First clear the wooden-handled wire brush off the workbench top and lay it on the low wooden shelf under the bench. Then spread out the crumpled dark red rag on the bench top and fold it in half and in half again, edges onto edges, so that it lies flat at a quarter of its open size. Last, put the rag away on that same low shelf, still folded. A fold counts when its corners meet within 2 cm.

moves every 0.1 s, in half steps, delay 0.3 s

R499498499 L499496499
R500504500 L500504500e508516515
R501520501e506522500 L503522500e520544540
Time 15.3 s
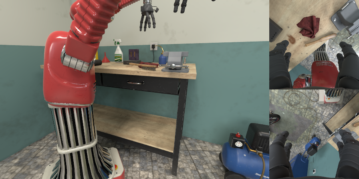C516 R552454385500600500465500594126t518426647i518574647m482574647r482426647e494434342 L522455504500600500535500406126t518574647i518426647m482426647r482574647e447429512

R503538503e508538497 L503540503499500501500e530572554
R512560505500500503500e518554498 L503552503e531584555
R520576507497500506500e529560504 L500554500e521572543
R525582509496500507500e534562507 L497550497e510558531
R522570509497500506500e530556511 L494538497e504544517
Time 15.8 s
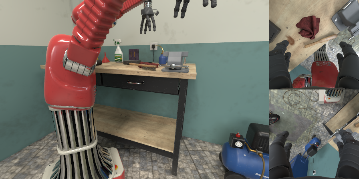C516 R553460386500600500465500594126t518426647i518574647m482574647r482426647e495438342 L523462504499600499535500406126t518574647i518426647m482426647r482574647e451437519

R516548506499500504500e523550513 L491524498e503538506
R507520501500500503500e512528511 L491504498501500499500e500520500
hold
L494492497
hold
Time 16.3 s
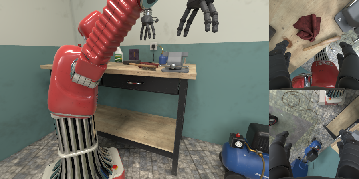C516 R559478388494600498465500594126t518426647i518574647m482574647r482426647e502453343 L522473504499600499535500406126t518574647i518426647m482426647r482574647e454451526

hold
R507504522505494494500t500502500i500499500m500499500r500501500e513512498 L497504503500494500500t500498500i500502500m500502500r500498500
R511504545512490489500t500505500i500495500m500495500r500505500e524524497 L490502505500488497500t500495500i500505500m500505500r500495500
R513504557516488488500t500508500i500492500m500492500r500508500e528526499 L484506512500478494500t500492500i500508500m500508500r500492500
R514504562518486486500t500510500i500490500m500490500r500510500 L481512518501468493500t500490500i500510500m500510500r500490500
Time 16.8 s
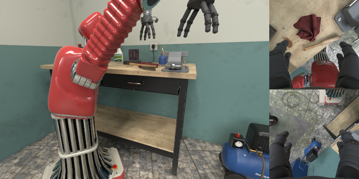C516 R559478388494600498465499594126t518426647i518574647m482574647r482426647e503454344 L522472504500600500535500406126t518574647i518426647m482426647r482574647e453452526

R512502565518484486500t500510500i500490500m500490500r500510500 L474514523502458491500t500490500i500511500m500511500r500489500
R509500570521484486500t500508500i500489500m500489500r500511500 L470516524504452490500t500492500i500511500m500511500r500489500
R510500576523484486500t500506500i500489500m500489500r500511500 L469518526504450490500t500494500i500511500m500511500r500489500
R510498582525482485500t500505500i500489500m500489500r500511500 L470518527504450490500t500495500i500511500m500511500r500489500
R505494590526482483500t500505500i500489500m500489500r500511500e522518509 L469516526501450490500t500494500i500511500m500511500r500489500e457506536
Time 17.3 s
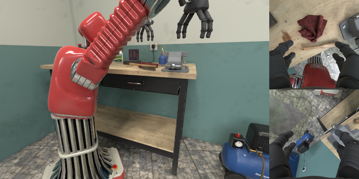C516 R563480404505599512453491588105t518440647i518561647m482561647r482439647e508458345 L517476508505600502559498419105t518561647i518440647m482440647r482560647e446451532

R499488596529482483500t500507500i500489500m500489500r500511500e526524510 L470518527499450489500t500493500i500511500m500511500r500489500e467520543
R497486605535480483500t500508500i500489500m500489500r500511500e532532510 L470520527498450487500t500492500i500511500m500511500r500489500e471530550
R492480611537478483500t500508500i500489500m500489500r500511500 L470520527498452487500t500492500i500512500m500512500r500488500e476534548
R482472618542478484500t500508500i500489500m500489500r500511500 L469516526498450487500t500491500i500512500m500512500r500488500e471530544
R471464622543478485500t500509500i500495500m500495500r500505500 L469518526498450487500t500491500i500512500m500512500r500488500e472530540
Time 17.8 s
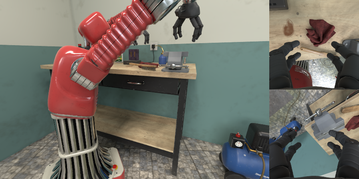C516 R565479428514592536438480576079t518449647i518544647m482544647r482456647e513462348 L510481515513599508588492453079t518551647i518456647m482456647r482544647e435452542

R461456624547478486500t500509500i500495500m500495500r500505500 L470518524496450486500t500491500i500505500m500505500r500495500e472530537
R454450626550478489500t500509500i500496500m500496500r500504500 L472520526496452486500t500491500i500505500m500505500r500495500e475532537
R444440622555482493500t500505500 L470518527495452485500t500490500i500504500m500504500r500496500e473532535
R437430618559484497500t500505500 L469518526495450485500t500495500e475536534
R432422605562486502500t500504499i500494499m500494499r500506499 L469518526493452483500t500494500e470534530
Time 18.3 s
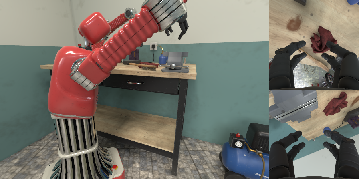C516 R559470460515570570421465551055t518462647i518533647m482533647r482467647e518466353 L503487522520597513598480496051t518537647i518470647m482470647r482530647e427461553

R434418594563490508500t500510498i500486497m500486497r500514497 L472518526493452483500t500497499i500504499m500504499r500496499e470534530
R435410581564496515500t500501500i500500499m500500499r500501500 L470518527492452482500t500491498i500511497m500511497r500489497e472536528
R440410567562500521500t500499500i500504500m500504500r500496500 L469518526491454483500t500498500i500499500m500499500r500501500
R456420552558506531500t500497501r500492501 L473518524492458485500
R468430538551510536500i500504501m500504501 L478512518495464488500r500506501e477524517
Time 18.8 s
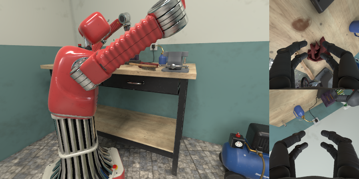C516 R543450489505526596418446519034t518473646i518523646m482523646r482477646e523470359 L496492529528594518586467538036t518527646i518476646m482476646r482524646e420469562

R480446525543514539500 L484506512495474490500e489520512
R494464516533516538500e403396512 L488504508497484494500i500499500m500499500e496516510
R509480505526518537500e410418519 L493502505500492497500e500510506
R518496500519520536500e427440521
R514506499510518533500e453464517
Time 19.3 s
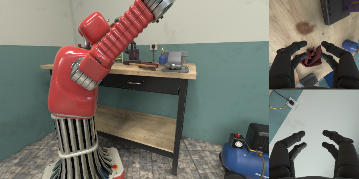C516 R534432500512484598438422495044t518470647i518530647m482530647r482470646e514458363 L491496535533592522566461565036t518526647i518474647m482474647r482526646e414477566

R513510501507518534500e478482512
R513522501505518534500e492494509
R511534499500518535500e496496507
R510542498498518536500e496496507
R508548494493520537500e495496506
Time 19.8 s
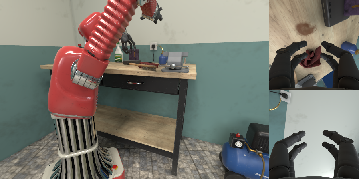C516 R539432501534478592464407492044t518470647i518530647m482530647r482470646e499444367 L491496535533591524564460566036t518526647i518474647m482474647r482526646e414478567

R504564493489520539500e496498507
R501578490484520542500e495498506
R492590485480520544500e495496506 L497496500
R483596480474520544500e509504505
R472602475470518543500e530520503
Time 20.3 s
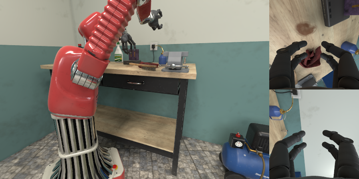C516 R542447499553498585495400500044t518470647i518530647m482530647r482470646e498444368 L491496535533592523564460566036t518526647i518474647m482474647r482526646e414478567

R467604471465516541500e551538503
R459600465464512537500e558546507
R454590461464510534500e556546510
R450580457465508530500e553548513
R450572457465506527500e549548517
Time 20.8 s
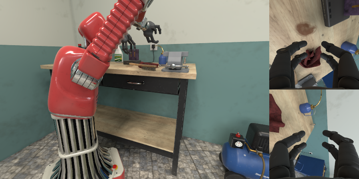C516 R537475493559539570533409523044t518470647i518530647m482530647r482470646e503448369 L491496535533592523564460566036t518526647i518474647m482474647r482526646e413478567

R452562457467502524500e530532514
R451556456469502523500
R451548453468502520500
R452544454468500517500
R469526469478500512500
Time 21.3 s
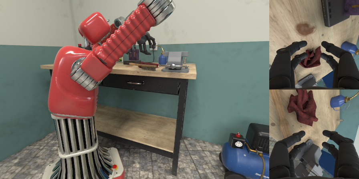C516 R526494483549569553553428544044t518470647i518530647m482530647r482470646e516459372 L491496535533592523564460566036t518526647i518474647m482474647r482526646e413478567

hold
R497498497
hold
hold
hold
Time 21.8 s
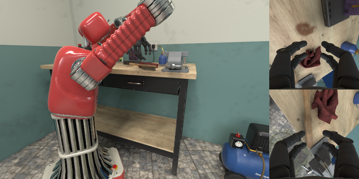C516 R516504473540584537561446557044t518470647i518530647m482530647r482470646e516459373 L490496535533592523564460566036t518526647i518474647m482474647r482526646e413478567

R499496501
R497494500 L497494497
hold
hold
hold
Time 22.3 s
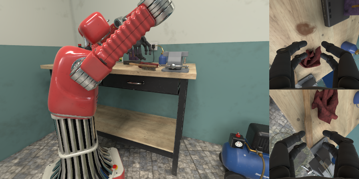C516 R516504473540584537562446557044t518470647i518530647m482530647r482470646e516459373 L490496535533592523564460566036t518526647i518474647m482474647r482526646e413478567

hold
R501508501
R503518503
R505534507
R508542510
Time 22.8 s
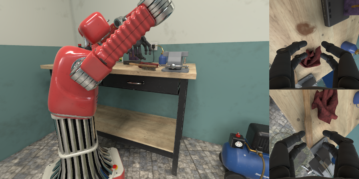C516 R516503473540584537562446557044t518470647i518530647m482530647r482470646e516459373 L490496535533592523564460566036t518526647i518474647m482474647r482526646e414478567

R508548510500498500500e513516509
R509546508e512514508
R507538507
R505530507
R504522504 L497498500
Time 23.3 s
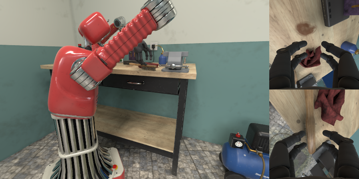C516 R518514475540584537561446557044t518470647i518530647m482530647r482470646e519462375 L490496535533592523564460566036t518526647i518474647m482474647r482526646e414478567

R501514501
hold
hold
hold
Rt500504500i500496500m500496500r500503500
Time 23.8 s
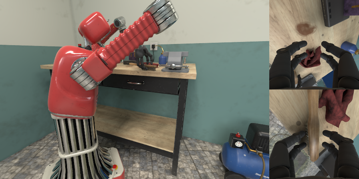C516 R520521477540584537561446557044t518470647i518530647m482530647r482470646e521465377 L490496535533592523564460566036t518526647i518474647m482474647r482526646e413478567

Rt500505500i500495500m500495500r500505500
Rt500505500i500495500m500495500
Rt500505500i500495500m500495500r500505500
Rt500505500i500495500m500495500r500505500
Rt500505500i500495500m500495500r500505500
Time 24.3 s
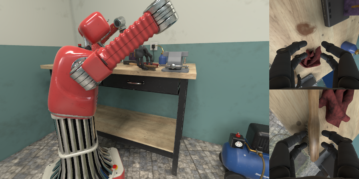C516 R520521477540584537561446557036t518474647i518526647m482526647r482473646e521465377 L490496535533592523564460566036t518526647i518474647m482474647r482526646e413478567

Rt500503500i500495500m500495500r500505500
R499498501t500501500i500499500m500499500r500501500
Rt500513495i500482493m500482493r500516494
Rt500525489i500467484m500467484r500532485
R499498499t500532483i500457474m500457474r500542475
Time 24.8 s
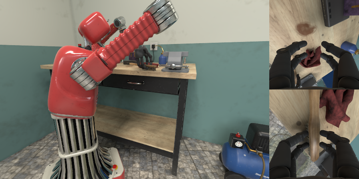C516 R520521477540584537561446557028t518478647i518522647m482522647r482478647e521465377 L490496535533592523564460566036t518526647i518474647m482474647r482526646e413478567

Ri500458475m500458475
Rt500529485r500540476
Ri500459476
hold
hold
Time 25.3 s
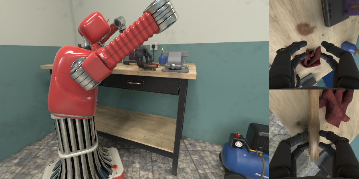C516 R520521477540584537561446557022t518482646i518519646m482519646r482481646e521465377 L490496535533592524564460566036t518526647i518474647m482474647r482526646e413478567

hold
hold
R500494500
R500484500
R499466499
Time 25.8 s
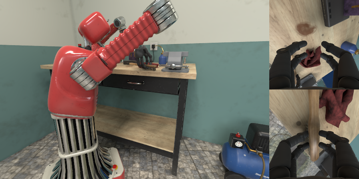C516 R520521477540584537561446558022t518482646i518519646m482519646r482481646e521465377 L490496535533592523564460566036t518526647i518474647m482474647r482526646e413478567

R495450493
R494436489e482478484
R492426485e478474483
R491424483e481476483
R491432483e484482485
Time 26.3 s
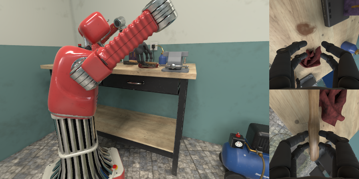C516 R520514476540584537561446558021t518481646i518519646m482519646r482481646e520464376 L490496535533592523564460566036t518526647i518474647m482474647r482526646e413478567

R492450488e488486489
R494468492
R496482496
R497492497
hold
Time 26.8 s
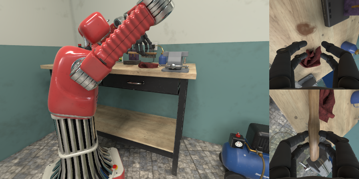C516 R518498473540584537561446558021t518481646i518519646m482519646r482481646e515458372 L490496535533592523564460566036t518526647i518474647m482474647r482526646e413478567

hold
R497484497
R491476492500498503500
R479488476496494510500
R465514458494490519500i500460477m500460477
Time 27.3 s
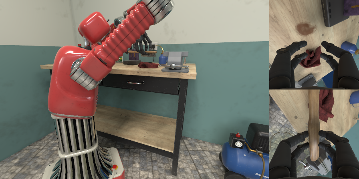C516 R518497472540584537561446558021t518481646i518519646m482519646r482481646e515458372 L490496535533592523564460566036t518526647i518474647m482474647r482526646e413478567

R459548450491488522500
R458574448490486523500e525538460
R461592451490486523500e528544463
R464598454490486520500e529548467
R467600459491488516500e531550474
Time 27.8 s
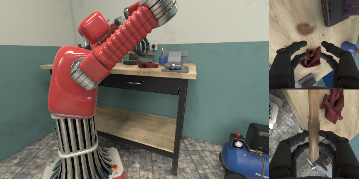C516 R511502464526590535563456564021t518482646i518519646m482519646r482481646e517461366 L490496535533592523564460566036t518526647i518474647m482474647r482526646e413478567

R471600463491488516500e530552481
R476602467492488515500e529554486
R477604474494488513500e526552492
R481608480493488510500e526552502
R482606484493488507500
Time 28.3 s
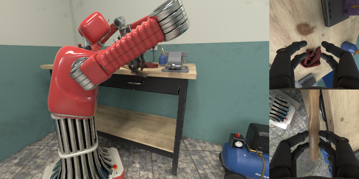C516 R502528453507595530561472574021t518482646i518519646m482519646r482481646e524473359 L490496535533592523564460566036t518526647i518474647m482474647r482526646e413478567

R484610488495490506500
R487608496496490504500
R490608505497492503500e524556530 Le500500500
R492610509499492501500e520558537
R494608516501492499500e518560543
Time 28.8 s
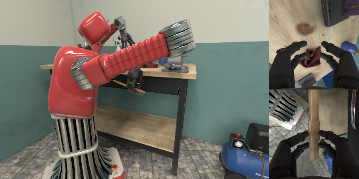C516 R497557449497597525555481582021t518482646i518519646m482519646r482481646e531487359 L490496535533592523564460566036t518526647i518474647m482474647r482526646e413478567

R497610521503494497500e518568543
R499606528504494496500e514570547
R502604534504496493500e510572552
R502602540505496491500e506576554
R504602544508496491500r500541475e500578551
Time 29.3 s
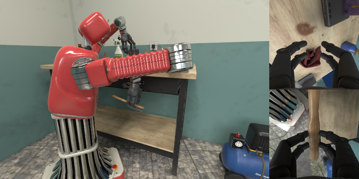C516 R496587453495597524549481585021t518482646i518519646m482519646r482481646e537503369 L490496535533592523564460566036t518526647i518474647m482474647r482526646e413478567

R505598548508498491500e495578550
R507596549509498490500e488576552
R507596555509500490500e484582548
R507594558511500488500e480584546
R509592559511500488500e474582544
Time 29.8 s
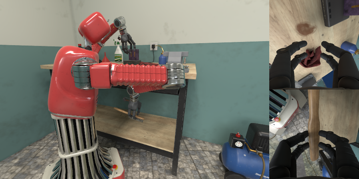C516 R497614464501596529544474586021t518482646i518519646m482519646r482481646e538522383 L490496535533592524564460566036t518526647i518474647m482474647r482526646e413478567

R509594562512500487500e468582544
R510588563512500487500e464578543
R509592565512500487500e457582542
R510590566512502489500e453578541
R512586565512502489500e445576540
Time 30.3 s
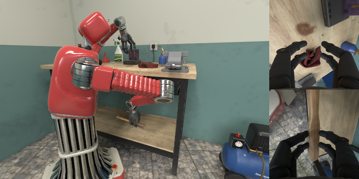C516 R499639479511592537541462583021t518482646i518519646m482519646r482481646e532543395 L490496535533592524564460566036t518526647i518474647m482474647r482526646e413478567

R512588565512502489500e438574541
R512586562512502489500e433570542
R511578556511502491500
R512570546507502493500
R510548531504500496500
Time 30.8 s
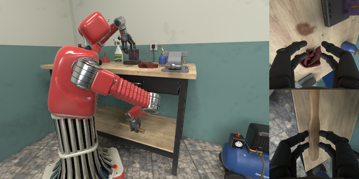C516 R501662495518588545537452579021t518482646i518519646m482519646r482481646e519563407 L490496535533592523564460566036t518526647i518474647m482474647r482526646e413478567

R508530518
R506512508
hold
hold
hold
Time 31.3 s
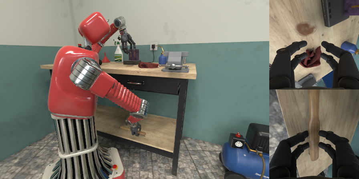C516 R503678505522584549535446577021t518482646i518519646m482519646r482481646e504575415 L490496535533592523564460566036t518526647i518474647m482474647r482526646e413478567

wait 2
R501500499
R501504499
R499508499
R497508500
R500508500
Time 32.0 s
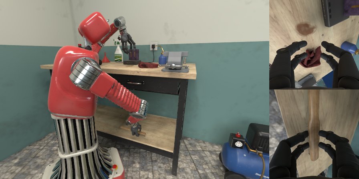C516 R504679505523584549535446576021t518482646i518519646m482519646r482481646e503575415 L490496535533592523564460566036t518526647i518474647m482474647r482526646e413478567

R500508500
R499508499e486516495
R499508499
R500508497
R500508500
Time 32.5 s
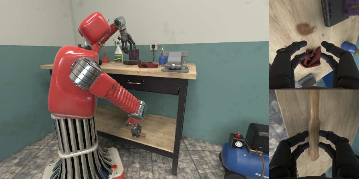C516 R504682505523584549535446576021t518482646i518519646m482519646r482481646e501577416 L490496535533592523564460566036t518526647i518474647m482474647r482526646e413478567

R500508500
R499496499
hold
hold
hold
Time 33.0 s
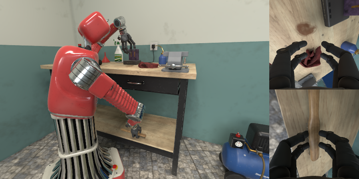C516 R504684505523584549535446577021t518482646i518519646m482519646r482481645e498579415 L490496535533591524564460566036t518526647i518474647m482474647r482526646e413478567

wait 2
Rt500519492i500472487m500472487r500529486
R500496500t500505499i500493498m500493498r500507498
Rt500499500i500500501m500500501r500499500
R500496500i500501500m500501500
R500496500500502500500t500500499
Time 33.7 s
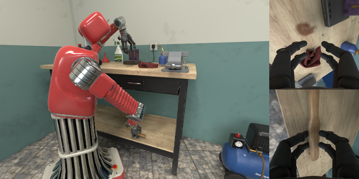C516 R504684505523584549535446576022t518481646i518519646m482519646r482481646e499579415 L490496535533592523564460566036t518526647i518474647m482474647r482526646e413478567

Rt500500499i500500499m500500499r500499500
Rt500497500i500503500m500503500r500497500
Rt500492500i500508500m500508500r500491500
Rt500490500i500509500m500509500r500491500
Rt500493500
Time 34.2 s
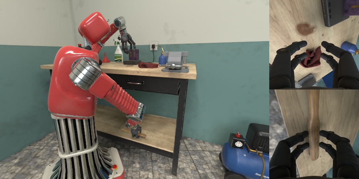C516 R504684505523584549536446576026t518479646i518522646m482521646r482479646e499579415 L490496535533592523564460566036t518526647i518474647m482474647r482526646e413478567

Rt500497501r500497501
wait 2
R500496500
R500494500
hold
R499492499
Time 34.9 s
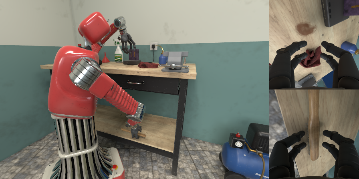C516 R504684505523584549536446576045t518469647i518531646m482531646r482469647e499579415 L490496535533592523564460566036t518526647i518474647m482474647r482526646e413478567

R498482496
R498468490500498500500
R496448480499496499500
R496430469497494497500e563460466
R496414459494492497500e572446462
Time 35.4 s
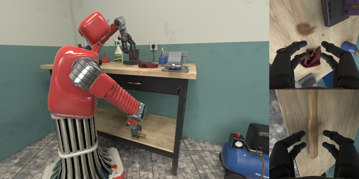C516 R504681505523584549536446576045t518469647i518531646m482531646r482469647e500579414 L490496535533592523564460566036t518526647i518474647m482474647r482526646e413478567

R499406450493490499500e574436459
R502404448491486498500e569430460
R501406445490484496500t500503500i500498501m500498501r500503500e562424464
R503406443490484496500t500506500i500495501m500494501r500507500e556420467
R504402442487484496500t500509500i500491500m500491500r500510500e554412468
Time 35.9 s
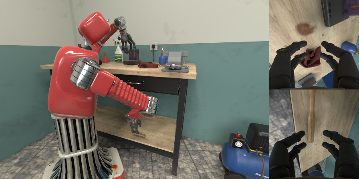C516 R503661495521586547529448580045t518469647i518531646m482531646r482469647e516568405 L490496535533592523564460566036t518526647i518474647m482474647r482526646e413478567

R504406442487482496500t500511500i500489500m500489500r500511500e545410471
R503404443486480498500t500511500i500488500m500489500r500511500
R503404443484480497500t500506500i500494500m500494500r500506500
R504406445484480497500t500504500i500494500m500494500r500505500e526396477
R503406446484478497500t500505499i500494498m500493498r500507498
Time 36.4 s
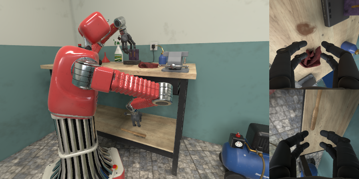C516 R504637480517589542514455588025t518480647i518522647m482521647r482480647e531547396 L490496535533592523564460566036t518526647i518474647m482474647r482526646e413478567

R503404446483478498500t500501500i500498500m500498500r500501500
R502402448483478498500i500499500
R503402449483478498500e497384473
R503400449481478497500r500499500e490386472
R503398452483478498500e483396465
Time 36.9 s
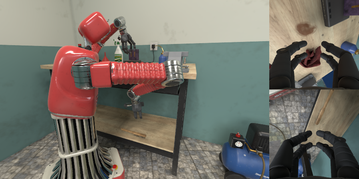C516 R505613465513594533496468595010t518487647i518514646m482513646r482487646e537520388 L490496535533592523564460566036t518526647i518474647m482474647r482526646e413478567

R502398453483480498500e479404457 Le500500500
R502400456486482498500e475412453
R502398456486486498500
R505396456487488499500
R505396459489488498500
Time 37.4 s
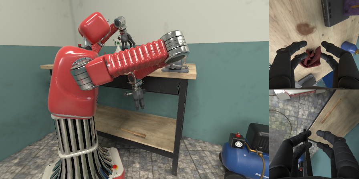C516 R505591454511597522479480596012t518486647i518514647m482514647r482486647e535493378 L490496535533592523564460566036t518526647i518474647m482474647r482526646e413478567

R504398463491490498500e466444439
R501406469493492499500
R502422477494496500500
R504442487
R501462496497498500500
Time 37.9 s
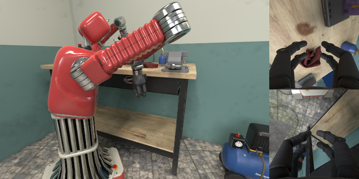C516 R506563441511598514467490594012t518486647i518514647m482514647r482486647e527476363 L490496535533592523564460566036t518526647i518474647m482474647r482526646e413478567

R499482499
hold
hold
hold
R499492501 L497492500
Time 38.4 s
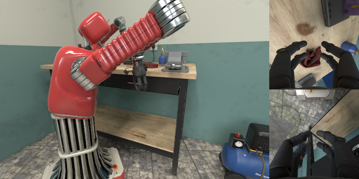C516 R507552439510599511465493593012t518486647i518514647m482514647r482486647e523471356 L490496535533592523564460566036t518526647i518474647m482474647r482526646e413478567

R499482499501500499500e511512497 L496482499e510500504
R499470499e515514495 L494468497e516494506
R499460499e512506495 L497458497501500499500e514484505
R497450500e508496497 L497450497e511474499
R497442500e504492496 L496442499e513468498
R499442499e501486496 L499440499e511466497
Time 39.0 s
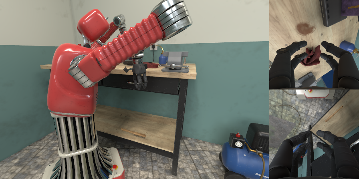C516 R507548439511599512465493593012t518486647i518514647m482514647r482486647e524473355 L490492535533591524564460566036t518526647i518474647m482474647r482526646e415477568

R499448499e500482497 L499448499e507466495
R497456500e499480499 L499456499e503468497
R499462499e497480500 L497460500e501470499
R500456500e497476500 L497456500e501466499
R499454499e497474500 L499454499e500464497
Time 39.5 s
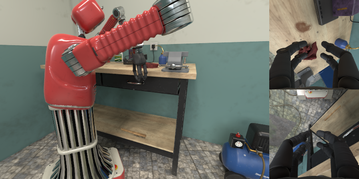C516 R507534439511599512465493593012t518486647i518514647m482514647r482486647e525470354 L489478535533591524564460566036t518526647i518474647m482474647r482526646e418469567

R497452500e497474500 L500454497e501462496
R499454499e497476500 L500454500e503464497
R500454500e497474500 L500454500e503464497
R500452500e497472500 L500452500e503462497
R497450500e497472500 L499450499e501460496
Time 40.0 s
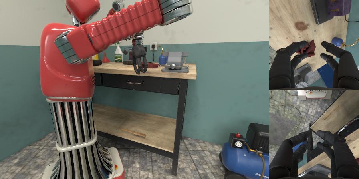C516 R507523439511599512465493593012t518486647i518514647m482514647r482486647e524463354 L489467535533591524564460566036t518526647i518474647m482474647r482526646e419459566

R499454499e497476500 L499452499e501462496
R499458499e499480501 L500456500e500464497
R500456500e499480501 L500458500e497462497
R497458500e500482503 L499458499e497462497
R499462499e500486503 L500462500e496462499
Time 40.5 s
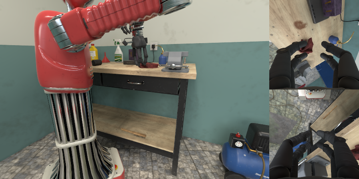C516 R507512439511599512465493593012t518486647i518514647m482514647r482486647e523457353 L490455535533591524564460566036t518526647i518474647m482474647r482526646e419449565

R500474500e502496504 L500472500e494468500
R500488500e503510506 L500488500499500501500
Re502512504
hold
R499494499
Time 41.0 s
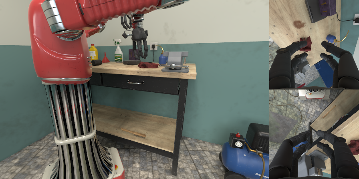C516 R507504439511599512465493593012t518486647i518514647m482514647r482486647e523453354 L490447535533591524564460566036t518526647i518474647m482474647r482526646e419439564

hold
hold
R502496507 L503504500
R507496517499498499500 L508514500499498501500e497498500
R513494536498496493500 L517530499494496503500e499496499
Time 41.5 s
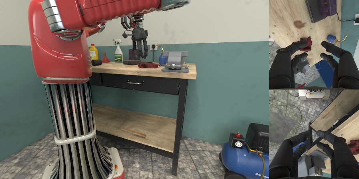C516 R507504439511599512465493593012t518486647i518514647m482514647r482486647e523454354 L490447535533592523564460566036t518526647i518474647m482474647r482526646e419439564

R521492557498494490500 L527546497492494506500e500494497
R528492576498492487500 L538564497489494509500e504492496
R536492592498490485500 L548578498488492511500e517496493
R542494597498488482500 L552584496486490512500e532512494
R546496598498488482500 L552588496486490512500e544524494
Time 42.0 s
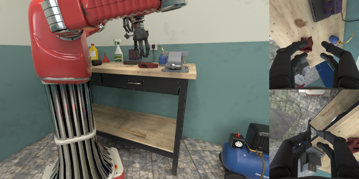C516 R511503448515598511462496592012t518486647i518514647m482514647r482486647e524453361 L495456535528594521563465569036t518526647i518474647m482474647r482526646e419439564

R549498595499488483500 L552588496486492512500
R552500595500488482500 L551586495486492512500
R556504591500488482500 L551586495488492513500
R561510587498490482500 L551584495489490512500
R566516582499490483500 L549582496489490512500
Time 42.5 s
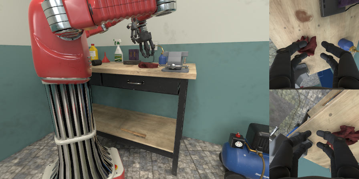C516 R523502473528596510453504588012t518486647i518514647m482514647r482486647e523451384 L508479533516598511560481577036t518526647i518474647m482474647r482526646e427442562

R568520577499490483500 L547578496489492512500
R567520569499490483500 L544574496491494510500
R560518559499490486500e477514552 L538562497492494509500
R548514546501492487500e481510539 L527548497495494506500e530518484
R533508532 L520532496496496504500
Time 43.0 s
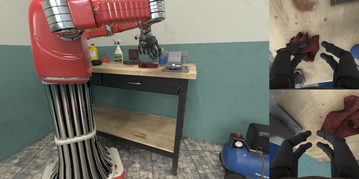C516 R540507494540591511446513583012t518486647i518514647m482514647r482486647e518454404 L521501532503600501555497583036t518526647i518474647m482474647r482526646e441451558

R518504516501498496500 L510514498
hold
hold
hold
hold
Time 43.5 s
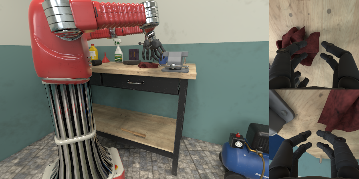C516 R550510503545588513443517581012t518486647i518514647m482514647r482486647e513456414 L527511531498600497553503585036t518526647i518474647m482474647r482526646e449456553

hold
R499506499 L499508499499498499500
R497516500 L501520499499496499500
R499528501501498499500 L503534497500494500500
R499536501 L504544498499494501500
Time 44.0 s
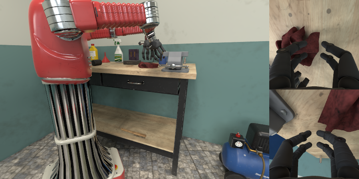C516 R550510503546588513443517581012t518486647i518514647m482514647r482486647e513456414 L527511532498600497552503585036t518526647i518474647m482474647r482526646e449456554

R500538500 L503544497500494500500
R499532501 L501538499500496500500
R497520500 L500522497
R499512499 L499514499
R499504499
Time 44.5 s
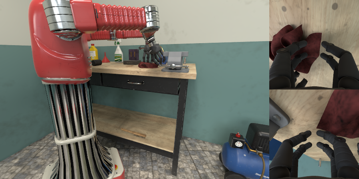C516 R550519504546588514443517580012t518486647i518514647m482514647r482486647e514461414 L528521531498600497548504588036t518526647i518474647m482474647r482526646e449460554

R499500499499500499500
hold
hold
L499498499
R500500500 L499500499
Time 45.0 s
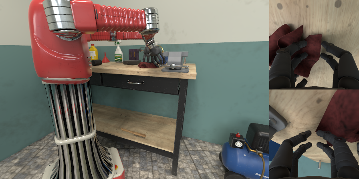C516 R550522504546588514443518580012t518486647i518514647m482514647r482486647e514463414 L528524531498600497548504588036t518526647i518474647m482474647r482526646e450462554

R500502500 L499504499
R501504501 L499504499
R501502501 L499506499
hold
hold
R500502500
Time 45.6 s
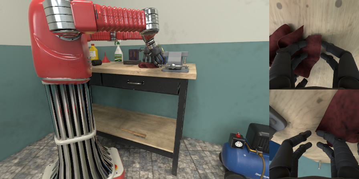C516 R550522504547587514443518580012t518486647i518514647m482514647r482486647e514463415 L528525531498600497548504588036t518526647i518474646m482474647r482526646e450462553

R501504499i500502501
Ri500502501
Ri500503501 Lr500500501
R503504500
hold
Ri500504502
hold
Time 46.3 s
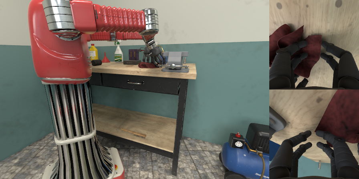C516 R550523504546588514443518580010t518486647i518512646m482514647r482486647e514464415 L528525531498600497548503588036t518526647i518474646m482474647r482526646e450463553

Ri500505503 Li500500501
Lt500497500i500503500m500504500r500497500
Ri500506503 Lt500493499i500509498m500510498r500490498
Lt500481493i500526490m500527490r500473490
Lt500471487i500539480m500538480r500460479
Ri500507503 Lt500472486i500536479m500536479r500464478
L500496500t500484493i500521490m500523488r500476488
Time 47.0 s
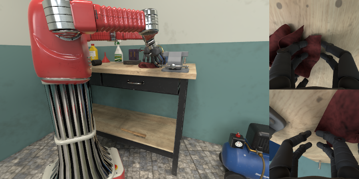C516 R551523504546588514443518580010t518486647i518512646m482514647r482486647e514464415 L528525531499600497548503588031t518523647i518477646m482477646r482524646e450463553

Ri500508503 Lt500481491i500525487m500527485r500473485
Lt500481490i500526485m500528484r500471484
Ri500508503 Lt500479489i500528484m500530482r500470482
Ri500509503 Lt500478488i500529482m500531480r500469480
Lt500477487r500469479
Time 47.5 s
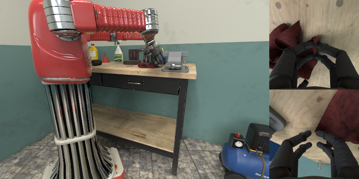C516 R551523504546588514443518580010t518486647i518512646m482514647r482486647e514464415 L528526531498600497548504588000t518509643i518494641m482493642r482507642e450463553

Li500530481m500532479r500468479
hold
Ri500510504 Lt500476487
Li500530480r500468478
Lt500476486m500533478
Lr500467478
R499504499 L497498500500502500500
R494504492i500511504 L492496503500510500500t500476486
R489504482 L486492506500522500500
R483506471500500500500i500510503 L478486510500538500500i500531479
R478506461 L469480510500550500500
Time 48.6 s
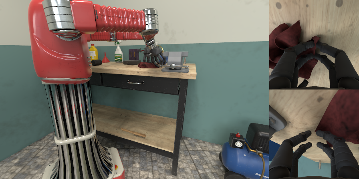C516 R551522504546588514443518580011t518486647i518513647m482514647r482486647e514464415 L528526531498600497548504587000t518509644i518494642m482493643r482507643e450463553

R477508457 L467480510500556500500
R477508457i500506502 L468482512500554500500m500533478r500466477
R481506461 L471484511500548500500
R484502470t500499500i500505501m500501500r500499500 L476486508501536501500
R491488481497498500500t500495500i500509501m500505500r500495500 L488492505501520501500t500475485
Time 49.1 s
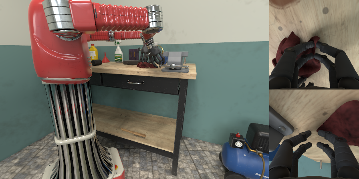C516 R547522497547587515443517580015t518486647i518518648m482514647r482486647e518463407 L522522533497600497575504566000t518509644i518494642m482493643r482507643e445462557

R493474493496492502500t500492500i500512500m500508500r500492500 L497496500500508500500
R494470503492480506500t500490500i500511499m500511500r500489500
R491476510488466511500t500492500i500503498e497482500
R489484512485456514500i500498499 L500500497
R488488513482450514500i500496499 L500502497
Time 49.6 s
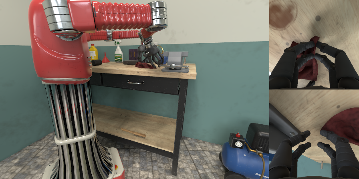C516 R544520491546588514441518579027t518482647i518525649m482518647r482482647e520461401 L518520535497600499590504543000t518509644i518494642m482493643r482507644e441461559

R488492513482450514500 L498502496
R488490516482450514500 L500500497
R487490515482448516500 L500500497
R487492515482448516500 L500500497
R487492515482448514500 L498500496
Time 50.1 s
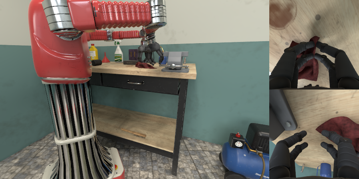C516 R541517494529594516414518548037t518474647i518527647m482526647r482474647e519459403 L518521535497600498590504543000t518509644i518494642m482493643r482507644e441461559

R487492515482448514500 L497500497
R487490515482450514500 L499500499
R488492516482452514500 L500500497
R489492515485458511500 L500500497
R492494509490470508500
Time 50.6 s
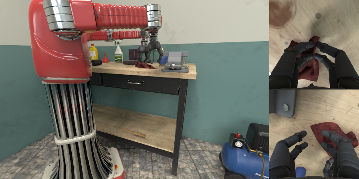C516 R537515498509599510400509502037t518474647i518526647m482526647r482474647e515460412 L518522534497600498590504543000t518509644i518494642m482493643r482507644e441462559

R494494503496484504500 L499498499
R497496500499494501500
hold
hold
R500510494
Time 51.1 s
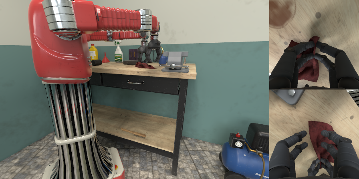C516 R535514501498600500404498471037t518474647i518526647m482526647r482474647e507461424 L518522534497600498590504543000t518509644i518494642m482493643r482507644e442462559

R502524489499502499500
R502538486e513518482
R501542484e516520479
R499534489e511516485
R500520494
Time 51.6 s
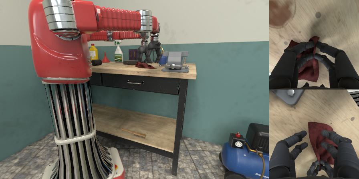C516 R535517500498600500405498470037t518474647i518526647m482526647r482474647e508462423 L518522534497600498590504543000t518509644i518494642m482493643r482507644e442462559

R499508499
hold
hold
hold
R497498500
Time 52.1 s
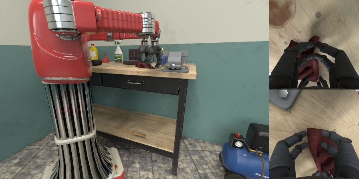C516 R536524498499600499404498471037t518474647i518526647m482526647r482474647e510465421 L518522534497600498590504543000t518509644i518494642m482493643r482507644e442462559

R497502500
R499506499
R499506499
hold
hold
R500506500t500504500i500497500m500497500r500503500
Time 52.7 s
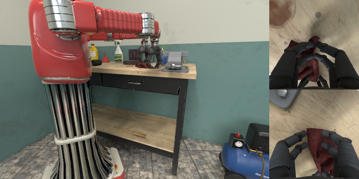C516 R535525498499600499404498471036t518474647i518526647m482526647r482474647e510466421 L518522534497600498590504543000t518509644i518494642m482493643r482507644e442462559

Rt500507498i500491498m500490498r500509498
R499506499t500519493i500474490m500473490r500526490
Rt500522491i500469487m500469486r500531487
Rt500525488i500467482m500466481r500534482
Rt500516494i500480491m500478489r500522490
Rt500517493i500479490m500476488r500523489
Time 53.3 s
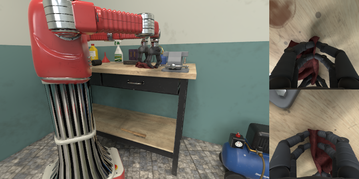C516 R535526498499600499404498471008t518486643i518511642m482510642r482489642e510466421 L518522534497600498590504543000t518509644i518494642m482493643r482507644e442462559

Rt500520490i500474486m500472484r500527484
Rt500522488i500472483m500470481r500530482
Rt500522488i500471482m500469480r500531481
hold
Rt500523487m500468479r500531480
Ri500471481
Rr500532480
Ri500470481
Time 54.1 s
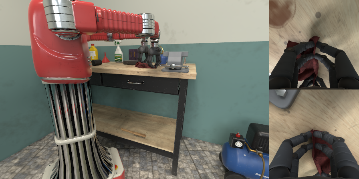C516 R536526498499600499404499471000t518491643i518506642m482508643r482493643e510466421 L518522534497600498590504543000t518509644i518494642m482493643r482507644e442462559

Rm500467479
Rr500532479
Rt500524486
R499496499m500467478 L499494499
R497488497500498500500i500470480 L499488499501502499500
R494474497501496499500 L498480496501504499500
R490458496501492499500 L500470494501506496500
R483444495 L495458493501508496500
R473434494500498503500 L491446495501514496500
R456428498502508507500 L483438498501520499500
R441426500502518510500 L475434501501526499500
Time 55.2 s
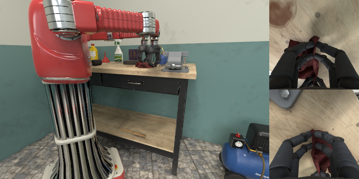C516 R535522498499600500405499468000t518491644i518505642m482508643r482493643e511464419 L519519533498600499591502541000t518509644i518494642m482493643r482507644e442461559

R428424505502526513500e498464496 L468428506501530499500
R418424507499532516500e493462502 L462426509500534500500e469466510
R413426507498534517500e492468503 L459426509500536500500e471466509
R411426509500534518500e492472503 L457426509500536500500e471474509
R411426509501536520500e493472499 L457426509501538501500
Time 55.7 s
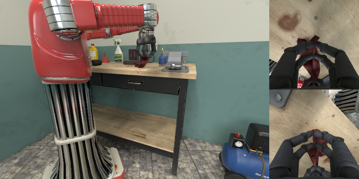C516 R523504498493600502403494477000t518491644i518505642m482508643r482493643e512456417 L514504533501600500597499523000t518509644i518494642m482493643r482507644e437455561

R414426509501536517500 L458424511500536503500r500466476
R413424507501536517500 L459422509500536500500e472472504
R410424507500538518500 L457424509500538500500e466460502
R415428507501536517500 L459428509500536500500e464450498
R428438505501530514500 L464438508500530503500e468448493
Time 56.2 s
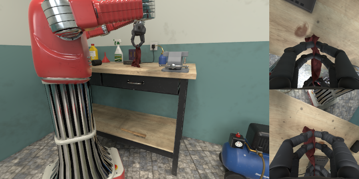C516 R500485500480598506403479508000t518491644i518505642m482508643r482493643e509447417 L504485536500600501600500490000t518509644i518494642m482493643r482507644e429447563

R442450504501524511500 L472450507500524500500e473460494
R459466504500516508500 L480466504500516500500e484478497
R475480501500510506500 L489478503500510500500
R490490499t500525485 L496490499
R499496499500500503500
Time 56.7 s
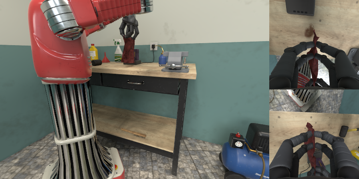C516 R480469502470595513412467535000t518491644i518505642m482507643r482493643e507440418 L494469538500600500593500462000t518509644i518494642m482493643r482507644e421436563

hold
hold
hold
hold
hold
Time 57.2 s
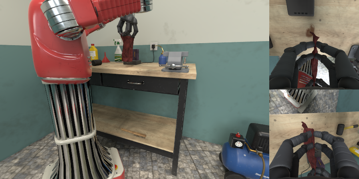C516 R477466503468594515415465539000t518491644i518505642m482507643r482493643e506439418 L493466539500600500591500458000t518509644i518494642m482493643r482507644e420435562

hold
Rm500467477
hold
hold
hold
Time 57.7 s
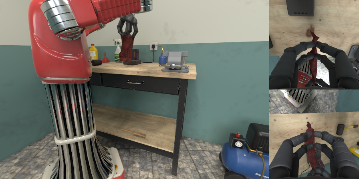C516 R477466503468593515415465539000t518491644i518505642m482507643r482493643e506439418 L493466539500600500591500458000t518509644i518494642m482493643r482507644e420435562

hold
hold
hold
hold
hold
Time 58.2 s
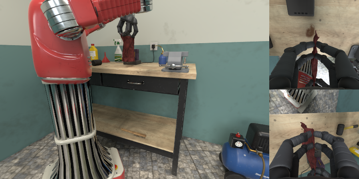C516 R477466503468594515415465539000t518491644i518505642m482507643r482493643e506439418 L493466539500600500591500458000t518509644i518494642m482493643r482507644e420435562

hold
hold
hold
hold
hold
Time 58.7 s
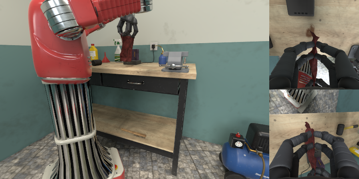C516 R477466503468594515415465539000t518491644i518505642m482507643r482493643e506439418 L493466539500600500591500458000t518509644i518494642m482493643r482507644e420435562

hold
hold
hold
hold
hold
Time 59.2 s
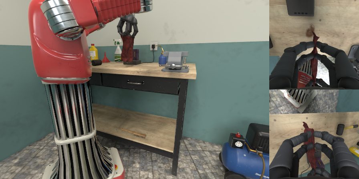C516 R477466503468594515415465539000t518491644i518505642m482507643r482493643e506439418 L493466539500600500591500458000t518509644i518494642m482493643r482507644e420435562

hold
hold
hold
hold
hold
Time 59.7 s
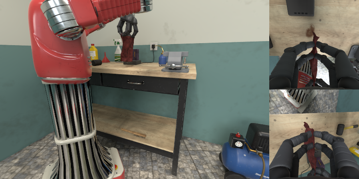C516 R477466503468594515415465539000t518491644i518505642m482507643r482493643e506439418 L493466539500600500591500458000t518509644i518494642m482493643r482507644e420435562

hold
hold
R499498499
R501506499 L501506499
R506518497500500497500 L506518497
R514534494498502493500 L515536492
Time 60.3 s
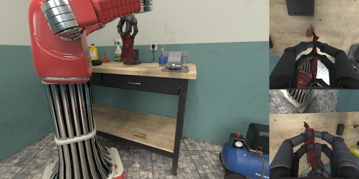C516 R477466503468594515415465539000t518491644i518505642m482507643r482493643e506439418 L493466539500600500591500458000t518509644i518494642m482493643r482507644e420435562

R524548489495502490500 L525548487
R537558483494500486500 L539560481
R550564478492500482500e517518481 L551564476
R559564473492500482500e519512476 L562564470
R564562468492500482500 L566562468
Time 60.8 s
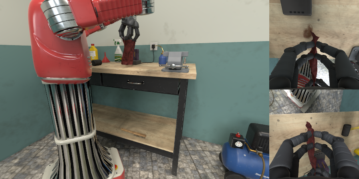C516 R481475501473595513413470540000t518491644i518505642m482507643r482493643e509442416 L497475537500600500591500458000t518509644i518494642m482493643r482507644e422438563

R566560465492500482500 L569560465
R566558468492500485500 L569562468
R569560468494500486500 L571560467m500534477
R568560467494500486500 L568560467
R568558467494500486500 L568558467
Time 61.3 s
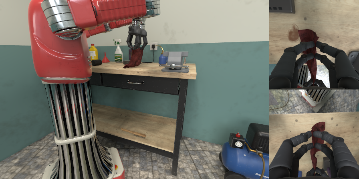C516 R498492493488599506410487541000t518491644i518505642m482507643r482493643e514447410 L514492529500600500591501458000t518509644i518494642m482493643r482507644e436442558

R562554470495500490500i500470480e514516475 L565554470e560522457
R558552472497500492500 L561552471e556522456
R555546472498500493500 L555548472e552524458
R550542475498500496500 L551542473
R548540476 L548540476
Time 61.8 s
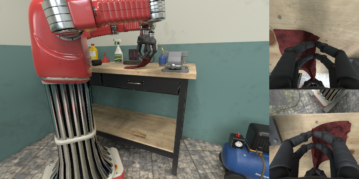C516 R516508485498600501409498542000t518491644i518505642m482507643r482493643e518453403 L532508521499600500591501458000t518509644i518494642m482493643r482507644e453449548

R543536479 L541536481
R537528483 L536528484
R525518487 L525518487
R515510492 L515510489
R507504495 L507504495
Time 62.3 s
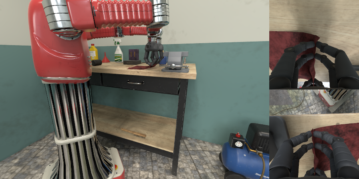C516 R529519479500600500409500542000t518491644i518505642m482507643r482493643e521459398 L545519515500600500591500458000t518509644i518494642m482493643r482507644e465455537

hold
hold
hold
hold
Rt500518490i500478487m500475485r500525485 Lt500482490i500523486m500526484r500474483
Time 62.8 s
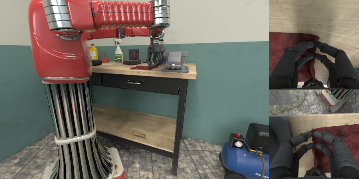C516 R532522478500600500409500542000t518491644i518505642m482507643r482493643e522461396 L548522513500600500591500458000t518509644i518494642m482493643r482507644e469457532

Rt500499499i500500499m500497498r500502498 Lt500501499i500501499m500503498r500497497
R499496499t500483502i500521504m500519503r500481503 L499496499t500518502i500480504m500481503r500519502
Rt500479502i500526504m500524503r500476503 Lt500522503i500475504m500476503r500524503
Rt500480502i500526504m500525503r500476503 Lt500520502i500475504m500475503r500525503
Rt500492501i500512502m500512501r500488501 Lt500508501i500488501m500488501r500512501
Rr500497501 Lm500497500r500503500
Rm500499500 Lt500499500
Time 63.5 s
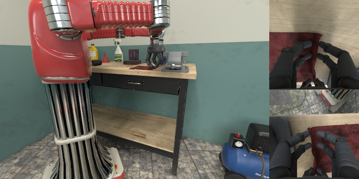C516 R532522478500600500409500542015t518482645i518513644m482514644r482486644e522461396 L548522513500600500591500458015t518518645i518487644m482486645r482514644e469457532

R500496500i500499500r500501500
L500496500
R501498499 L501496499
hold
R500496497 L500498497
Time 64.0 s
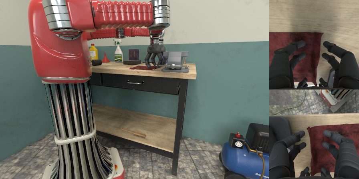C516 R532522478500600500409500542046t518469647i518531647m482531646r482469647e522461396 L548522513500600500591500458046t518531647i518469646m482469646r482531646e469457532

L501496499
R499486499 L500486500
R499476499 L497476500
R493460502 L492460503
R483450507 L483448507
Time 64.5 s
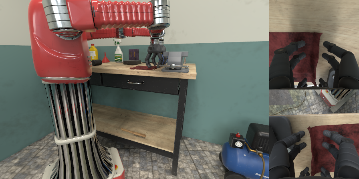C516 R533522477500600500409500542046t518469647i518531647m482530646r482470646e522461396 L549522513500600500591500458045t518531646i518469646m482469646r482531646e469458531

R465446515 L465444515
R446448524 L446448521
R428454532 L429452531
R420458535 L423458535
R434468529 L434468529
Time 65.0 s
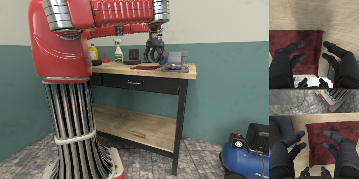C516 R529511479500600500409500542046t518469647i518531647m482530646r482470646e521456397 L545511515500600500591500458045t518531646i518469646m482469646r482531646e466453535

R456478519 L454476521
R476488508e492486512 L476488508
R490494502 L490494502
hold
hold
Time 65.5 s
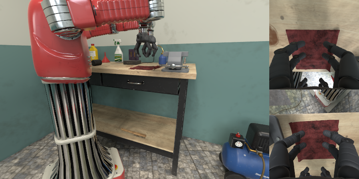C516 R513503486500600500409500542046t518469647i518531647m482530646r482470646e517451405 L529503522501600500591500458045t518531646i518469646m482469646r482531646e452447549

R489510503 L489512506499498501500e490502508
R476528508500498500500 L477528514e482506516
R461550513 L460548523500496500500
R454560515500496500500 L450560528
R451566515 L449566530500496500500
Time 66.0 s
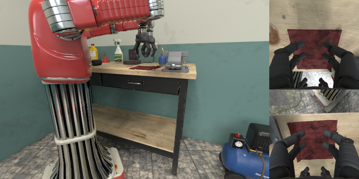C516 R512504487500600500409500542046t518469647i518531647m482530646r482470646e517450405 L528504523500600500591500459045t518531646i518469646m482469646r482531646e451447550

R457560515500496500500 L459558525
R469548510e495522514 L470548516
R482534505e496514510 L479534508
R483518507e496506507 L481518507
R478508510 L476508508
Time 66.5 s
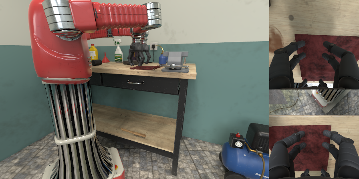C516 R501521491500600499408500539046t518469647i518531647m482530646r482470646e516459410 L517521530500600500592500461045t518531646i518469646m482469646r482531646e441454558

R470500513 L470500513
R465496515 L467496513
R472490510 L472490513
R486480504 L486480506
R507460495 L507460495
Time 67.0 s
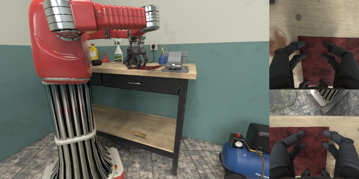C516 R496525493500600500408500539045t518469647i518530646m482530646r482470646e514460414 L512525532500600500592500461045t518531646i518469646m482470646r482531646e436456562

R524446489 L523444486
R544438478 L544436478
R555440472 L557440473
R553448475 L554450473
R539462481 L539464481
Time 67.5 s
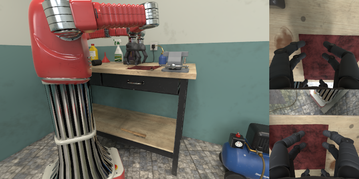C516 R496517493500600500408500538045t518469647i518530646m482530646r482470646e514457414 L512516532500600500592500461045t518531646i518469646m482470646r482531646e434454562

R518480489 L517480491
L506490497
hold
hold
R500510500e501500499 L501510499e501498499
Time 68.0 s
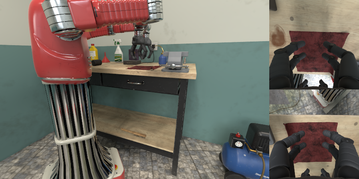C516 R506507488500600500408500538045t518469647i518530646m482530646r482470646e516453407 L522507528500600500592500461045t518531646i518469646m482470646r482531646e445449555

R503524497501502499500e503504497 L506524497
R507542495 L511542497
R510554492500502500500 L514556496
R508558494 L515556498500502500500
R508550494500502500500 L510550498
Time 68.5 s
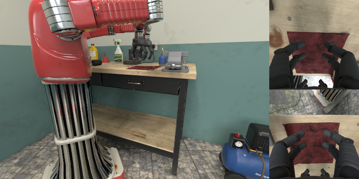C516 R507511488500600500408500539045t518469647i518530646m482530646r482470646e517453407 L523511527500600500592500461045t518531646i518469646m482470646r482531646e445449554

R501536496 L504534498
R499520499 L501520499
hold
R499500499
L497496500
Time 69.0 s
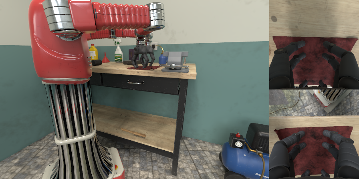C516 R509524487500600500409500540045t518469647i518530646m482530646r482470646e518461406 L526524527499600500592501460045t518531646i518469646m482470646r482531646e449456553

hold
hold
R500500500 L499500499
R500504500 L499504499
R497506500 L499506499
R497506500 L499506499
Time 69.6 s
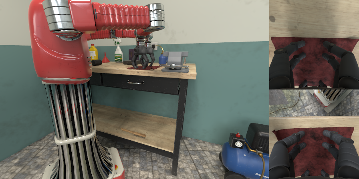C516 R509525487500600500409500540045t518469647i518530646m482530646r482470646e518461406 L526524527500600500592500460045t518531646i518469646m482470646r482531646e449456553

hold
Rt500501500 Li500500501
Ri500501501m500501501 Lm500500501
Li500501501r500500501
Rt500502500i500499501m500499501r500501501 Lt500499501m500501501r500499501
Rt500501500m500499500r500501500 Lr500500501
Rt500513497i500482496m500482496r500518496 Lt500488497i500518496m500518496r500482496
Rt500525492i500466487m500466487r500535487 L497508500t500475491i500535487m500535487r500466487
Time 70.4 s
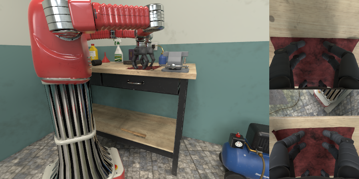C516 R509525487500600500409500540044t518469647i518529646m482530646r482469646e518462406 L526525527500600500592500460045t518530647i518469647m482470647r482530647e449457553

Rt500532486i500457478m500458478r500543478 Lt500468486i500543478m500543478r500457478
Rt500524490i500469484m500469484r500531484 Lt500477490i500531484m500531484r500469484
Rt500512497i500486495m500483494r500517494 Lt500489497i500514495m500517494r500483494
Rt500506499i500493499m500490498r500510498 Lt500494500i500508499m500510498r500489498
Rt500504500i500496500m500494499r500506499 Lt500496500i500505500m500507499r500493499
Rt500508498i500490497m500488496r500512496 Lt500489496i500513495m500516493r500484493
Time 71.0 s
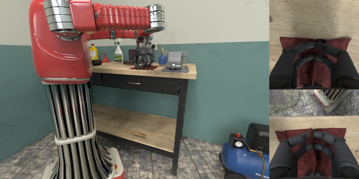C516 R509526487500600500409500540000t518490641i518505638m482507639r482492639e518462406 L526526527499600500592500460000t518510641i518494639m482493640r482508640e449457553

Rt500507498i500492498m500490497r500510497 Lt500491497i500511496m500513495r500487495
Rt500515494i500481491m500479490r500521490 Lt500484492i500521489m500524487r500477487
Rt500521489i500473484m500471482r500529483 Lt500478488i500529482m500531480r500469480
Rt500524486i500470480m500468478r500532478 Lt500476487i500530481m500533479r500467479
Rt500525486i500469480m500467478r500533478 Li500530480m500533478
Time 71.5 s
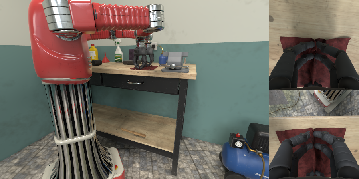C516 R509526487500600500409500540000t518490644i518505642m482507643r482492643e518462406 L526526527500600500592500460000t518510644i518494642m482492643r482508643e449457553

Rt500525485i500469479m500467477 Lt500476486i500531480r500467478
Rr500534478
Rm500467477r500534477
R499502499
Rt500525485
R499500499 L499498499
R499492499 L499492499
R499480499 L499480499
R500462500 L499460499
R499444499 L499444499
R496432502 L497432500
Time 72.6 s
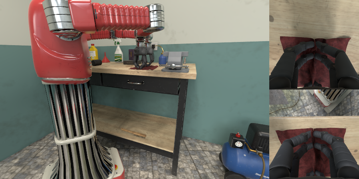C516 R509525487500600500408500540000t518491644i518505642m482506643r482493644e518462406 L526525527500600500592500460000t518509644i518494642m482493643r482508643e449457553

R493428502e493460502 L493426502500502500500
R488424505e490458508 L486424504
R482428505e488460508 L482428505
R479438508 L481438507
R483448507500500500500 L482448508
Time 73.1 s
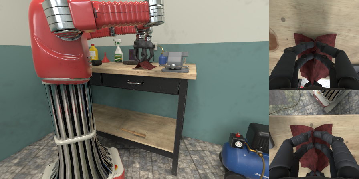C516 R509512487500600500409500540000t518491644i518505642m482506643r482493644e518455406 L526512527500600500592500460000t518509644i518494642m482493643r482508643e448451553

R485462505 L486460506
R490474502 L490474502
R494488500
hold
hold
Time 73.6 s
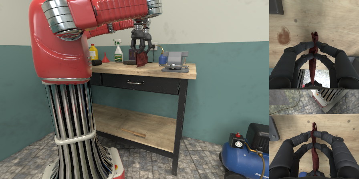C516 R505497489500600500408500540000t518491644i518505642m482506643r482492644e515447408 L522497529500600500591500460000t518509644i518494642m482493643r482508643e444445554

hold
hold
L499496499
Ri500469479
hold
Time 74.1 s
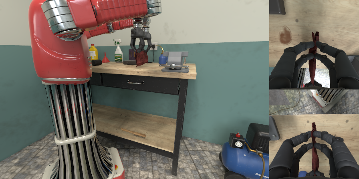C516 R504496489500600500408500540000t518491644i518505642m482506643r482492644e514447408 L521496529500600500591500460000t518509644i518494642m482493643r482508643e444445554

hold
Rm500466477
Rt500525485i500468478r500535476
R500502500 L499502499
R501508499t500526484 L501510499
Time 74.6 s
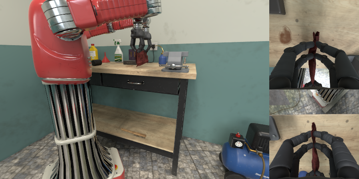C516 R504496489500600500408500540000t518491644i518505643m482506643r482492644e514447408 L521496529500600500591500460000t518509644i518494642m482493643r482508643e444445554

R508520494i500468477m500466476 L510520495
R518532489 L518530489e518504489
R532540483 L530538484e529512483
R543546479 L543546479501498499500e537520477
R554550476 L554550476e548528468
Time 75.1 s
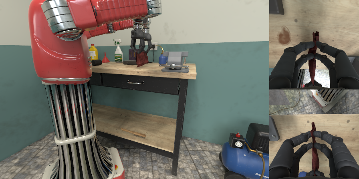C516 R505498489500600500408500540000t518491644i518505643m482506644r482492644e515448408 L522498529500600500592500460000t518509644i518494642m482493643r482508643e445446554

R562552473r500536475 L562550473e554526458
R562550473 L561550471e554528455
R555550474 L557548473e551530452
R547542478 L547542478e545526457
R537536483 L539536481
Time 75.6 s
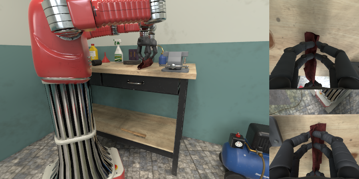C516 R517511484500600500408500540000t518491645i518504643m482506644r482492645e519455402 L534511523499600500592500461000t518509644i518494642m482493643r482508643e456451546

R528526487 L528526487
R517514491 L517514493
R507504495 L507504498
hold
hold
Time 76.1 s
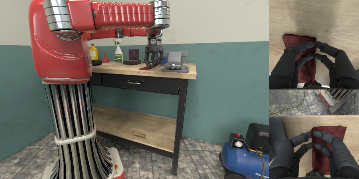C516 R529522479500600500408500540000t518491645i518505643m482506644r482492644e522461397 L546522518499600500592501460000t518509644i518494642m482493643r482508643e466457536

hold
hold
R499498499
hold
L499498499
Ri500467477
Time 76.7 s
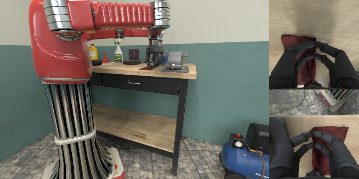C516 R530523478500600500408500540000t518491645i518505643m482506644r482492644e522462396 L547523518500600500592500460000t518509644i518494642m482493643r482508643e467458535

hold
hold
hold
hold
Rt501526484
Rt501522487i500474483m500471481r500530480 Lt500480489i500526485m500528483r500472483
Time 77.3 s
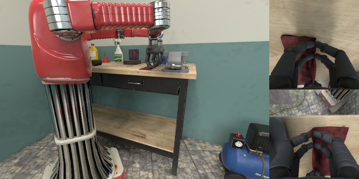C516 R530523478500600500408500540000t517491645i518504643m482506644r482492644e522462396 L547523518500600500592500460000t518509644i518494642m482493643r482508643e467458535

R500496500t501506496i500493496m500490494r500511494 L499496499t500495497i500508496m500510495r500490495
Rt501491501i500513503m500511502r500491501 Lt500509502i500489503m500491502r500509502
R499496499t501488502i500518504m500516503r500486502 Lt500513502i500484504m500485503r500514503
Rt501486502i500521504m500518503r500484502 Lt500514503i500481505m500483504r500517504
Rt500493501i500511502m500511502r500490502 Lt500507501i500490502m500490502r500510502
Rt500498500i500504501m500504501r500497501 Li500497501m500497501r500503501
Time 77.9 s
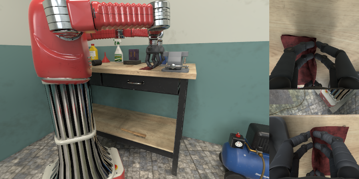C516 R530523478500600500408500540000t518489645i518505643m482507644r482491644e522462396 L547523517500600500592500460001t518510644i518493642m482492643r482508643e467458535

Rt500501500 Lt500499500
R500496500i500499500m500499500r500501500 L500496500m500501500
L500494500
R501494499 L501494499
L500494497
R500492497 L500494497
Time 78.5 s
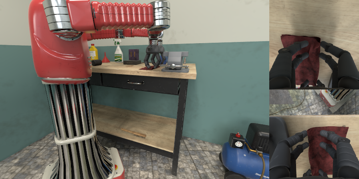C516 R530523478500600500408500540029t519478647i518523647m482523647r482478647e522462396 L547523518500600500592500460029t518522646i518478647m482478647r482522647e467458535

R500490497 L501492499
R504482496 L504484498
R507470495 L506476497
R508454497 L507462495
R506442497e496466502 L505450494
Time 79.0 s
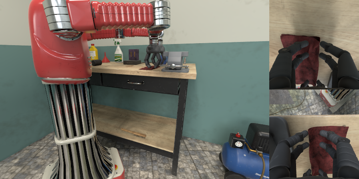C516 R531522478500600500408500540029t519478647i518522647m482522647r482478647e522462396 L548522517500600500592500460028t518522647i518478647m482478647r482522647e468458534

R503448497 L504448496
R500462497 L500452497
R497484500 L496462499
R499492501 L493464499501502499500
L479458497505502494500
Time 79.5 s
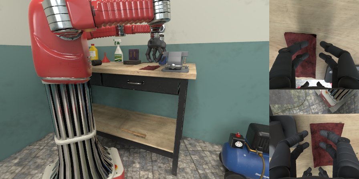C516 R533511477500600500408500540029t519478647i518522647m482522647r482478647e521455395 L550513516500600500592500460028t518522647i518478647m482478647r482522647e469453531

L463444491511502491500
L443432486514504488500
L430424480518506486500
R499496499 L422420478519508485500
R499496499500502500500 L418420477519510488500
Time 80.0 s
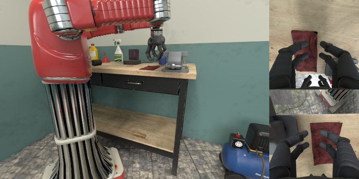C516 R533509477500600500408500540029t519478647i518522647m482522647r482478647e521455396 L546502516504600504591498459028t518522647i518478647m482478647r482522647e465447535

R497494506500512500500t500496500i500504500m500504500r500496500 L418422477516510488500
R497494516500528500500t500493500i500507500m500507500r500493500 L418426480516508488500
R497492524500544500500t500492500i500508500m500508500r500492500 L417428484514508488500
R497490530500554500500t500495500 L413426486512508487500e436458520
R497488533501560499500 L412430490509506487500e430462521
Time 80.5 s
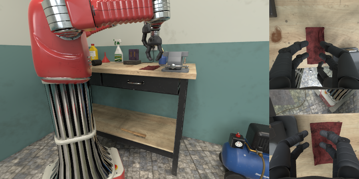C516 R533509477500600500410500543030t519477647i518523647m482523647r482477647e521455396 L527483511518597519587494452028t518522647i518478647m482478647r482522647e449433545

R496490534501562499500 L409434493506504484500
R496490534500560500500e482490538 L413444497505504483500
R496490534500560500500e481486539 L421456501505504483500
R496490534500560500500 L439470502505502486500
R497490533501562499500 L460482502506502487500
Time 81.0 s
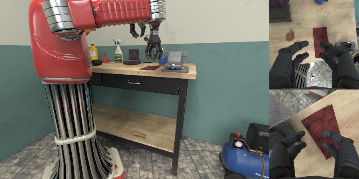C516 R532507485500600500440500580045t519469647i518531647m482531647r482470647e518454404 L506465508532591527583487446028t518522647i518478647m482478647r482522647e432424551

R497490533501562499500 L480490501505502491500
R497490533500562500500
R496490534500562500500
R497490533500560500500
R497490527501552499500
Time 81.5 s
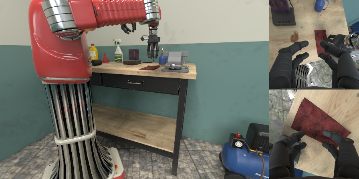C516 R532506494500600500490500599045t519469647i518531647m482531647r482469647e513452414 L493458509545584531579479443028t518522647i518478647m482478647r482522647e419423556

R497492521501540499500
R496494513501522499500
R499496504500510500500
R499496501500502500500
hold
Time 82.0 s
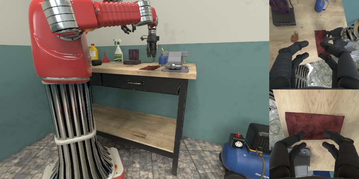C516 R531504501500600500535500594045t519469647i518531647m482531647r482469647e506452424 L493458509545584531579479443028t518522647i518478647m482478647r482522647e419423556

hold
R499506499
R500516500e503504500
R501532501e503514497
R502544504e501518501
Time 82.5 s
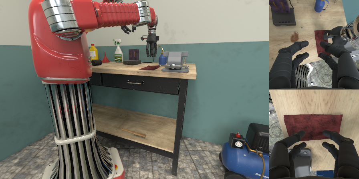C516 R531504502500600500542500591045t519469647i518531647m482531647r482469647e505452425 L493458509545584531579479443028t518522647i518478647m482478647r482522647e419423556

R501554501e504526501
R500550503e504530501
R500550503e501530501
R500542503
R500530500
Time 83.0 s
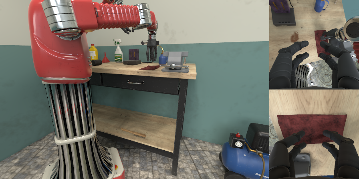C516 R532513503500600500542500591045t519469647i518531647m482531647r482469647e506456425 L493458509545584531579479443028t518522647i518478647m482478647r482522647e419422556

R499520499 L497498497
R500508500
hold
hold
hold
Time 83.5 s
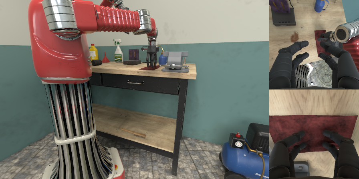C516 R532524503500600500542500591045t519469647i518531647m482531647r482469647e506462426 L493458509545584531579479443028t518522647i518478647m482478647r482522647e419423556

hold
R499498499
R499500499
R499504499
R499506499
R499504499
hold
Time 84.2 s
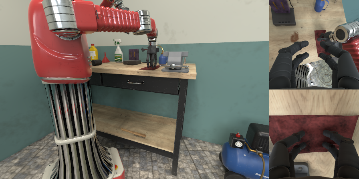C516 R532524503500600500542500591045t519469647i518531647m482531647r482469647e506462426 L493458509545584531579479443028t518522647i518478647m482478647r482522647e419423556

hold
Rt500503500i500498500m500497500r500503500
Rt500508498i500489497m500488497r500511497
Rt500520493i500472490m500471490r500528490
Rt500528488i500461482m500461482r500539482
Rt500520493i500473489m500473489r500527489
R497498500t500506500i500493500m500491499r500509499
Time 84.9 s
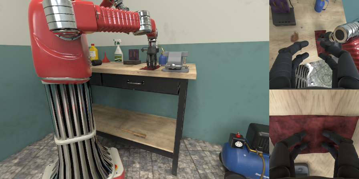C516 R532525503500600500542500591034t519475646i518525645m482525646r482475645e506463426 L493458509545584531579479443028t518522647i518478647m482478647r482522647e419423556

Rt500502502i500500503m500497501r500504501
Rt500501502i500501503m500498501r500503501
Rt500500501i500503503m500500501r500501501
Rt500502500i500499501m500496500r500505500
Rt500503500i500497500
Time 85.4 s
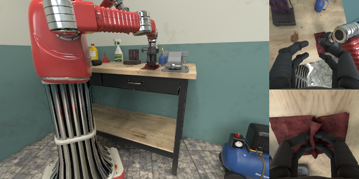C516 R532526504500600500542500591001t519489643i518507641m482508642r482491642e506463426 L493458509545584531579479443028t518522647i518478647m482478647r482522647e419423556

Rt500507498i500491497m500489497r500511496
Rt500516493i500479489m500477488r500524487
Rt500524487i500469480m500467479r500533478
Rt500525485i500468478m500466477r500535476
Ri500467478
Rm500466477
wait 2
R499490499
R499478499
R500458500501500499500
R500444500503500497500
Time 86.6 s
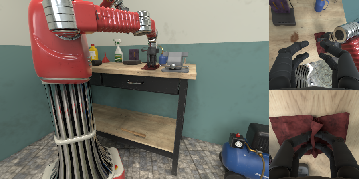C516 R532525504500600500542500591000t519492644i518507643m482507643r482492644e506463426 L493458509545584531579479443028t518522647i518478647m482478647r482522647e419423556

R499434501510500495500
R500436503515500492500
R502436504522498490500
R502444507526498489500e530468446
R502448507530500487500e530468440
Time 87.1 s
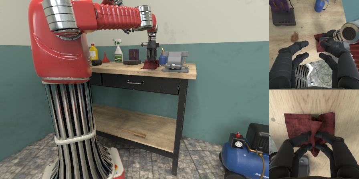C516 R532514504502600505541495591000t519492644i518507643m482507643r482492644e507458424 L493458509545584531579479443028t518522647i518478647m482478647r482522647e419423556

R502452507532500486500
R500458506529500489500
R502460507525500490500
R500472506518500492500t500525485
R500480503512500495500
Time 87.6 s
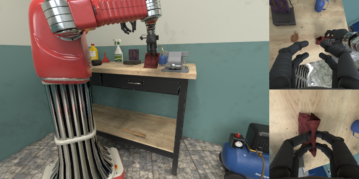C516 R534500507514595529539468586000t519492644i518507643m482508644r482492644e515450410 L493458509545584531579479443028t518522647i518478647m482478647r482522647e419423556

Rm500465476
Ri500467477
hold
hold
R497498500501500499500
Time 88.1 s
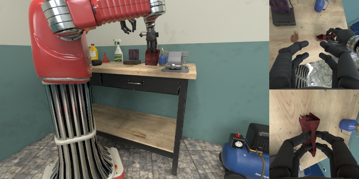C516 R534495508518590540537456582000t519492644i518507643m482508644r482492644e517448403 L493458509545584531579479443028t518522647i518478647m482478647r482522647e419423556

hold
hold
R499496499
hold
hold
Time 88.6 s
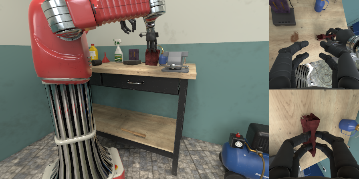C516 R534495508519590540537456582000t519492644i518507643m482508644r482492644e517448403 L493458509545584531579479443028t518522647i518478647m482478647r482522647e419423556

hold
hold
hold
hold
hold
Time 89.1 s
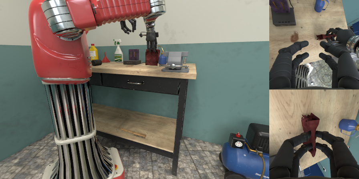C516 R534495508519590540537456582000t519492644i518507643m482508644r482492644e517448403 L493458509545584531579479443028t518522647i518478647m482478647r482522647e419423556

hold
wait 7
R495502493
R494506486
R487516475
R483522465
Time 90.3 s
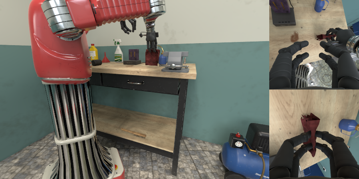C516 R534495508519590540537456582000t519492644i518507643m482508644r482492644e517448403 L493458509545584531579479443028t518522647i518478647m482478647r482522647e419423556

R478532456
R478536450499500501500
R476540449496500502500e513508458
R478540450494500503500e510504466
R478542456492500503500e509510473
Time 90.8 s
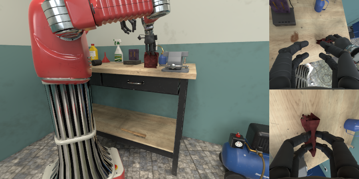C516 R530502500519590540537455582000t519492644i518507643m482508644r482492644e520450395 L493458509545584531579479443028t518522647i518478647m482478647r482522647e419423556

R479546457490500505500r500535476e507516480
R483544463486500506500
R483540465485500508500
R484532472485500508500
R489528476486500506500
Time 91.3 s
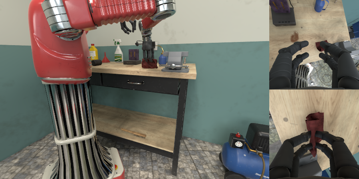C516 R525514488516592534538462584000t519492644i518507643m482508644r482492644e523452386 L493458509545584531579479443028t518522647i518478647m482478647r482522647e419423556

R493520483489500503500
R494514489492500503500
hold
hold
hold
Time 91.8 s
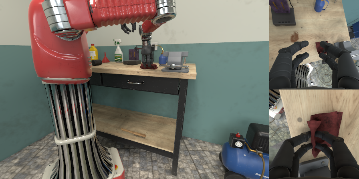C516 R522522481511597524540474588000t519492644i518507643m482508644r482492644e524455386 L493458509545584531579479443028t518522647i518478647m482478647r482522647e419423556

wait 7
R502484510504500498500
R508468521508500497500
R515450535512500492500
R518438543515502492500
R521432548518502492500e492476515
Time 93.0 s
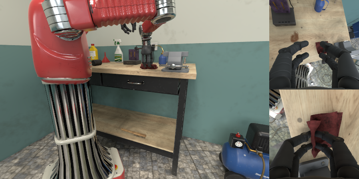C516 R523520483511596524540473588000t519492644i518507643m482508644r482492644e524456387 L493458509545584531579479443028t518522647i518478647m482478647r482522647e419423556

R523434553517500493500e491478519
R521440554511500494500e487480532
R523446555507500495500e484482545
R523450555
R523454553504500498500
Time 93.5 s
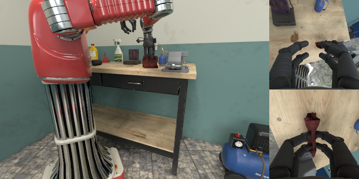C516 R528505495517592536538460583000t519492644i518507643m482508644r482492644e522451391 L493458509545584531579479443028t518522647i518478647m482478647r482522647e419423556

R516472539504500498500
R511492524
R503510506
R495518490
R489518476
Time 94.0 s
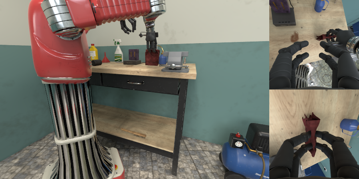C516 R534496508518590539538457582000t519492644i518507643m482508644r482492644e517448402 L493458509545584531579479443028t518522647i518478647m482478647r482522647e419422556

R483514468
R483512465
R483510465
R483508465
R484504467
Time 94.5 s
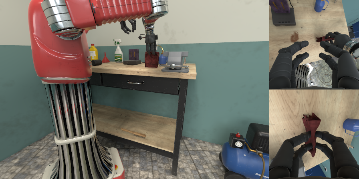C516 R532500503519590540538456582000t519492644i518507643m482508644r482492644e519449399 L493458509545584531579479443028t518522647i518478647m482478647r482522647e419422556

R484502467
R486502468e505492467
R486502474
R489500482
R495498490
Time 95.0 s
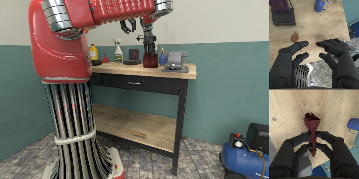C516 R528502495519590540538456582000t519492644i518507643m482508644r482492644e522450391 L493458509545584531579479443028t518522647i518478647m482478647r482522647e419422556

R497498494
hold
hold
hold
hold
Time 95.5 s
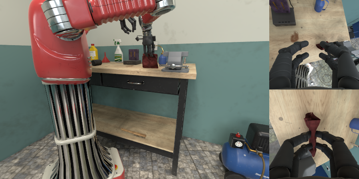C516 R527503492519590540538456582000t519492644i518507643m482508644r482492644e522449387 L493458509545584531579479443028t518522647i518478647m482478647r482522647e419423556

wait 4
R500502500
R500510500
R501520499
R500526497
R498530490497500503500
R493532483493500505500
R489536476489500506500
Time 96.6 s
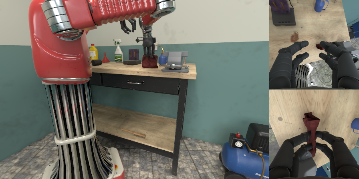C516 R527506492519590539538456582000t519492644i518507643m482508644r482492644e523450387 L493458509545584531579479443028t518522647i518478647m482478647r482522647e419423556

R486536471486500506500
R486536468483500507500
R484534470482500508500e500506503
R485528475485498508500e499502507
R489520482488500505500
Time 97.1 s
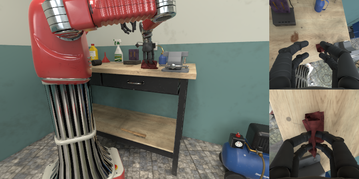C516 R525516486514594532539465585000t519492644i518507643m482508644r482492644e524454386 L493458509545584531579479443028t518522647i518478647m482478647r482522647e419423556

R494510489
hold
hold
hold
hold
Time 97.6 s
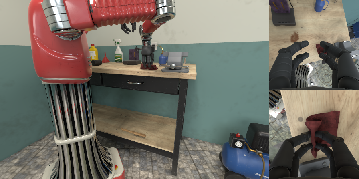C516 R523522481510597522541476588000t519492644i518507643m482508644r482492644e523455387 L493458509545584531579479443028t518522647i518478647m482478647r482522647e419423556

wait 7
R499498501
R502498504500504500500
R502498507500508500500
R503496508500508500500
R503496508500506500500
R502496507500506500500
hold
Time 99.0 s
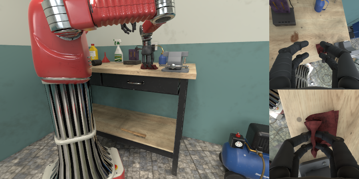C516 R523522482511597522543476587000t519492644i518507643m482508644r482492644e523455388 L493458509545584531579479443028t518522647i518478647m482478647r482522647e419423556

hold
hold
hold
hold
hold
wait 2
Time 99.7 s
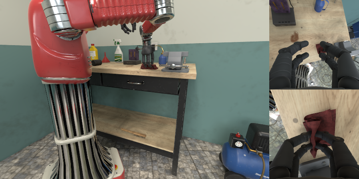C516 R524522483511597521546476585000t519492644i518507643m482508644r482492644e523455390 L493458509545584531579479443028t518522647i518478647m482478647r482522647e419423556

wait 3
R500484506506500497500
R503468511511500494500
R508450518519500491500
R511440524522500488500
R514438523518500489500
R512442522514500494500
R512454519508500497500e496482502
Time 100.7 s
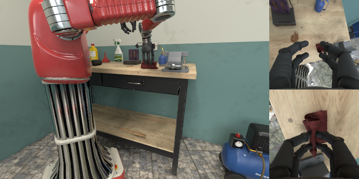C516 R525515487516594531545465582000t519492644i518507643m482508644r482492644e523453388 L493458509545584531579479443028t518522647i518478647m482478647r482522647e419423556

R512468516506500497500e495482506
R511490512e498496509
R507508507
R506518503
R501526499
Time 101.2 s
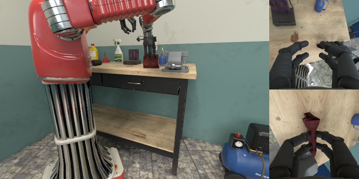C516 R529504492521590539543456579000t519492644i518507643m482508644r482492644e522449387 L493458509545584531579479443028t518522647i518478647m482478647r482522647e419423556

R495528493497502500500
R489532482493502505500
R484536472489500506500
R484538467486500506500
R481536464483500509500
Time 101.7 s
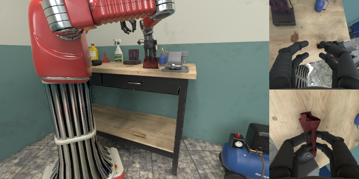C516 R530509492521590538543457579000t519492644i518507643m482508644r482492644e523452388 L493458509545584531579479443028t518522647i518478647m482478647r482522647e419422556

R480532463482500511500
R484526470485500508500
R488518478489500506500e500500500
R492508488
hold
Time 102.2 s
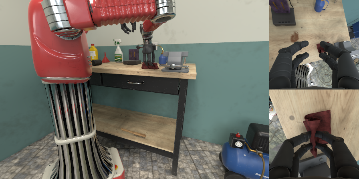C516 R525520483513596525546471584000t519492644i518507643m482508644r482492644e523455387 L493458509545584531579479443028t518522647i518478647m482478647r482522647e419422556

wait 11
Rt500519489i500474484m500472483r500528483
Rt500503497i500493496m500491495r500509495
Rt500489502i500511503m500510502r500490502
Rt500486503i500516504m500514503r500485503
Rt500485503i500519504m500517503r500483503
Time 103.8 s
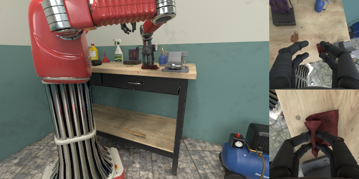C516 R524522481511597522547475585000t519492644i518507643m482508644r482492644e524455386 L493458509545584531579479443028t518522647i518478647m482478647r482522647e419422556

Rt500494501i500510502m500509502r500491502
Ri500503500
Ri500499500m500499500r500501500
R497496497
hold
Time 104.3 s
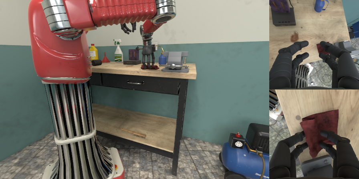C516 R524522481511597522547475585030t519477647i518523647m482523647r482477647e524455386 L493458509545584531579479443028t518522647i518478647m482478647r482522647e419422556

R497494497
R497494497
R497494497
R498492496
R497484494
R494472492t500501500i500498500m500499500r500501500
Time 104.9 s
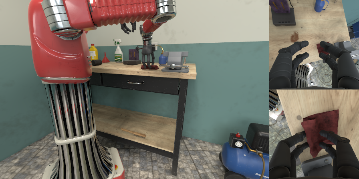C516 R524521480512597522547475585029t519477647i518522647m482522647r482478647e524455386 L493458509545584531579479443028t518522647i518478647m482478647r482522647e419422556

R492462490496498502500t500502499i500496499m500497499r500503499
R494458492488498505500t500508497i500488496m500488496r500511496
R500458497479498508500t500502500i500499500m500499500r500501500
R500456503472496513500t500505499i500493498m500493498r500507498
R500462503474496514500t500497502i500505502m500505502r500496502
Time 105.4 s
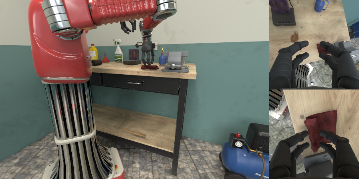C516 R523516478511597520546477586025t519479646i518520647m482520646r482479646e523452385 L493458509545584531579479443028t518522647i518478647m482478647r482522647e419422556

R499472501479496511500
R497482500488498505500
hold
R499496499500500500500
hold
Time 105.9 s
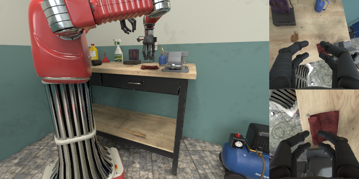C516 R523507478500600500545499589022t519480647i518518646m482519646r482482646e520448395 L493458509545584531579479443028t518522647i518478647m482478647r482522647e419422556

Rt500502500i500499500m500499500r500501500
R506508500500498500500t500505500i500495500m500496500r500504500
R513520498t500506500m500495500
R521538497500496500500m500495500r500504500e504518496
R527548497500496500500t500506498i500491497m500491497r500508497e506522497
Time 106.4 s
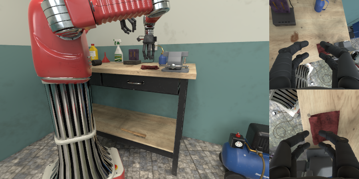C516 R523507478500600500545500590022t519481647i518519647m482519647r482481646e520448396 L493458509545584531579479443028t518522647i518478647m482478647r482522647e419422556

R519548493500496500500t500501500i500499500m500499500r500502500
R507540493t500499500
R500532492
R495524493m500501501
R494504497
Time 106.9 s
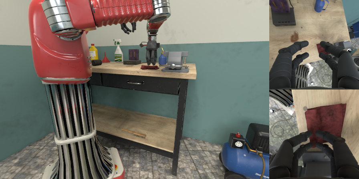C516 R528518477500600500542501591008t519488646i518512646m482512646r482488645e521453396 L493458509545584531579479443028t518522647i518478647m482478647r482522647e419423556

R493478502
R482464511
R467466519
R456478522
R452492521e491488522
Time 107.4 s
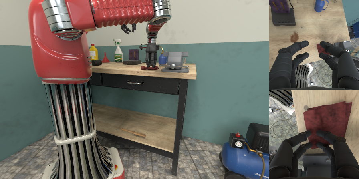C516 R527520477500600500542500591012t519486647i518514647m482514647r482486646e521455395 L493458509545584531579479443028t518522647i518478647m482478647r482522647e419423556

R461510513
R479522503
R490530496
R495526493
R498504493
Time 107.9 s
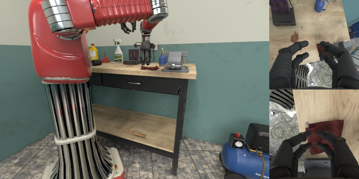C516 R518517481500600500542500591012t519486647i518514647m482514647r482486646e519452400 L493458509545584531579479443028t518522647i518478647m482478647r482522647e419422556

R503480494t500499500i500501500m500501500r500498500
R511454491t500496500i500505500m500505500r500495500
R518440484t500494500i500506500m500506500r500494500
R520440481
R518452484e499474483
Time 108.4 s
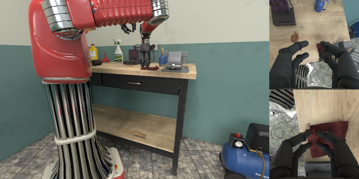C516 R518520480500600500542500591013t519485647i518514647m482514647r482486646e520454399 L493458509545584531579479443028t518522647i518478647m482478647r482522647e419423556

R512472489
R504488496
hold
hold
R497508500500498500500
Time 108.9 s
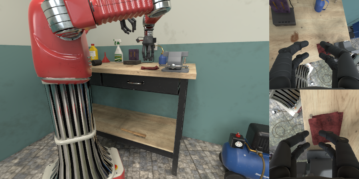C516 R522509476500600500542500591024t519480647i518520647m482520647r482480646e520448395 L493458509545584531579479443028t518522647i518478647m482478647r482522647e419423556

R496522499500496500500
R497538497500492500500
R497548497501492499500
R496548499501492499500
R496542499500494500500
R497528497
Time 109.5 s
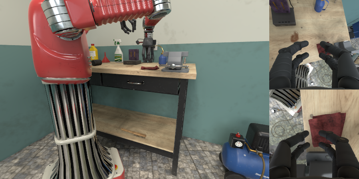C516 R522513476500600500539500592024t519480647i518520647m482520647r482480646e521451394 L493458509545584531579479443028t518522647i518478647m482478647r482522647e419423556

R499516499
R499506499
hold
hold
R499498499
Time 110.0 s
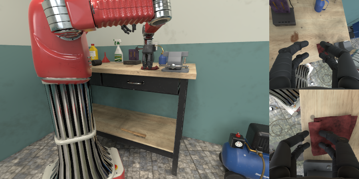C516 R521523476500600500535500594024t519480647i518520647m482520647r482480646e522456394 L493458509545584531579479443028t518522647i518478647m482478647r482522647e419423556

R499500499
R497504500
R497504500
R497506500
R499504499
hold
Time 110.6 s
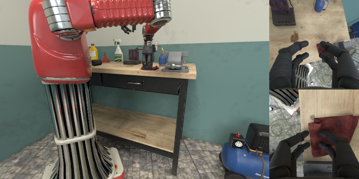C516 R521524476500600500535500594024t519480647i518520647m482520647r482480646e522457394 L493458509545584531579479443028t518522647i518478647m482478647r482522647e419423556

Rm500501500
Ri500502501
Rt500502500i500500501m500499500r500501500
Rt500501500i500499500
Rt500509497i500488496m500488496r500512496
Rt500501500i500499500m500500501r500501500
Rt500501500i500499500m500499500r500502500
Rt500510497i500487495m500486495r500514495
Rt500520491i500474487m500473487r500528486
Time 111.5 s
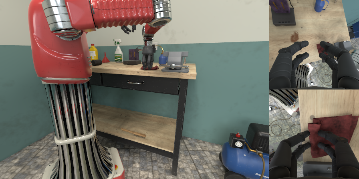C516 R521525476500600500535500594018t519482646i518517646m482517646r482483646e522457394 L493458509545584531579479443028t518522647i518478647m482478647r482522647e419423556

Rt500526486i500465479m500465479r500536478
Rt500522488m500469481
Rt500523486i500470480m500468479r500533478
Ri500469480m500467479
Rt500523486r500534478
hold
Rt500524486i500469479m500467478
hold
Ri500468479r500534477
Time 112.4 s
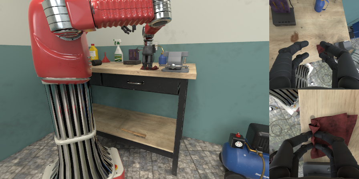C516 R521525476500600500535500594000t519491644i518506643m482508643r482492643e522457394 L493458509545584531579479443028t518522647i518478647m482478647r482522647e419423556

hold
Rm500466478
Rt500525485i500468478
hold
Rr500535477
hold
Rm500466477
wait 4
R500488503508500497500
R502476507517502493500
R508458512526504489500
R509448519530504487500
R514442529535506485500
R517446537533506487500
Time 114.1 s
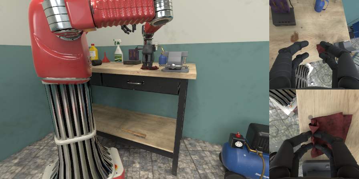C516 R522522477503600507536492593000t519491644i518505643m482508643r482492644e523456392 L493458509545584531579479443028t518522647i518478647m482478647r482522647e419423556

R518452540529506489500e501486487
R518456540525506490500e498486496
R513466530517506493500
R510476522511504494500
R506486511506502497500
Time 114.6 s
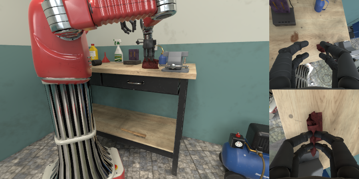C516 R527509487515593534538463585000t519491644i518505643m482508644r482492644e523453385 L493458509545584531579479443028t518522647i518478647m482478647r482522647e419423556

hold
hold
hold
hold
R499492501501502499500
R500488506
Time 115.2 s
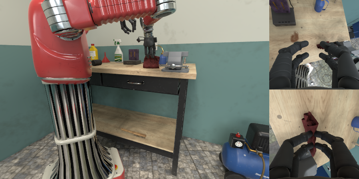C516 R529505491519590540539456581000t519491644i518505643m482508644r482492644e523451386 L493458509545584531579479443028t518522647i518478647m482478647r482522647e419423556

R503490511501502499500
R506496514504502498500
R505506512504502498500
R503514508504502498500
R500520503
R497524497501500499500
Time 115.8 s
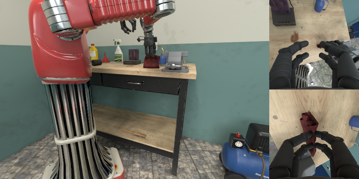C516 R530504493520589541539455580000t519491644i518505643m482508644r482492644e523451387 L493458509545584531579479443028t518522647i518478647m482478647r482522647e419423556

R494528489503500497500
R489532479504500498500
R483534471507498498500
R483532465e508516461
R481530464506498497500e506512460
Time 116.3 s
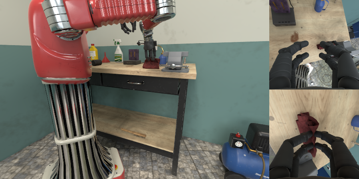C516 R530511493522588543539452578000t519491644i518505643m482508644r482492644e523454387 L493458509545584531579479443028t518522647i518478647m482478647r482522647e419423556

R481528464e505510462
R486524468504498498500
R489516476
R492508488
hold
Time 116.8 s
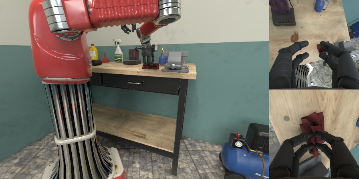C516 R526519485523585547537448577000t519491644i518505643m482508644r482492644e525459377 L493458509545584531579479443028t518522647i518478647m482478647r482522647e419423556

hold
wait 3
R494498492
R491500483497498500500
R487502472496498502500
R484500470496498502500r500534477
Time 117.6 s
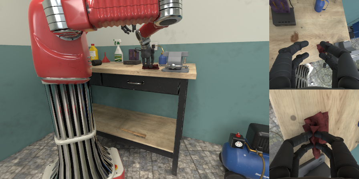C516 R525521482523585548537447576000t519491644i518505643m482508644r482492644e526460374 L493458509545584531579479443028t518522647i518478647m482478647r482522647e419423556

R486498477496498502500t500517491i500478487m500475486r500525486
R492496488t500500499i500499499m500496498r500504498
R497496494t500489502i500515504m500512503r500488503
R498494496t500486502i500518504m500515503r500485503
R497492497t500487503i500518504m500516503r500483503
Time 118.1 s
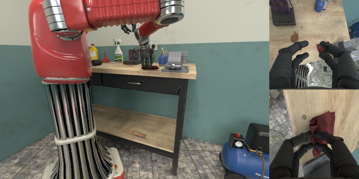C516 R522522477522586546536449578000t519491644i518505643m482508644r482492644e526460370 L493458509545584531579479443028t518522647i518478647m482478647r482522647e419423556

R497492497t500495501i500508501m500507501r500492501
R497492497i500502500r500498500
R497488497i500499500m500499500
R494476495496500502500i500499500
R491464495490500505500t500503500i500498500m500498500r500502500
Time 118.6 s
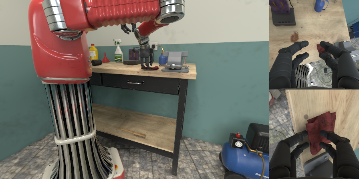C516 R522521475521587545536450579029t519477647i518522647m482522647r482478647e526459369 L493458509545584531579479443028t518522647i518478647m482478647r482522647e419423556

R492458506483500507500t500506500i500495500m500495500r500505500
R497456521478500510500i500494500m500494500r500505500
R501456538470500513500t500506500i500495500m500494500r500505500e486460584
R504460549468500514500i500495500m500495500r500505500e480462600
R502468545472500513500t500508497i500489496m500489496r500510496
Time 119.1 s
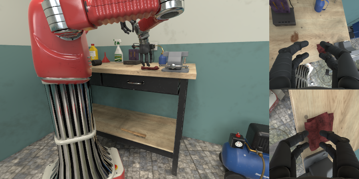C516 R520515475519590540537456582025t519480647i518521647m482521647r482479647e525455371 L493458509545584531579479443028t518522647i518478647m482478647r482522647e419423556

R500474533481500509500t500501500i500498500m500498500r500501500
R499486516490500505500r500500501
Rr500498502
hold
Rm500501500
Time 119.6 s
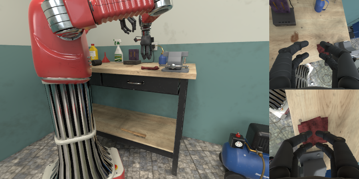C516 R521507484508598517541481589005t519489645i518510645m482510645r482488645e521447392 L493458509545584531579479443028t518522647i518478647m482478647r482522647e419423556

R497500500
R496510504494496500500
R495526512489492503500
R491544522483486507500
R490556526481484507500
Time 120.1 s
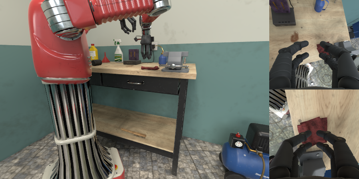C516 R521506485507598516541483590011t519486647i518514647m482514647r482486647e520447394 L493458509545584531579479443028t518522647i518478647m482478647r482522647e419423556

R490556523482486505500
R494546516489490503500
R499532510494498500500
R505520507499504499500
R508508510500510500500
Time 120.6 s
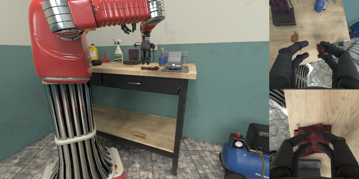C516 R519517489502600504532496595011t519486647i518514647m482514647r482486647e517454406 L493458509545584531579479443028t518522647i518478647m482478647r482522647e419423556

R511500512501516501500
R512498514500518500500
R513496512501516499500e492494515
R510492509501512499500
R506484505501508499500
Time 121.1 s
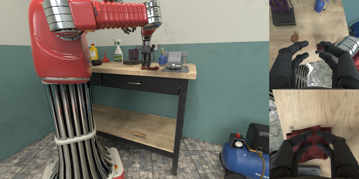C516 R521523492500600500536500593011t519486647i518514647m482514647r482486647e515458411 L493458509545584531579479443028t518522647i518478647m482478647r482522647e419423556

R500472497500504500500
R498456490500500500500
R497444473500498500500
R494440459500496500500
R495446461500496500500
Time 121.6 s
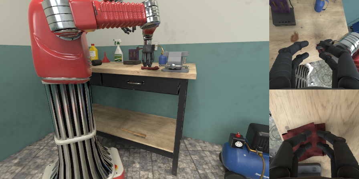C516 R523521494501600500545500589011t519486647i518514647m482514647r482486647e514456413 L493458509545584531579479443028t518522647i518478647m482478647r482522647e419423556

R496458469500496500500
R496478483
hold
hold
hold
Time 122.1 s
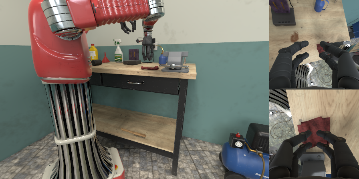C516 R522508487501600501542499591011t519486647i518514647m482514647r482486647e517449404 L493458509545584531579479443028t518522647i518478647m482478647r482522647e419423556

R495512506499494501500
R489530512499490501500e496512510
R484550518500484500500
R481560521500480500500
R484554518500486500500
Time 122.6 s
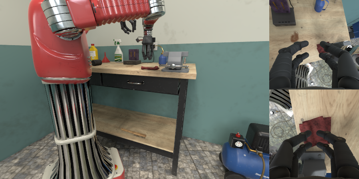C516 R522508486500600500541500591011t519486647i518514647m482514647r482486647e517449404 L493458509545584531579479443028t518522647i518478647m482478647r482522647e419423556

R492542512500492500500
R497526506500498500500
R503514506500504500500
R507504507500510500500
R509500511500514500500
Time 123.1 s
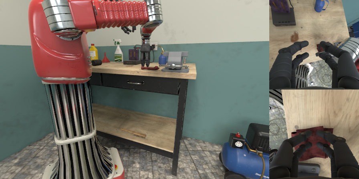C516 R519522491500600500529501596011t519486647i518514647m482514647r482486647e516457409 L493458509545584531579479443028t518522647i518478647m482478647r482522647e419423556

R512496514501516499500
R512498514501516499500
R512496511500514500500
R509492508500512500500
R504476501
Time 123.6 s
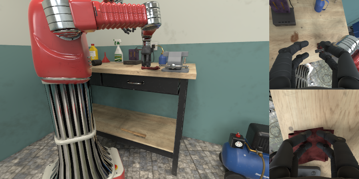C516 R521524493500600500537501593011t519486647i518514647m482514647r482486647e515458412 L493458509545584531579479443028t518522647i518478647m482478647r482522647e419423556

R500460492e501472493
R497448473500498500500
R495444461500496500500
R495450458500494500500
R496460469
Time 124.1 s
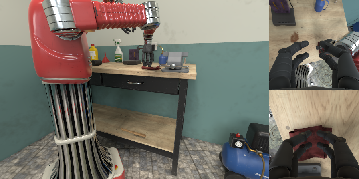C516 R523520494500600500545500589011t519486647i518514647m482514647r482486647e514456413 L493458509545584531579479443028t518522647i518478647m482478647r482522647e419422556

R496476483
R497490494
hold
R499498499
R499498501
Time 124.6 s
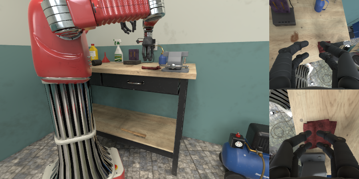C516 R522510486500600500542500591011t519486647i518514647m482514647r482486647e517450404 L493458509545584531579479443028t518522647i518478647m482478647r482522647e419422556

R494504513506500503500
R489512530513500506500
R481520551522502509500
R476526565527502511500e501534511
R475528566529502513500e501536511
R479530562527502511500
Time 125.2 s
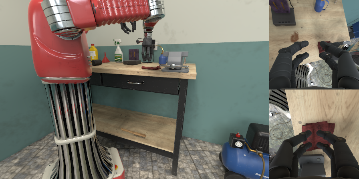C516 R521511489498600504542498591011t519486647i518514647m482514647r482486647e517452405 L493458509545584531579479443028t518522647i518478647m482478647r482522647e419422556

R484528545520502510500
R489526527513500506500
R496522513
R499518504
R502510504
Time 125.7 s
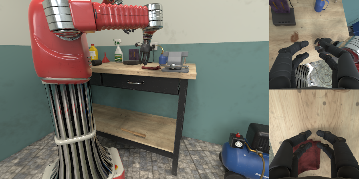C516 R516519505488596526545482588011t519486647i518514647m482514647r482486647e517461408 L493458509545584531579479443028t518522647i518478647m482478647r482522647e419423556

R503502508
R506498514
R507500517r500499500
R507500517
R507498517
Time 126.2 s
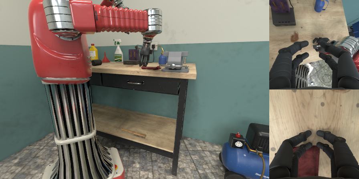C516 R516523508487595528545480587011t519486647i518514647m482514647r482487646e517465410 L493458509545584531579479443028t518522647i518478647m482478647r482522647e419423556

R509498517
R509498514
R510496509
R509494508r500498501
R504482504
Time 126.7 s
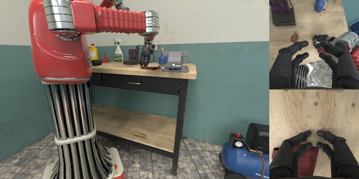C516 R518523512487595528545481587011t519486647i518514647m482514647r482487646e514466415 L493458509545584531579479443028t518522647i518478647m482478647r482522647e419423556

R503470494499500499500r500499501
R504462474493500496500
R507464453485500492500r500501500e509458478
R512466436480498490500e511456473
R513468426475498489500e511462470
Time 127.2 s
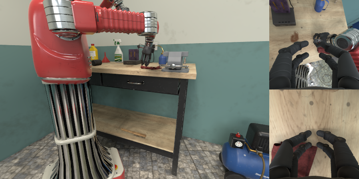C516 R520521514487595528545481587011t519486647i518514647m482514647r482485647e513465417 L493458509545584531579479443028t518522647i518478647m482478647r482522647e419423556

R515472424475498489500e510464471
R515470424475498489500
R511476437478498491500
R507484453484498494500
R503490476
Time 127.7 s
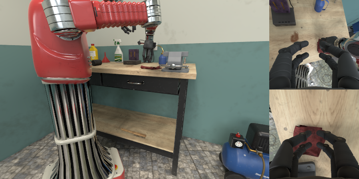C516 R524513497495599511543492590011t519486647i518514647m482514647r482486647e516455410 L493458509545584531579479443028t518522647i518478647m482478647r482522647e419422556

hold
hold
hold
hold
hold
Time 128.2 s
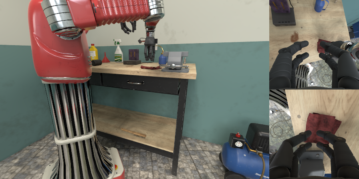C516 R526510487500600500541500591011t519486647i518514647m482514647r482486647e517450405 L493458509545584531579479443028t518522647i518478647m482478647r482522647e419422556

R499498501500508500500t500497500i500503500m500503500r500498500 L496498499
R499498507503516500500t500496500i500504500m500504500r500496500 L494496500
R498500511506530500500 L493496502
R498502517508540500500 L492496503
R497504521510552501500e497498503 L489496503
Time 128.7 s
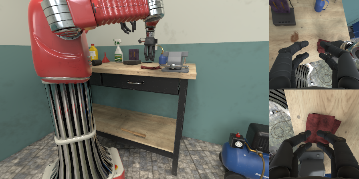C516 R526510487500600500544500590014t519485647i518515647m482515647r482485647e517450406 L493458509545584531579479443028t518522647i518478647m482478647r482522647e419422556

R498506526511560499500 L488496505
R498504526511562499500 L488496505
R498502526511562499500 L488494505
R496506526511564499500 L486494504
R497506527511564499500e493496510 L486494504
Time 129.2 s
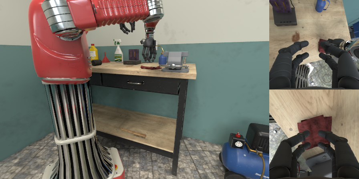C516 R526511493502600508578494563019t519482647i518518647m482518647r482482647e516451407 L491458510545584531579479443028t518522647i518478647m482478647r482522647e418423557

R497506527513564501500e493494510 L488496505
R498504526514564499500e494494513 L488496505
R497506527513564501500e491496516 L486496504
R497506527511562499500 L487496502
R497506527511564499500 L488496505
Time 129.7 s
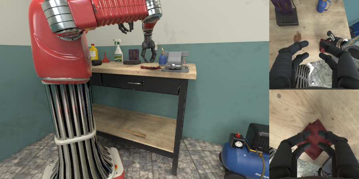C516 R526513500508599515599491509019t519482647i518518647m482518647r482482647e515450409 L488458511545584531579479443028t518522647i518478647m482478647r482522647e415424558

R497504527511562499500 L488496505
R497504524511556499500 L489496503
R495502520510548498500 L490496502
R498502514508536500500e488494516 L493496502
R498500509506524500500 L493498502
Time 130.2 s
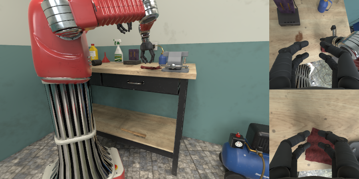C516 R526515507517597518589492455019t519482647i518518647m482518647r482482647e512450415 L485457512545584531579479443028t518522647i518478647m482478647r482522647e412425559

R499498504
L499496499
hold
hold
R499506499
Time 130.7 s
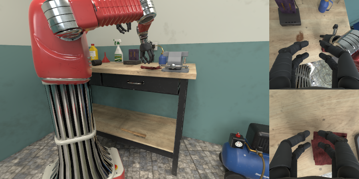C516 R526516510522596518575495435019t519482647i518518647m482518647r482482647e509449419 L484457513545584531579479443028t518522647i518478647m482478647r482522647e411426560

R497516497500498500500
R498526496
R500528497500496500500
R500520500
R499512499
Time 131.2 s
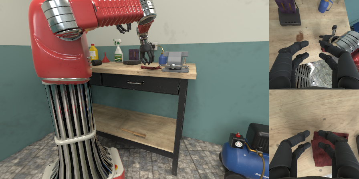C516 R526519510522596518576495435019t519482647i518518647m482518647r482482647e509450419 L484457513545584531579479443028t518522647i518478647m482478647r482522647e411426560

R499504499
hold
hold
Rm500501500
R499500501
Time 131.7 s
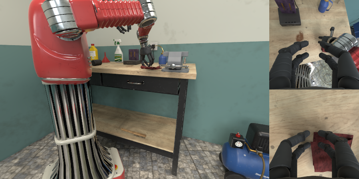C516 R526523510521596518577495436019t519482647i518518647m482517646r482482647e510453418 L484457513545584531579479443028t518522647i518478647m482478647r482522647e411426560

R499502501
R500504500
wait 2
R501504499t500503500i500497500m500498501r500503500
R504504496t500504498i500494498m500496499r500506498
R505504494t500514494i500480492m500482493r500520492
R505504494t500518492i500474488m500475489r500526488
R505500494500500500500t500522489i500470482m500470483r500530482
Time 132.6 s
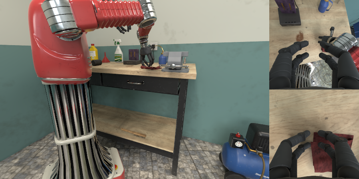C516 R526523510521596518577495436017t519484647i518517647m482517646r482483647e510453419 L484457513545584531579479443028t518522647i518478647m482478647r482522647e411426560

R505498494t500493504i500508505m500507504r500493504
R504498496t500496504i500505505m500508504
Rt500498503i500503504
Rt500503501i500498502r500495502
Rt500505500i500496500
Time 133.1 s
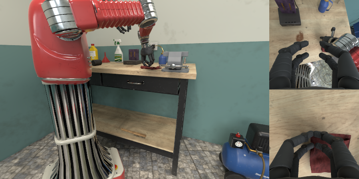C516 R528524509521596518577495436000t519491645i518506644m482509643r482492644e511453417 L484457513545584531579479443028t518522647i518478647m482478647r482522647e411426560

Rt500505500i500495500
Rt500505500i500494500
Rt500506499i500494499
Rt500507499i500494499
Rt500514493i500479489m500486495r500515494
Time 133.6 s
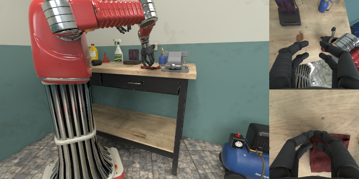C516 R528524508521596518577495436000t519493647i518506647m482512645r482489645e511453417 L484457513545584531579479443028t518522647i518478647m482478647r482522647e411426560

Rt499524485i500464476m500471485r500530483
Rt499532477i500454463m500462475r500539473
Rr500536475
Rt500530479i500455464
hold
R500496500
R500494500
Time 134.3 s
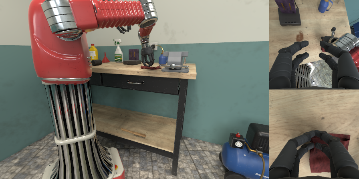C516 R528524508521596518577495436000t518497646i518506648m482508644r482493644e511453417 L484457513545584531579479443028t518522647i518478647m482478647r482522647e411426560

R501488501
R501482501
R500482500
R500486500
hold
hold
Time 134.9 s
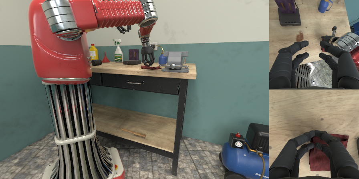C516 R528522509521596518577495436000t518497646i518506648m482508644r482493644e511453417 L484457513545584531579479443028t518522647i518478647m482478647r482522647e411426560

R497496500
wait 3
R500498500500502500500
R504496501500504500500
R507496504500506500500
R510496504500506500500
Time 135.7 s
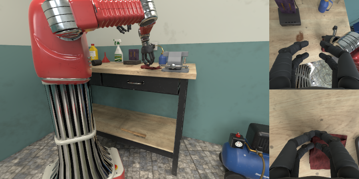C516 R529521509521596518577495436000t518497646i518506648m482508644r482493644e511452417 L484457513545584531579479443028t518522647i518478647m482478647r482522647e411426560

R509496502500506500500
R507494501
hold
hold
R497498500
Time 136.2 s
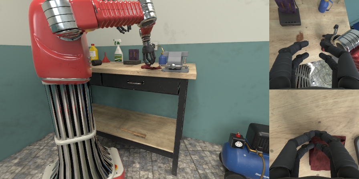C516 R531520510522596517574495433000t518497646i518506648m482508644r482493644e510453419 L484457513545584531579479443028t518522647i518478647m482478647r482522647e411426560

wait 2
R503498500501504501500
R508498500504506504500
R514498499507510507500
R517500499509512508500
R514506499510510509500
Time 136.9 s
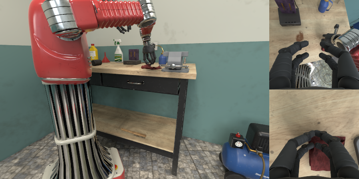C516 R532520510522596517573496431000t518497646i518506648m482508644r482493644e510453419 L484457513545584531579479443028t518522647i518478647m482478647r482522647e411426560

R508508500509506508500e509510487
R504508498507502507500e508504485
R501506499
R499504499503500503500
R497498500
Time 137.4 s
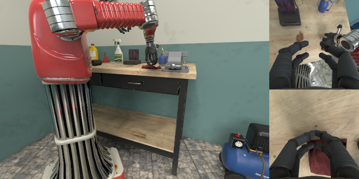C516 R535522510517596522568505426000t518497646i518506648m482508644r482493644e512456416 L484457513545584531579479443028t518522647i518478647m482478647r482522647e411426560

hold
hold
hold
hold
Rm500465477
R497496503t500522486i500464474m500472484r500529483
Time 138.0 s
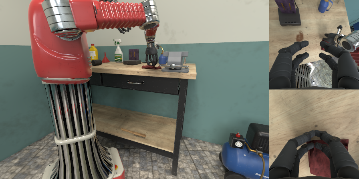C516 R535523510514596525567509426000t518497646i518506648m482508644r482493644e513456415 L484457513545584531579479443028t518522647i518478647m482478647r482522647e411426560

R496498504t500505495i500486490m500489496r500511495
R495498506t500497500i500499498m500498502r500501502
R494498503501500499500t500493500i500506499m500504503r500495502
R494496503t500491501i500509500m500508502r500491502
R496496504t500489500i500511500m500513501r500487501
R496496504t500489500i500512500m500517501r500488500
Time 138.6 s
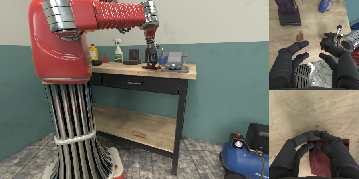C516 R534523511514596525567509426000t519494646i518506647m482508645r482492646e512457416 L484457513545584531579479443028t518522647i518478647m482478647r482522647e411426560

R494498503t500492500i500509500m500516501r500493500
R494498503m500513500
R494496503r500499500
R494492503
R494484500497500500500m500502501
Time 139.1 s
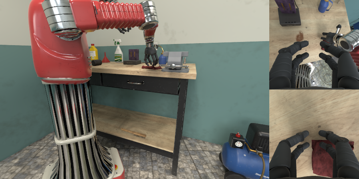C516 R533523512515596525567509426026t519479647i518520647m482524646r482478647e512456417 L484457513545584531579479443028t518522647i518478647m482478647r482522647e411426560

R493474496494500500500m500499501
R484468488488498505500m500494500
R475468480479496508500m500493500
R466468472471494511500m500494500
R465472471468494512500
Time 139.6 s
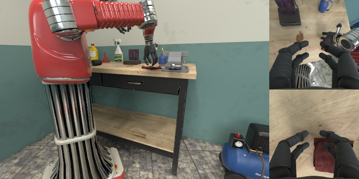C516 R532519512515596523567507426028t519478647i518522647m482529647r482478647e511455418 L484457513545584531579479443028t518522647i518478647m482478647r482522647e411426560

R469476475472494510500
R476482481481496507500
R488488489489498503500
R494494495
hold
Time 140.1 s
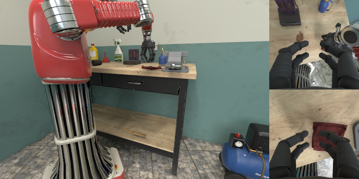C516 R524513505505600500571496429028t519478647i518522647m482522647r482478647e506452424 L484457513545584531579479443028t518522647i518478647m482478647r482522647e411425560

hold
R501498499500492500500t500499500i500501500m500501500r500499500
R504498498500484500500t500498500i500502500m500502500r500498500
R508500497500470503500
R514500494500458503500e504504498
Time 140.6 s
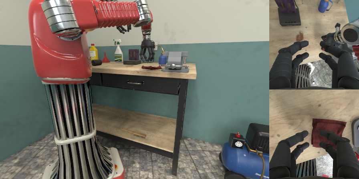C516 R523512504504600497571495430028t519478647i518522647m482522647r482478647e505452426 L484457513545584531579479443028t518522647i518478647m482478647r482522647e411426560

R518500492499444504500e504504496
R521500492499438504500e503506497
R521502492500434506500
R522502493500434506500
R521502492500434506500
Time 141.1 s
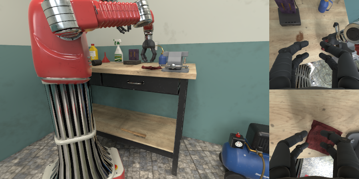C516 R526513503503600497589496455032t519476647i518524647m482524647r482476647e505453425 L484457513545584531579479443028t518522647i518478647m482478647r482522647e411425560

R518500495500434506500
R519500493500432503500
R519502493500432503500
R519500493499442504500
R515500495499450504500
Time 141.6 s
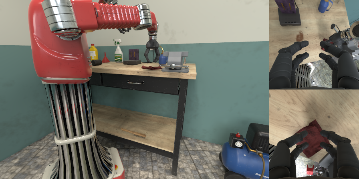C516 R533514501498600498598502519032t519476647i518524647m482524647r482476647e506456425 L484457513545584531579479443028t518522647i518478647m482478647r482522647e411425560

R511500497500462503500
R506498497501476501500
R503496497500488500500
hold
hold
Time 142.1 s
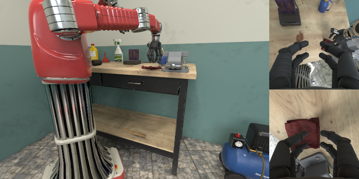C516 R537515500496600497580505560032t519476647i518524647m482524647r482476647e504459427 L484457513545584531579479443028t518522647i518478647m482478647r482522647e411425560

R499508501e497498500
R499522501
R499534501
R497538500
R499530499
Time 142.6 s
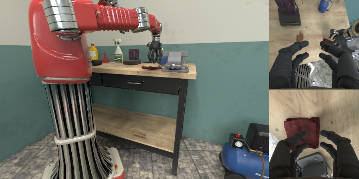C516 R537516500496600496578505562032t519476647i518524647m482524647r482476647e504459428 L484457513545584531579479443028t518522647i518478647m482478647r482522647e411425560

R499518499
hold
hold
hold
R499498499
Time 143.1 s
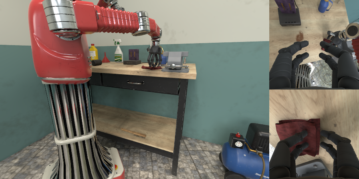C516 R537524500496600496578505562032t519476647i518524647m482524647r482476647e505463428 L484457513545584531579479443028t518522647i518478647m482478647r482522647e411425560

R499502499
R499504499
R499506499
hold
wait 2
Rt500503500i500497500m500496500r500503500
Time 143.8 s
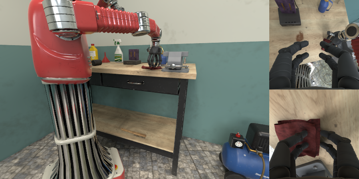C516 R537525500496600497578505562032t519476647i518524646m482524647r482476647e505463428 L484457513545584531579479443028t518522647i518478647m482478647r482522647e411425560

Rt500512496i500484495m500484495r500516495
Rt500523491i500468486m500468486r500532486
R500504500t500528486i500462478m500461478r500539478
Rt500523489i500469482m500469482r500531482
Rt500517492i500477488m500475487r500525487
Rt500515494i500480491m500479490r500522490
Rt500521490i500473484m500471483r500529483
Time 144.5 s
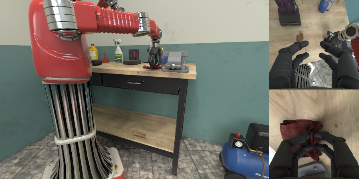C516 R537526500496600496578505562000t519490642i518506640m482508641r482492641e505464428 L484457513545584531579479443028t518522647i518478647m482478647r482522647e411425560

Rt500522488i500471481m500469480r500531480
Rt500523487i500469480m500468479r500532479
R497502500500502500500t500523486r500533479
Rm500467479
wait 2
Rt500524486
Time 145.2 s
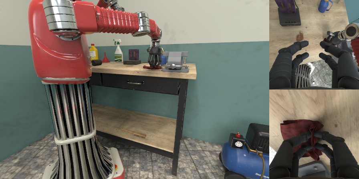C516 R537525500496600497579505561000t518491643i518507642m482508643r482492643e505464428 L484457513545584531579479443028t518522647i518478647m482478647r482522647e411425560

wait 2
R497492500
R494482497
R494470495501498501500m500467478r500533478
R493460493i500468479
R494462495
R494472495
R497484497
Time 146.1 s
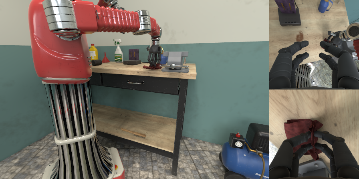C516 R536522499496600497578505562000t518491644i518507642m482508643r482492643e506462426 L484457513545584531579479443028t518522647i518478647m482478647r482522647e411425560

hold
hold
hold
R496490496
R493482493
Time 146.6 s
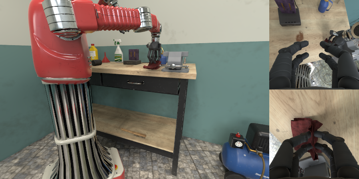C516 R536517499496600497578505562000t518491644i518507642m482508643r482492643e507459425 L484457513545584531579479443028t518522647i518478647m482478647r482522647e411425560

R485468489
R478456486500498500500
R472438480501494499500e518458465
R465428476503490497500e518450457
R459428468504480496500e521452447
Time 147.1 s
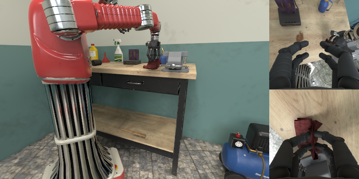C516 R534514498496600497578505562000t518491644i518507642m482508643r482492643e508457423 L484457513545584531579479443028t518522647i518478647m482478647r482522647e411425560

R454436461504470496500e521456444
R452446451504460496500e523462432
R449460440506452497500
R451480432506444497500
R457494426504440496500
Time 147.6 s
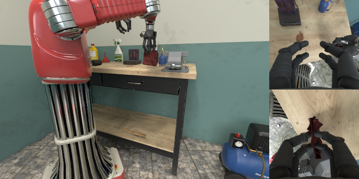C516 R525497490500600500566500575000t519491644i518507642m482508643r482492643e513446411 L484457513545584531579479443028t518522647i518478647m482478647r482522647e411425560

R459502423504438496500
R465504423504438496500
R472508421503438494500e517510418
R479512419501438493500
R483514420500438492500
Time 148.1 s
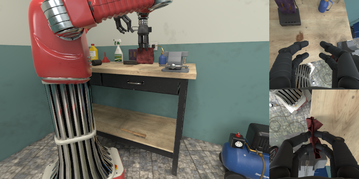C516 R513494472504600506521493597000t519491644i518507642m482508643r482493643e520443390 L484457513545584531579479443028t518522647i518478647m482478647r482522647e411425560

R486514420502436491500
R487514421502438491500
R489514423500440492500
R489512431500446492500e495518422
R491510441501454493500e491514430
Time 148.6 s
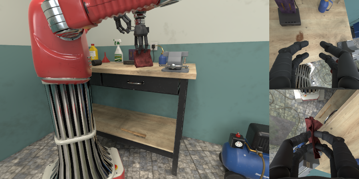C516 R509497451507599512466491593000t519491644i518507642m482508643r482493643e524447368 L484457513545584531579479443028t518522647i518478647m482478647r482522647e411426560

R492508455501466496500
R494504471500478497500
R496500486499488499500
hold
hold
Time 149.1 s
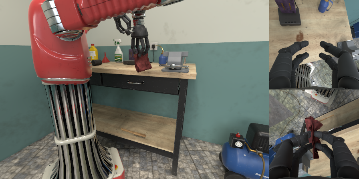C516 R506501436508598516431494572000t519491644i518506642m482508643r482493643e522452349 L484457513545584531579479443028t518522647i518478647m482478647r482522647e411426560

hold
hold
hold
hold
hold
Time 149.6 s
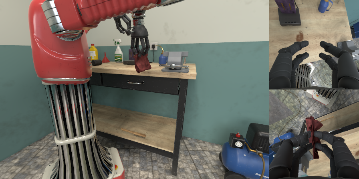C516 R506501435507598516429494570000t519491644i518506642m482508643r482493643e522453347 L484457513545584531579479443028t518522647i518478647m482478647r482522647e411426560

hold
hold
hold
hold
hold
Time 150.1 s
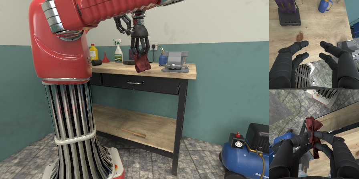C516 R506501435507598516429494570000t519491644i518506642m482508643r482493643e522453347 L484457513545584531579479443028t518522647i518478647m482478647r482522647e411426560

R497504500e503516503 L499504499e504510504
R500514500e509538505 L499514499e517532508
R500528500e510558507 L500528500e527554511
R500540500e512570508 L501540501e532568513
R500548500e513574509 L501548501499500501500e530572511
R499556499e513578509 L500556500e530576511
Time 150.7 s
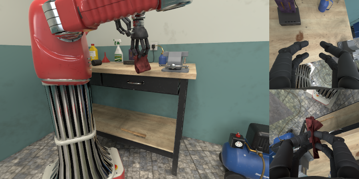C516 R506503435507598516429494570000t519491644i518506642m482508643r482493643e522456348 L484459513545584531579479443028t518522647i518478647m482478647r482522647e413428560

R499550499499500501500e512572508 L500550500e527570509
R499542501e512562508 L500542500e523560507
R499536501e510552507 L499536499e520552505
R497536500e510552504 L497536500e519552503
R499538499e512556505 L499540499e520554505
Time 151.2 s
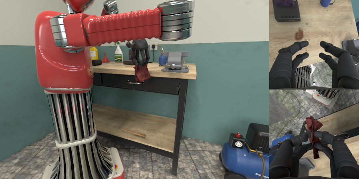C516 R507516435507599515429494570000t519491644i518506642m482508643r482493643e526475350 L484473513544585530579479443028t518522647i518478647m482478647r482522647e420447563

R499538499e512556505 L499540499e520554505
R499542499e512556505 L499540499e523554504
R500538500e510552507 L499538499e520550505
R499532499e510546507 L499532499e519544503
R497530500e510546507 L497530500e517544502
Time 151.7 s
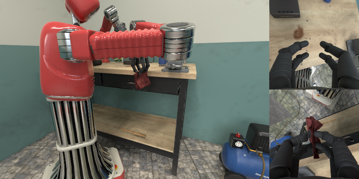C516 R507527435507599515429494570000t519491644i518506642m482508643r482493643e528489352 L484483513544584530579479443028t518522647i518478647m482478647r482522647e425460565

R497532500e510546507 L497532500e514542502
R499532501e510546507 L500532500e510536504
R499528499e510540507 L499528499e507530501
R499532499e513544506 L499530499e506532503
R499540499e515556508 L497540500e507540504
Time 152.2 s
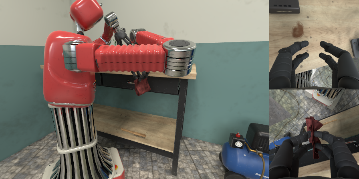C516 R507537436506599515429494570000t519491644i518506642m482508643r482493643e531501354 L484493513544585530579479443028t518522647i518478647m482478647r482522647e430472566

R497540500e515558511 L497540500e507538504
R497534500e513554512 L496534499e507534504
R496528499501498499500e513546512 L494528497e506530503
R499518499e513538512 L496518499e507524501
R499506499e508524512 L496506499501500499500
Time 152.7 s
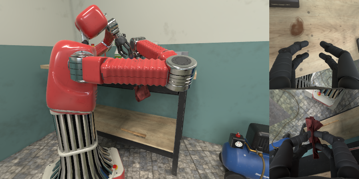C516 R507546435507599515429494570000t519491644i518506642m482508643r482493643e534514356 L484503513544584530579479443028t518522647i518478647m482478647r482522647e432481567

Rm500466477
hold
hold
hold
hold
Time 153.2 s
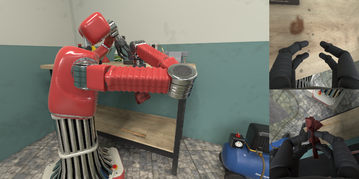C516 R506549435507598516428494569000t519491644i518506642m482508643r482493643e537522359 L484506513545584531579479443028t518522647i518478647m482478647r482522647e433486567

hold
hold
hold
hold
hold
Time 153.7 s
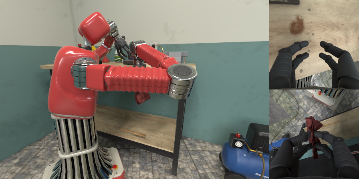C516 R506550435507599516428494569000t519491644i518506642m482508643r482493643e537522359 L484506513545584531579479443028t518522647i518478647m482478647r482522647e433486567

R500510500e498494490
R501526501501496499500e496492483
R509548508503488497500e496514480
R516568515504482496500
R528586523505474494500
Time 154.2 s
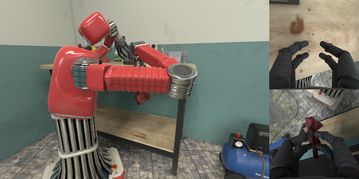C516 R507552436507599516428494569000t519491644i518506642m482508643r482493643e537521358 L484506513545584531579479443028t518522647i518478647m482478647r482522647e433486567

R535596529508466491500
R538598532509460490500
R541602535509456487500
R540598536510456482500
R539600538510454480500
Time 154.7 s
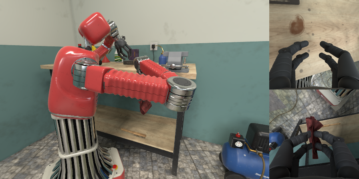C516 R513572441508597522414495551000t519491644i518506642m482508643r482493643e535531354 L484506513545584531579479443028t518522647i518478647m482478647r482522647e433486567

R537600539509452475500
R538602542507450474500
R535598545507452471500
R536598546505452467500
R534594549505454464500
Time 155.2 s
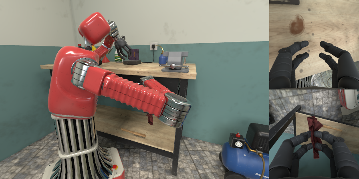C516 R524599451512594532401508513000t519491644i518506642m482508643r482493643e531546351 L484506513545584531579479443028t518522647i518478647m482478647r482522647e433486567

R534592555504454463500
R537586560504456463500
R540584566502458462500
R542576573501462463500
R545572578498466466500
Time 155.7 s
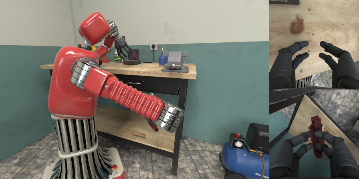C516 R533624465522588543411536473000t519491644i518506642m482508643r482493643e528556358 L484506513545584531579479443028t518522647i518478647m482478647r482522647e433486567

R550564582498468469500
R550560585499472472500
R550554585496476475500
R550550585495478479500
R548540578496484483500
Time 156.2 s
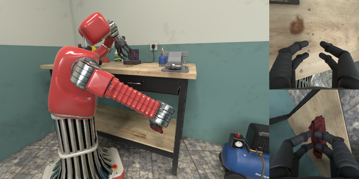C516 R546644484532580551437558448000t519490644i518506642m482508643r482493643e526563377 L484506513545584531579479443028t518522647i518478647m482478647r482522647e433486567

R540534569498488487500
R528524552500492492500
R519512536
R511504521500498497500
hold
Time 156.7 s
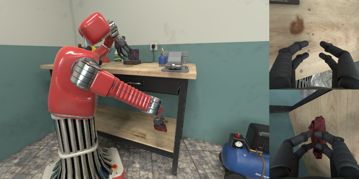C516 R557657503535577553456564437000t519490644i518506642m482508643r482493643e519566404 L484506513545584531579479443028t518522647i518478647m482478647r482522647e433486567

hold
hold
R497504494
R492514490499500501500
R486528482497500503500
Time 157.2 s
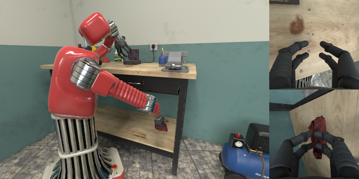C516 R559659507535577554458564436000t519490644i518506642m482508643r482493643e514566412 L484506513545584531579479443028t518522647i518478647m482478647r482522647e433486567

R482536478494500503500
R477544469493500505500
R477544466493500505500
R477544463492500506500
R476542464490500505500
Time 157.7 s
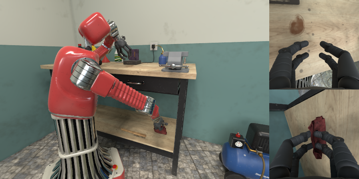C516 R556666503534579551456562434000t519490644i518506642m482508643r482493643e513569412 L484506513545584531579479443028t518522647i518478647m482478647r482522647e433486567

R476538464489500506500
R477536466488500508500
R480532468488500508500
R479530473489500506500
R483526477489500506500
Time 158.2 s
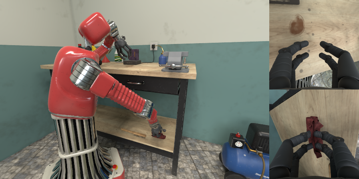C516 R550678494529584545453554430000t519490644i518506642m482508644r482493643e510573410 L484506513545584531579479443028t518522647i518478647m482478647r482522647e433486567

R488522484492500506500
R494514492
R496508496
R499502499
hold
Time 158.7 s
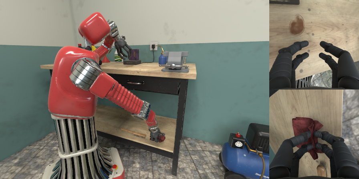C516 R546685488524590537450544426000t519490644i518506642m482508644r482493643e506576411 L484506513545584531579479443028t518522647i518478647m482478647r482522647e433486567

hold
hold
Rt499522488i500473483m500469481r500529482
Rt499508496i500489495m500486493r500513494
Rt499492501i500510503m500507501r500491502
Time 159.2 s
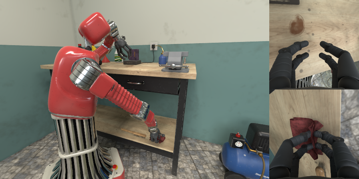C516 R546687487524590537450544426000t519490644i518506642m482508644r482493643e505577412 L484506513545584531579479443028t518522647i518478647m482478647r482522647e433486567

Rt499486502i500518504m500515502r500483503
Rt500484503i500521505m500518503r500481504
Rt500491502i500513503m500512503r500487503
Ri500505501m500505501r500495501
Rt500501500r500500499
Rr500501500
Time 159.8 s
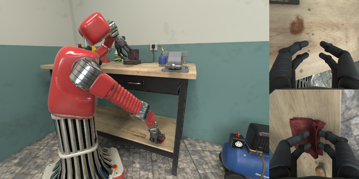C516 R546687487524590537450544426026t518478646i518520646m482520646r482480646e505577412 L484506513545584531579479443028t518522647i518478647m482478647r482522647e433486567

R497496497
Ri500503500m500500499
R499494499m500499500
Ri500503500m500499500
R499494499
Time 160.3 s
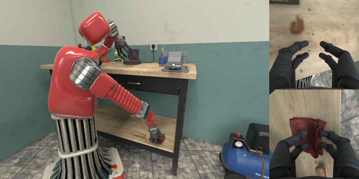C516 R546686487524590537450544426031t518476647i518523646m482524647r482476647e505577412 L484506513545584531579479443028t518522647i518478647m482478647r482522647e433486567

R499494499i500500501
R499494499i500499500
R498492496m500501500
R494492492
R492490488
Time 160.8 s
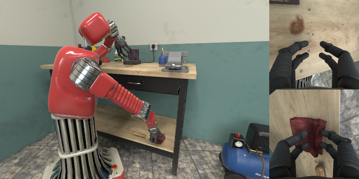C516 R545686487524590537450544426033t518476647i518525647m482523646r482476647e506576411 L484506513545584531579479443028t518522647i518478647m482478647r482522647e433486567

R488486486
R491476483
R489464485e537474468
R492462488e533472473
R494466492e524480479
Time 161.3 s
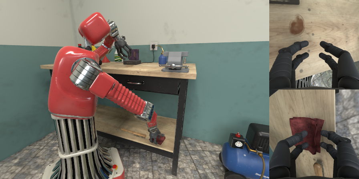C516 R544684485524590537450544426032t518476647i518524646m482524646r482476647e510575406 L484506513545584531579479443028t518522647i518478647m482478647r482522647e433486567

R495478493
R497488497
hold
hold
R505498507500504500500
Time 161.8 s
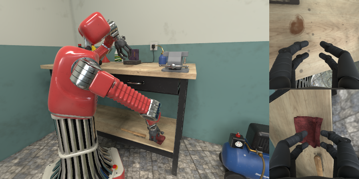C516 R542677482524590537450544426032t518476647i518524646m482524647r482476647e518569399 L484506513545584531579479443028t518522647i518478647m482478647r482522647e433486567

R515500513500508500500
R525502523499512501500
R533506529497516500500
R533506532499516499500
R531506528499516499500
R522508517500512500500
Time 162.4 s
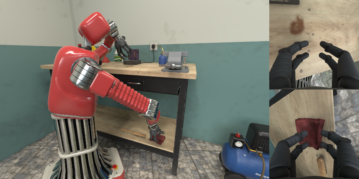C516 R545677484526590536446544428032t518476647i518524646m482524647r482476647e516570403 L484506513545584531579479443028t518522647i518478647m482478647r482522647e433486567

R509514508501508499500
R500516497
R493516493
R491512492
R490510493
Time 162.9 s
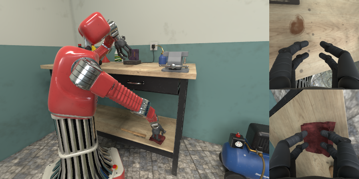C516 R552681490529590532438543434032t518476647i518524646m482524647r482476647e505574416 L484506513545584531579479443028t518522647i518478647m482478647r482522647e433486567

R493506493
R495504493
hold
hold
R497496500
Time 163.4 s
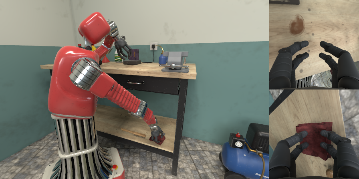C516 R550684488530590532438544435032t518476647i518524646m482524646r482476647e502576417 L484506513545584531579479443028t518522647i518478647m482478647r482522647e433486567

hold
hold
hold
hold
R500498500
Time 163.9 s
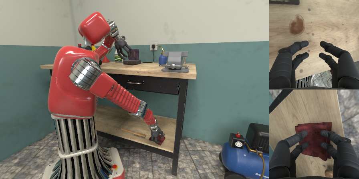C516 R550685488530590532438544435032t518476647i518524646m482524646r482476647e502576416 L484506513545584531579479443028t518522647i518478647m482478647r482522647e433486567

hold
R500500500
hold
hold
hold
R500492500
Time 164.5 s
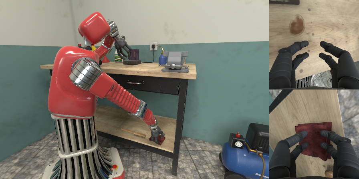C516 R550685488530590532438544435032t518476647i518524646m482524646r482476647e501577417 L484506513545584531579479443028t518522647i518478647m482478647r482522647e433486567

R499486499
R494478495
R490470491
R485462484
R481458480
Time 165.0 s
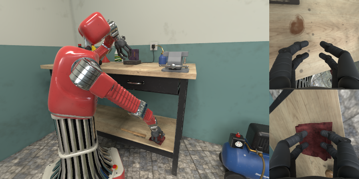C516 R550684488530590532438544435032t518476647i518524646m482524646r482476647e503576416 L484506513545584531579479443028t518522647i518478647m482478647r482522647e433486567

R481462480
R485470484
R492482490
R496492496
hold
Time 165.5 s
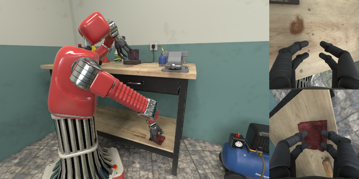C516 R546676484531590532438544435032t518476647i518524646m482524646r482476647e515570404 L484506513545584531579479443028t518522647i518478647m482478647r482522647e433486567

R500496500
hold
hold
R494488495
R487474488
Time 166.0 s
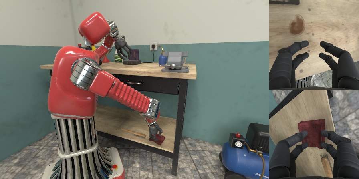C516 R545674483530590532438544435032t518476647i518524646m482524646r482476647e517569402 L484506513545584531579479443028t518522647i518478647m482478647r482522647e433486567

R478456477
R470444468
R462434458
R458432454e535462443
R452428449
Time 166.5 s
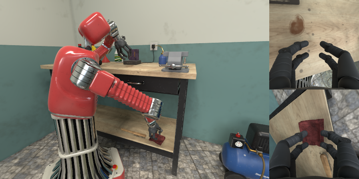C516 R543670481530590532438544435032t518476647i518524646m482524646r482476647e521566397 L484506513545584531579479443028t518522647i518478647m482478647r482522647e433486567

R448428445
R446426443499500501500
R445426445
R446430446
R454438450
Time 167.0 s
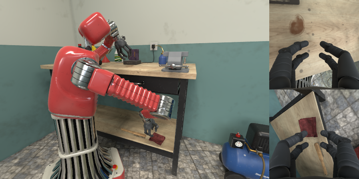C516 R533654470531590532438544435032t518476647i518524646m482524646r482476647e529557381 L484506513545584531579479443028t518522647i518478647m482478647r482522647e433486567

R464452462
R475466474
R487482488
hold
hold
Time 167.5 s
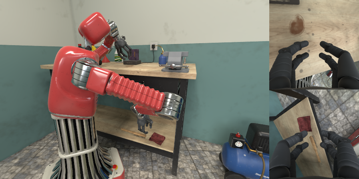C516 R519636456530590532438544435032t518476647i518524646m482524646r482476647e532551368 L484506513545584531579479443028t518522647i518478647m482478647r482522647e433486567

hold
R509510514
R519524530500498500500
R530540551500496500500
R537550563500496500500
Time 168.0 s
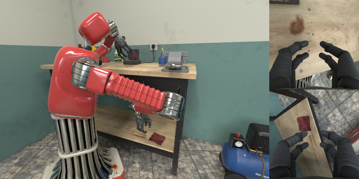C516 R518634454530590531438543435032t518476647i518524646m482524646r482476647e532550367 L484506513545584531579479443028t518522647i518478647m482478647r482522647e433486567

R542556570501496499500
R540558572501494499500
R540556572
R545558573500496500500
R543558571500496500500
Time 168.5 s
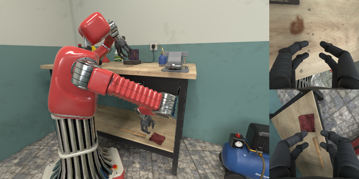C516 R527647469529590532440543433032t518476647i518524646m482524646r482476647e530555379 L484506513545584531579479443028t518522647i518478647m482478647r482522647e433486567

R542558570501494499500
R534558563
R530560554501496499500
R519558536
R508556518
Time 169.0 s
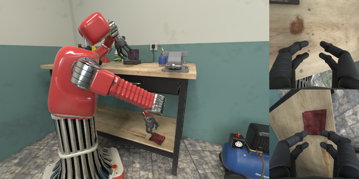C516 R537661486528590533443543431032t518476647i518524646m482524646r482476647e523562398 L484506513545584531579479443028t518522647i518478647m482478647r482522647e433486567

R500550506
R496540499
R494530495
R490526493
R491522492
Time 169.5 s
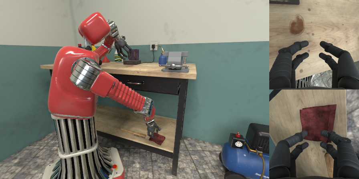C516 R541678495527590534444544430032t518476647i518524646m482524646r482476647e510571413 L484506513545584531579479443028t518522647i518478647m482478647r482522647e433486567

R491518495
R496510496
R496506496
hold
hold
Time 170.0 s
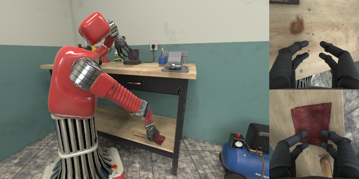C516 R539684493527590534444544430032t518476647i518524646m482524646r482476647e504575415 L484506513545584531579479443028t518522647i518478647m482478647r482522647e433486567

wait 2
R499494501
R497484500
R499474499
R498464493
R494456486
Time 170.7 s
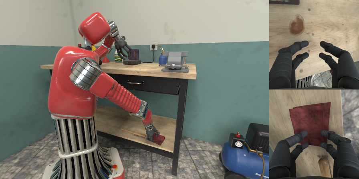C516 R539685493527590534444544430032t518476647i518524646m482524646r482476647e504576415 L484506513545584531579479443028t518522647i518478647m482478647r482522647e433486567

R487444472e558462450
R481432459
R475426447
R470422441499502501500
R464422435499504501500
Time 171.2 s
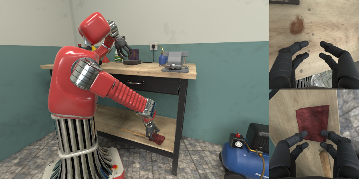C516 R537675490528590534444544430032t518476647i518524646m482524646r482476647e514570406 L484506513545584531579479443028t518522647i518478647m482478647r482522647e433486567

R460420431499506501500
R457420429499506501500
R457420429499506501500
R457420429500506500500
R460424431500506500500
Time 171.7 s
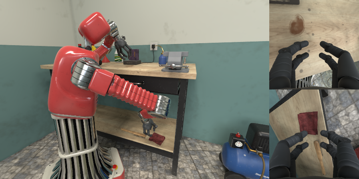C516 R529656474529590533442544431032t518476647i518524646m482524646r482476647e527559387 L484506513545584531579479443028t518522647i518478647m482478647r482522647e433486567

R467436444499506501500
R474452457499504501500
R486474479
R494490492
hold
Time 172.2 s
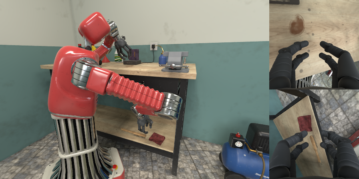C516 R519637457530590532438544435032t518476647i518524646m482524646r482476647e532551369 L484506513545584531579479443028t518522647i518478647m482478647r482522647e433486567

hold
hold
hold
hold
hold
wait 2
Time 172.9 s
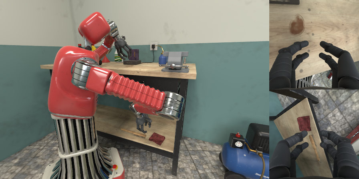C516 R517634454530590531438543435032t518476647i518524646m482524646r482476647e532550367 L484506513545584531579479443028t518522647i518478647m482478647r482522647e433486567

hold
hold
hold
hold
hold
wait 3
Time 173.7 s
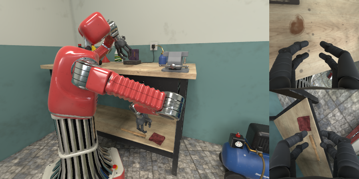C516 R517634454530590531438543435032t518476647i518524646m482524646r482476647e532550367 L484506513545584531579479443028t518522647i518478647m482478647r482522647e433486567

hold
hold
hold
hold
hold
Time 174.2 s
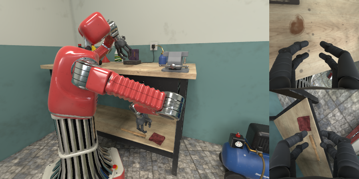C516 R517634454530590531438543435032t518476647i518524646m482524646r482476647e532550367 L484506513545584531579479443028t518522647i518478647m482478647r482522647e433486567

done
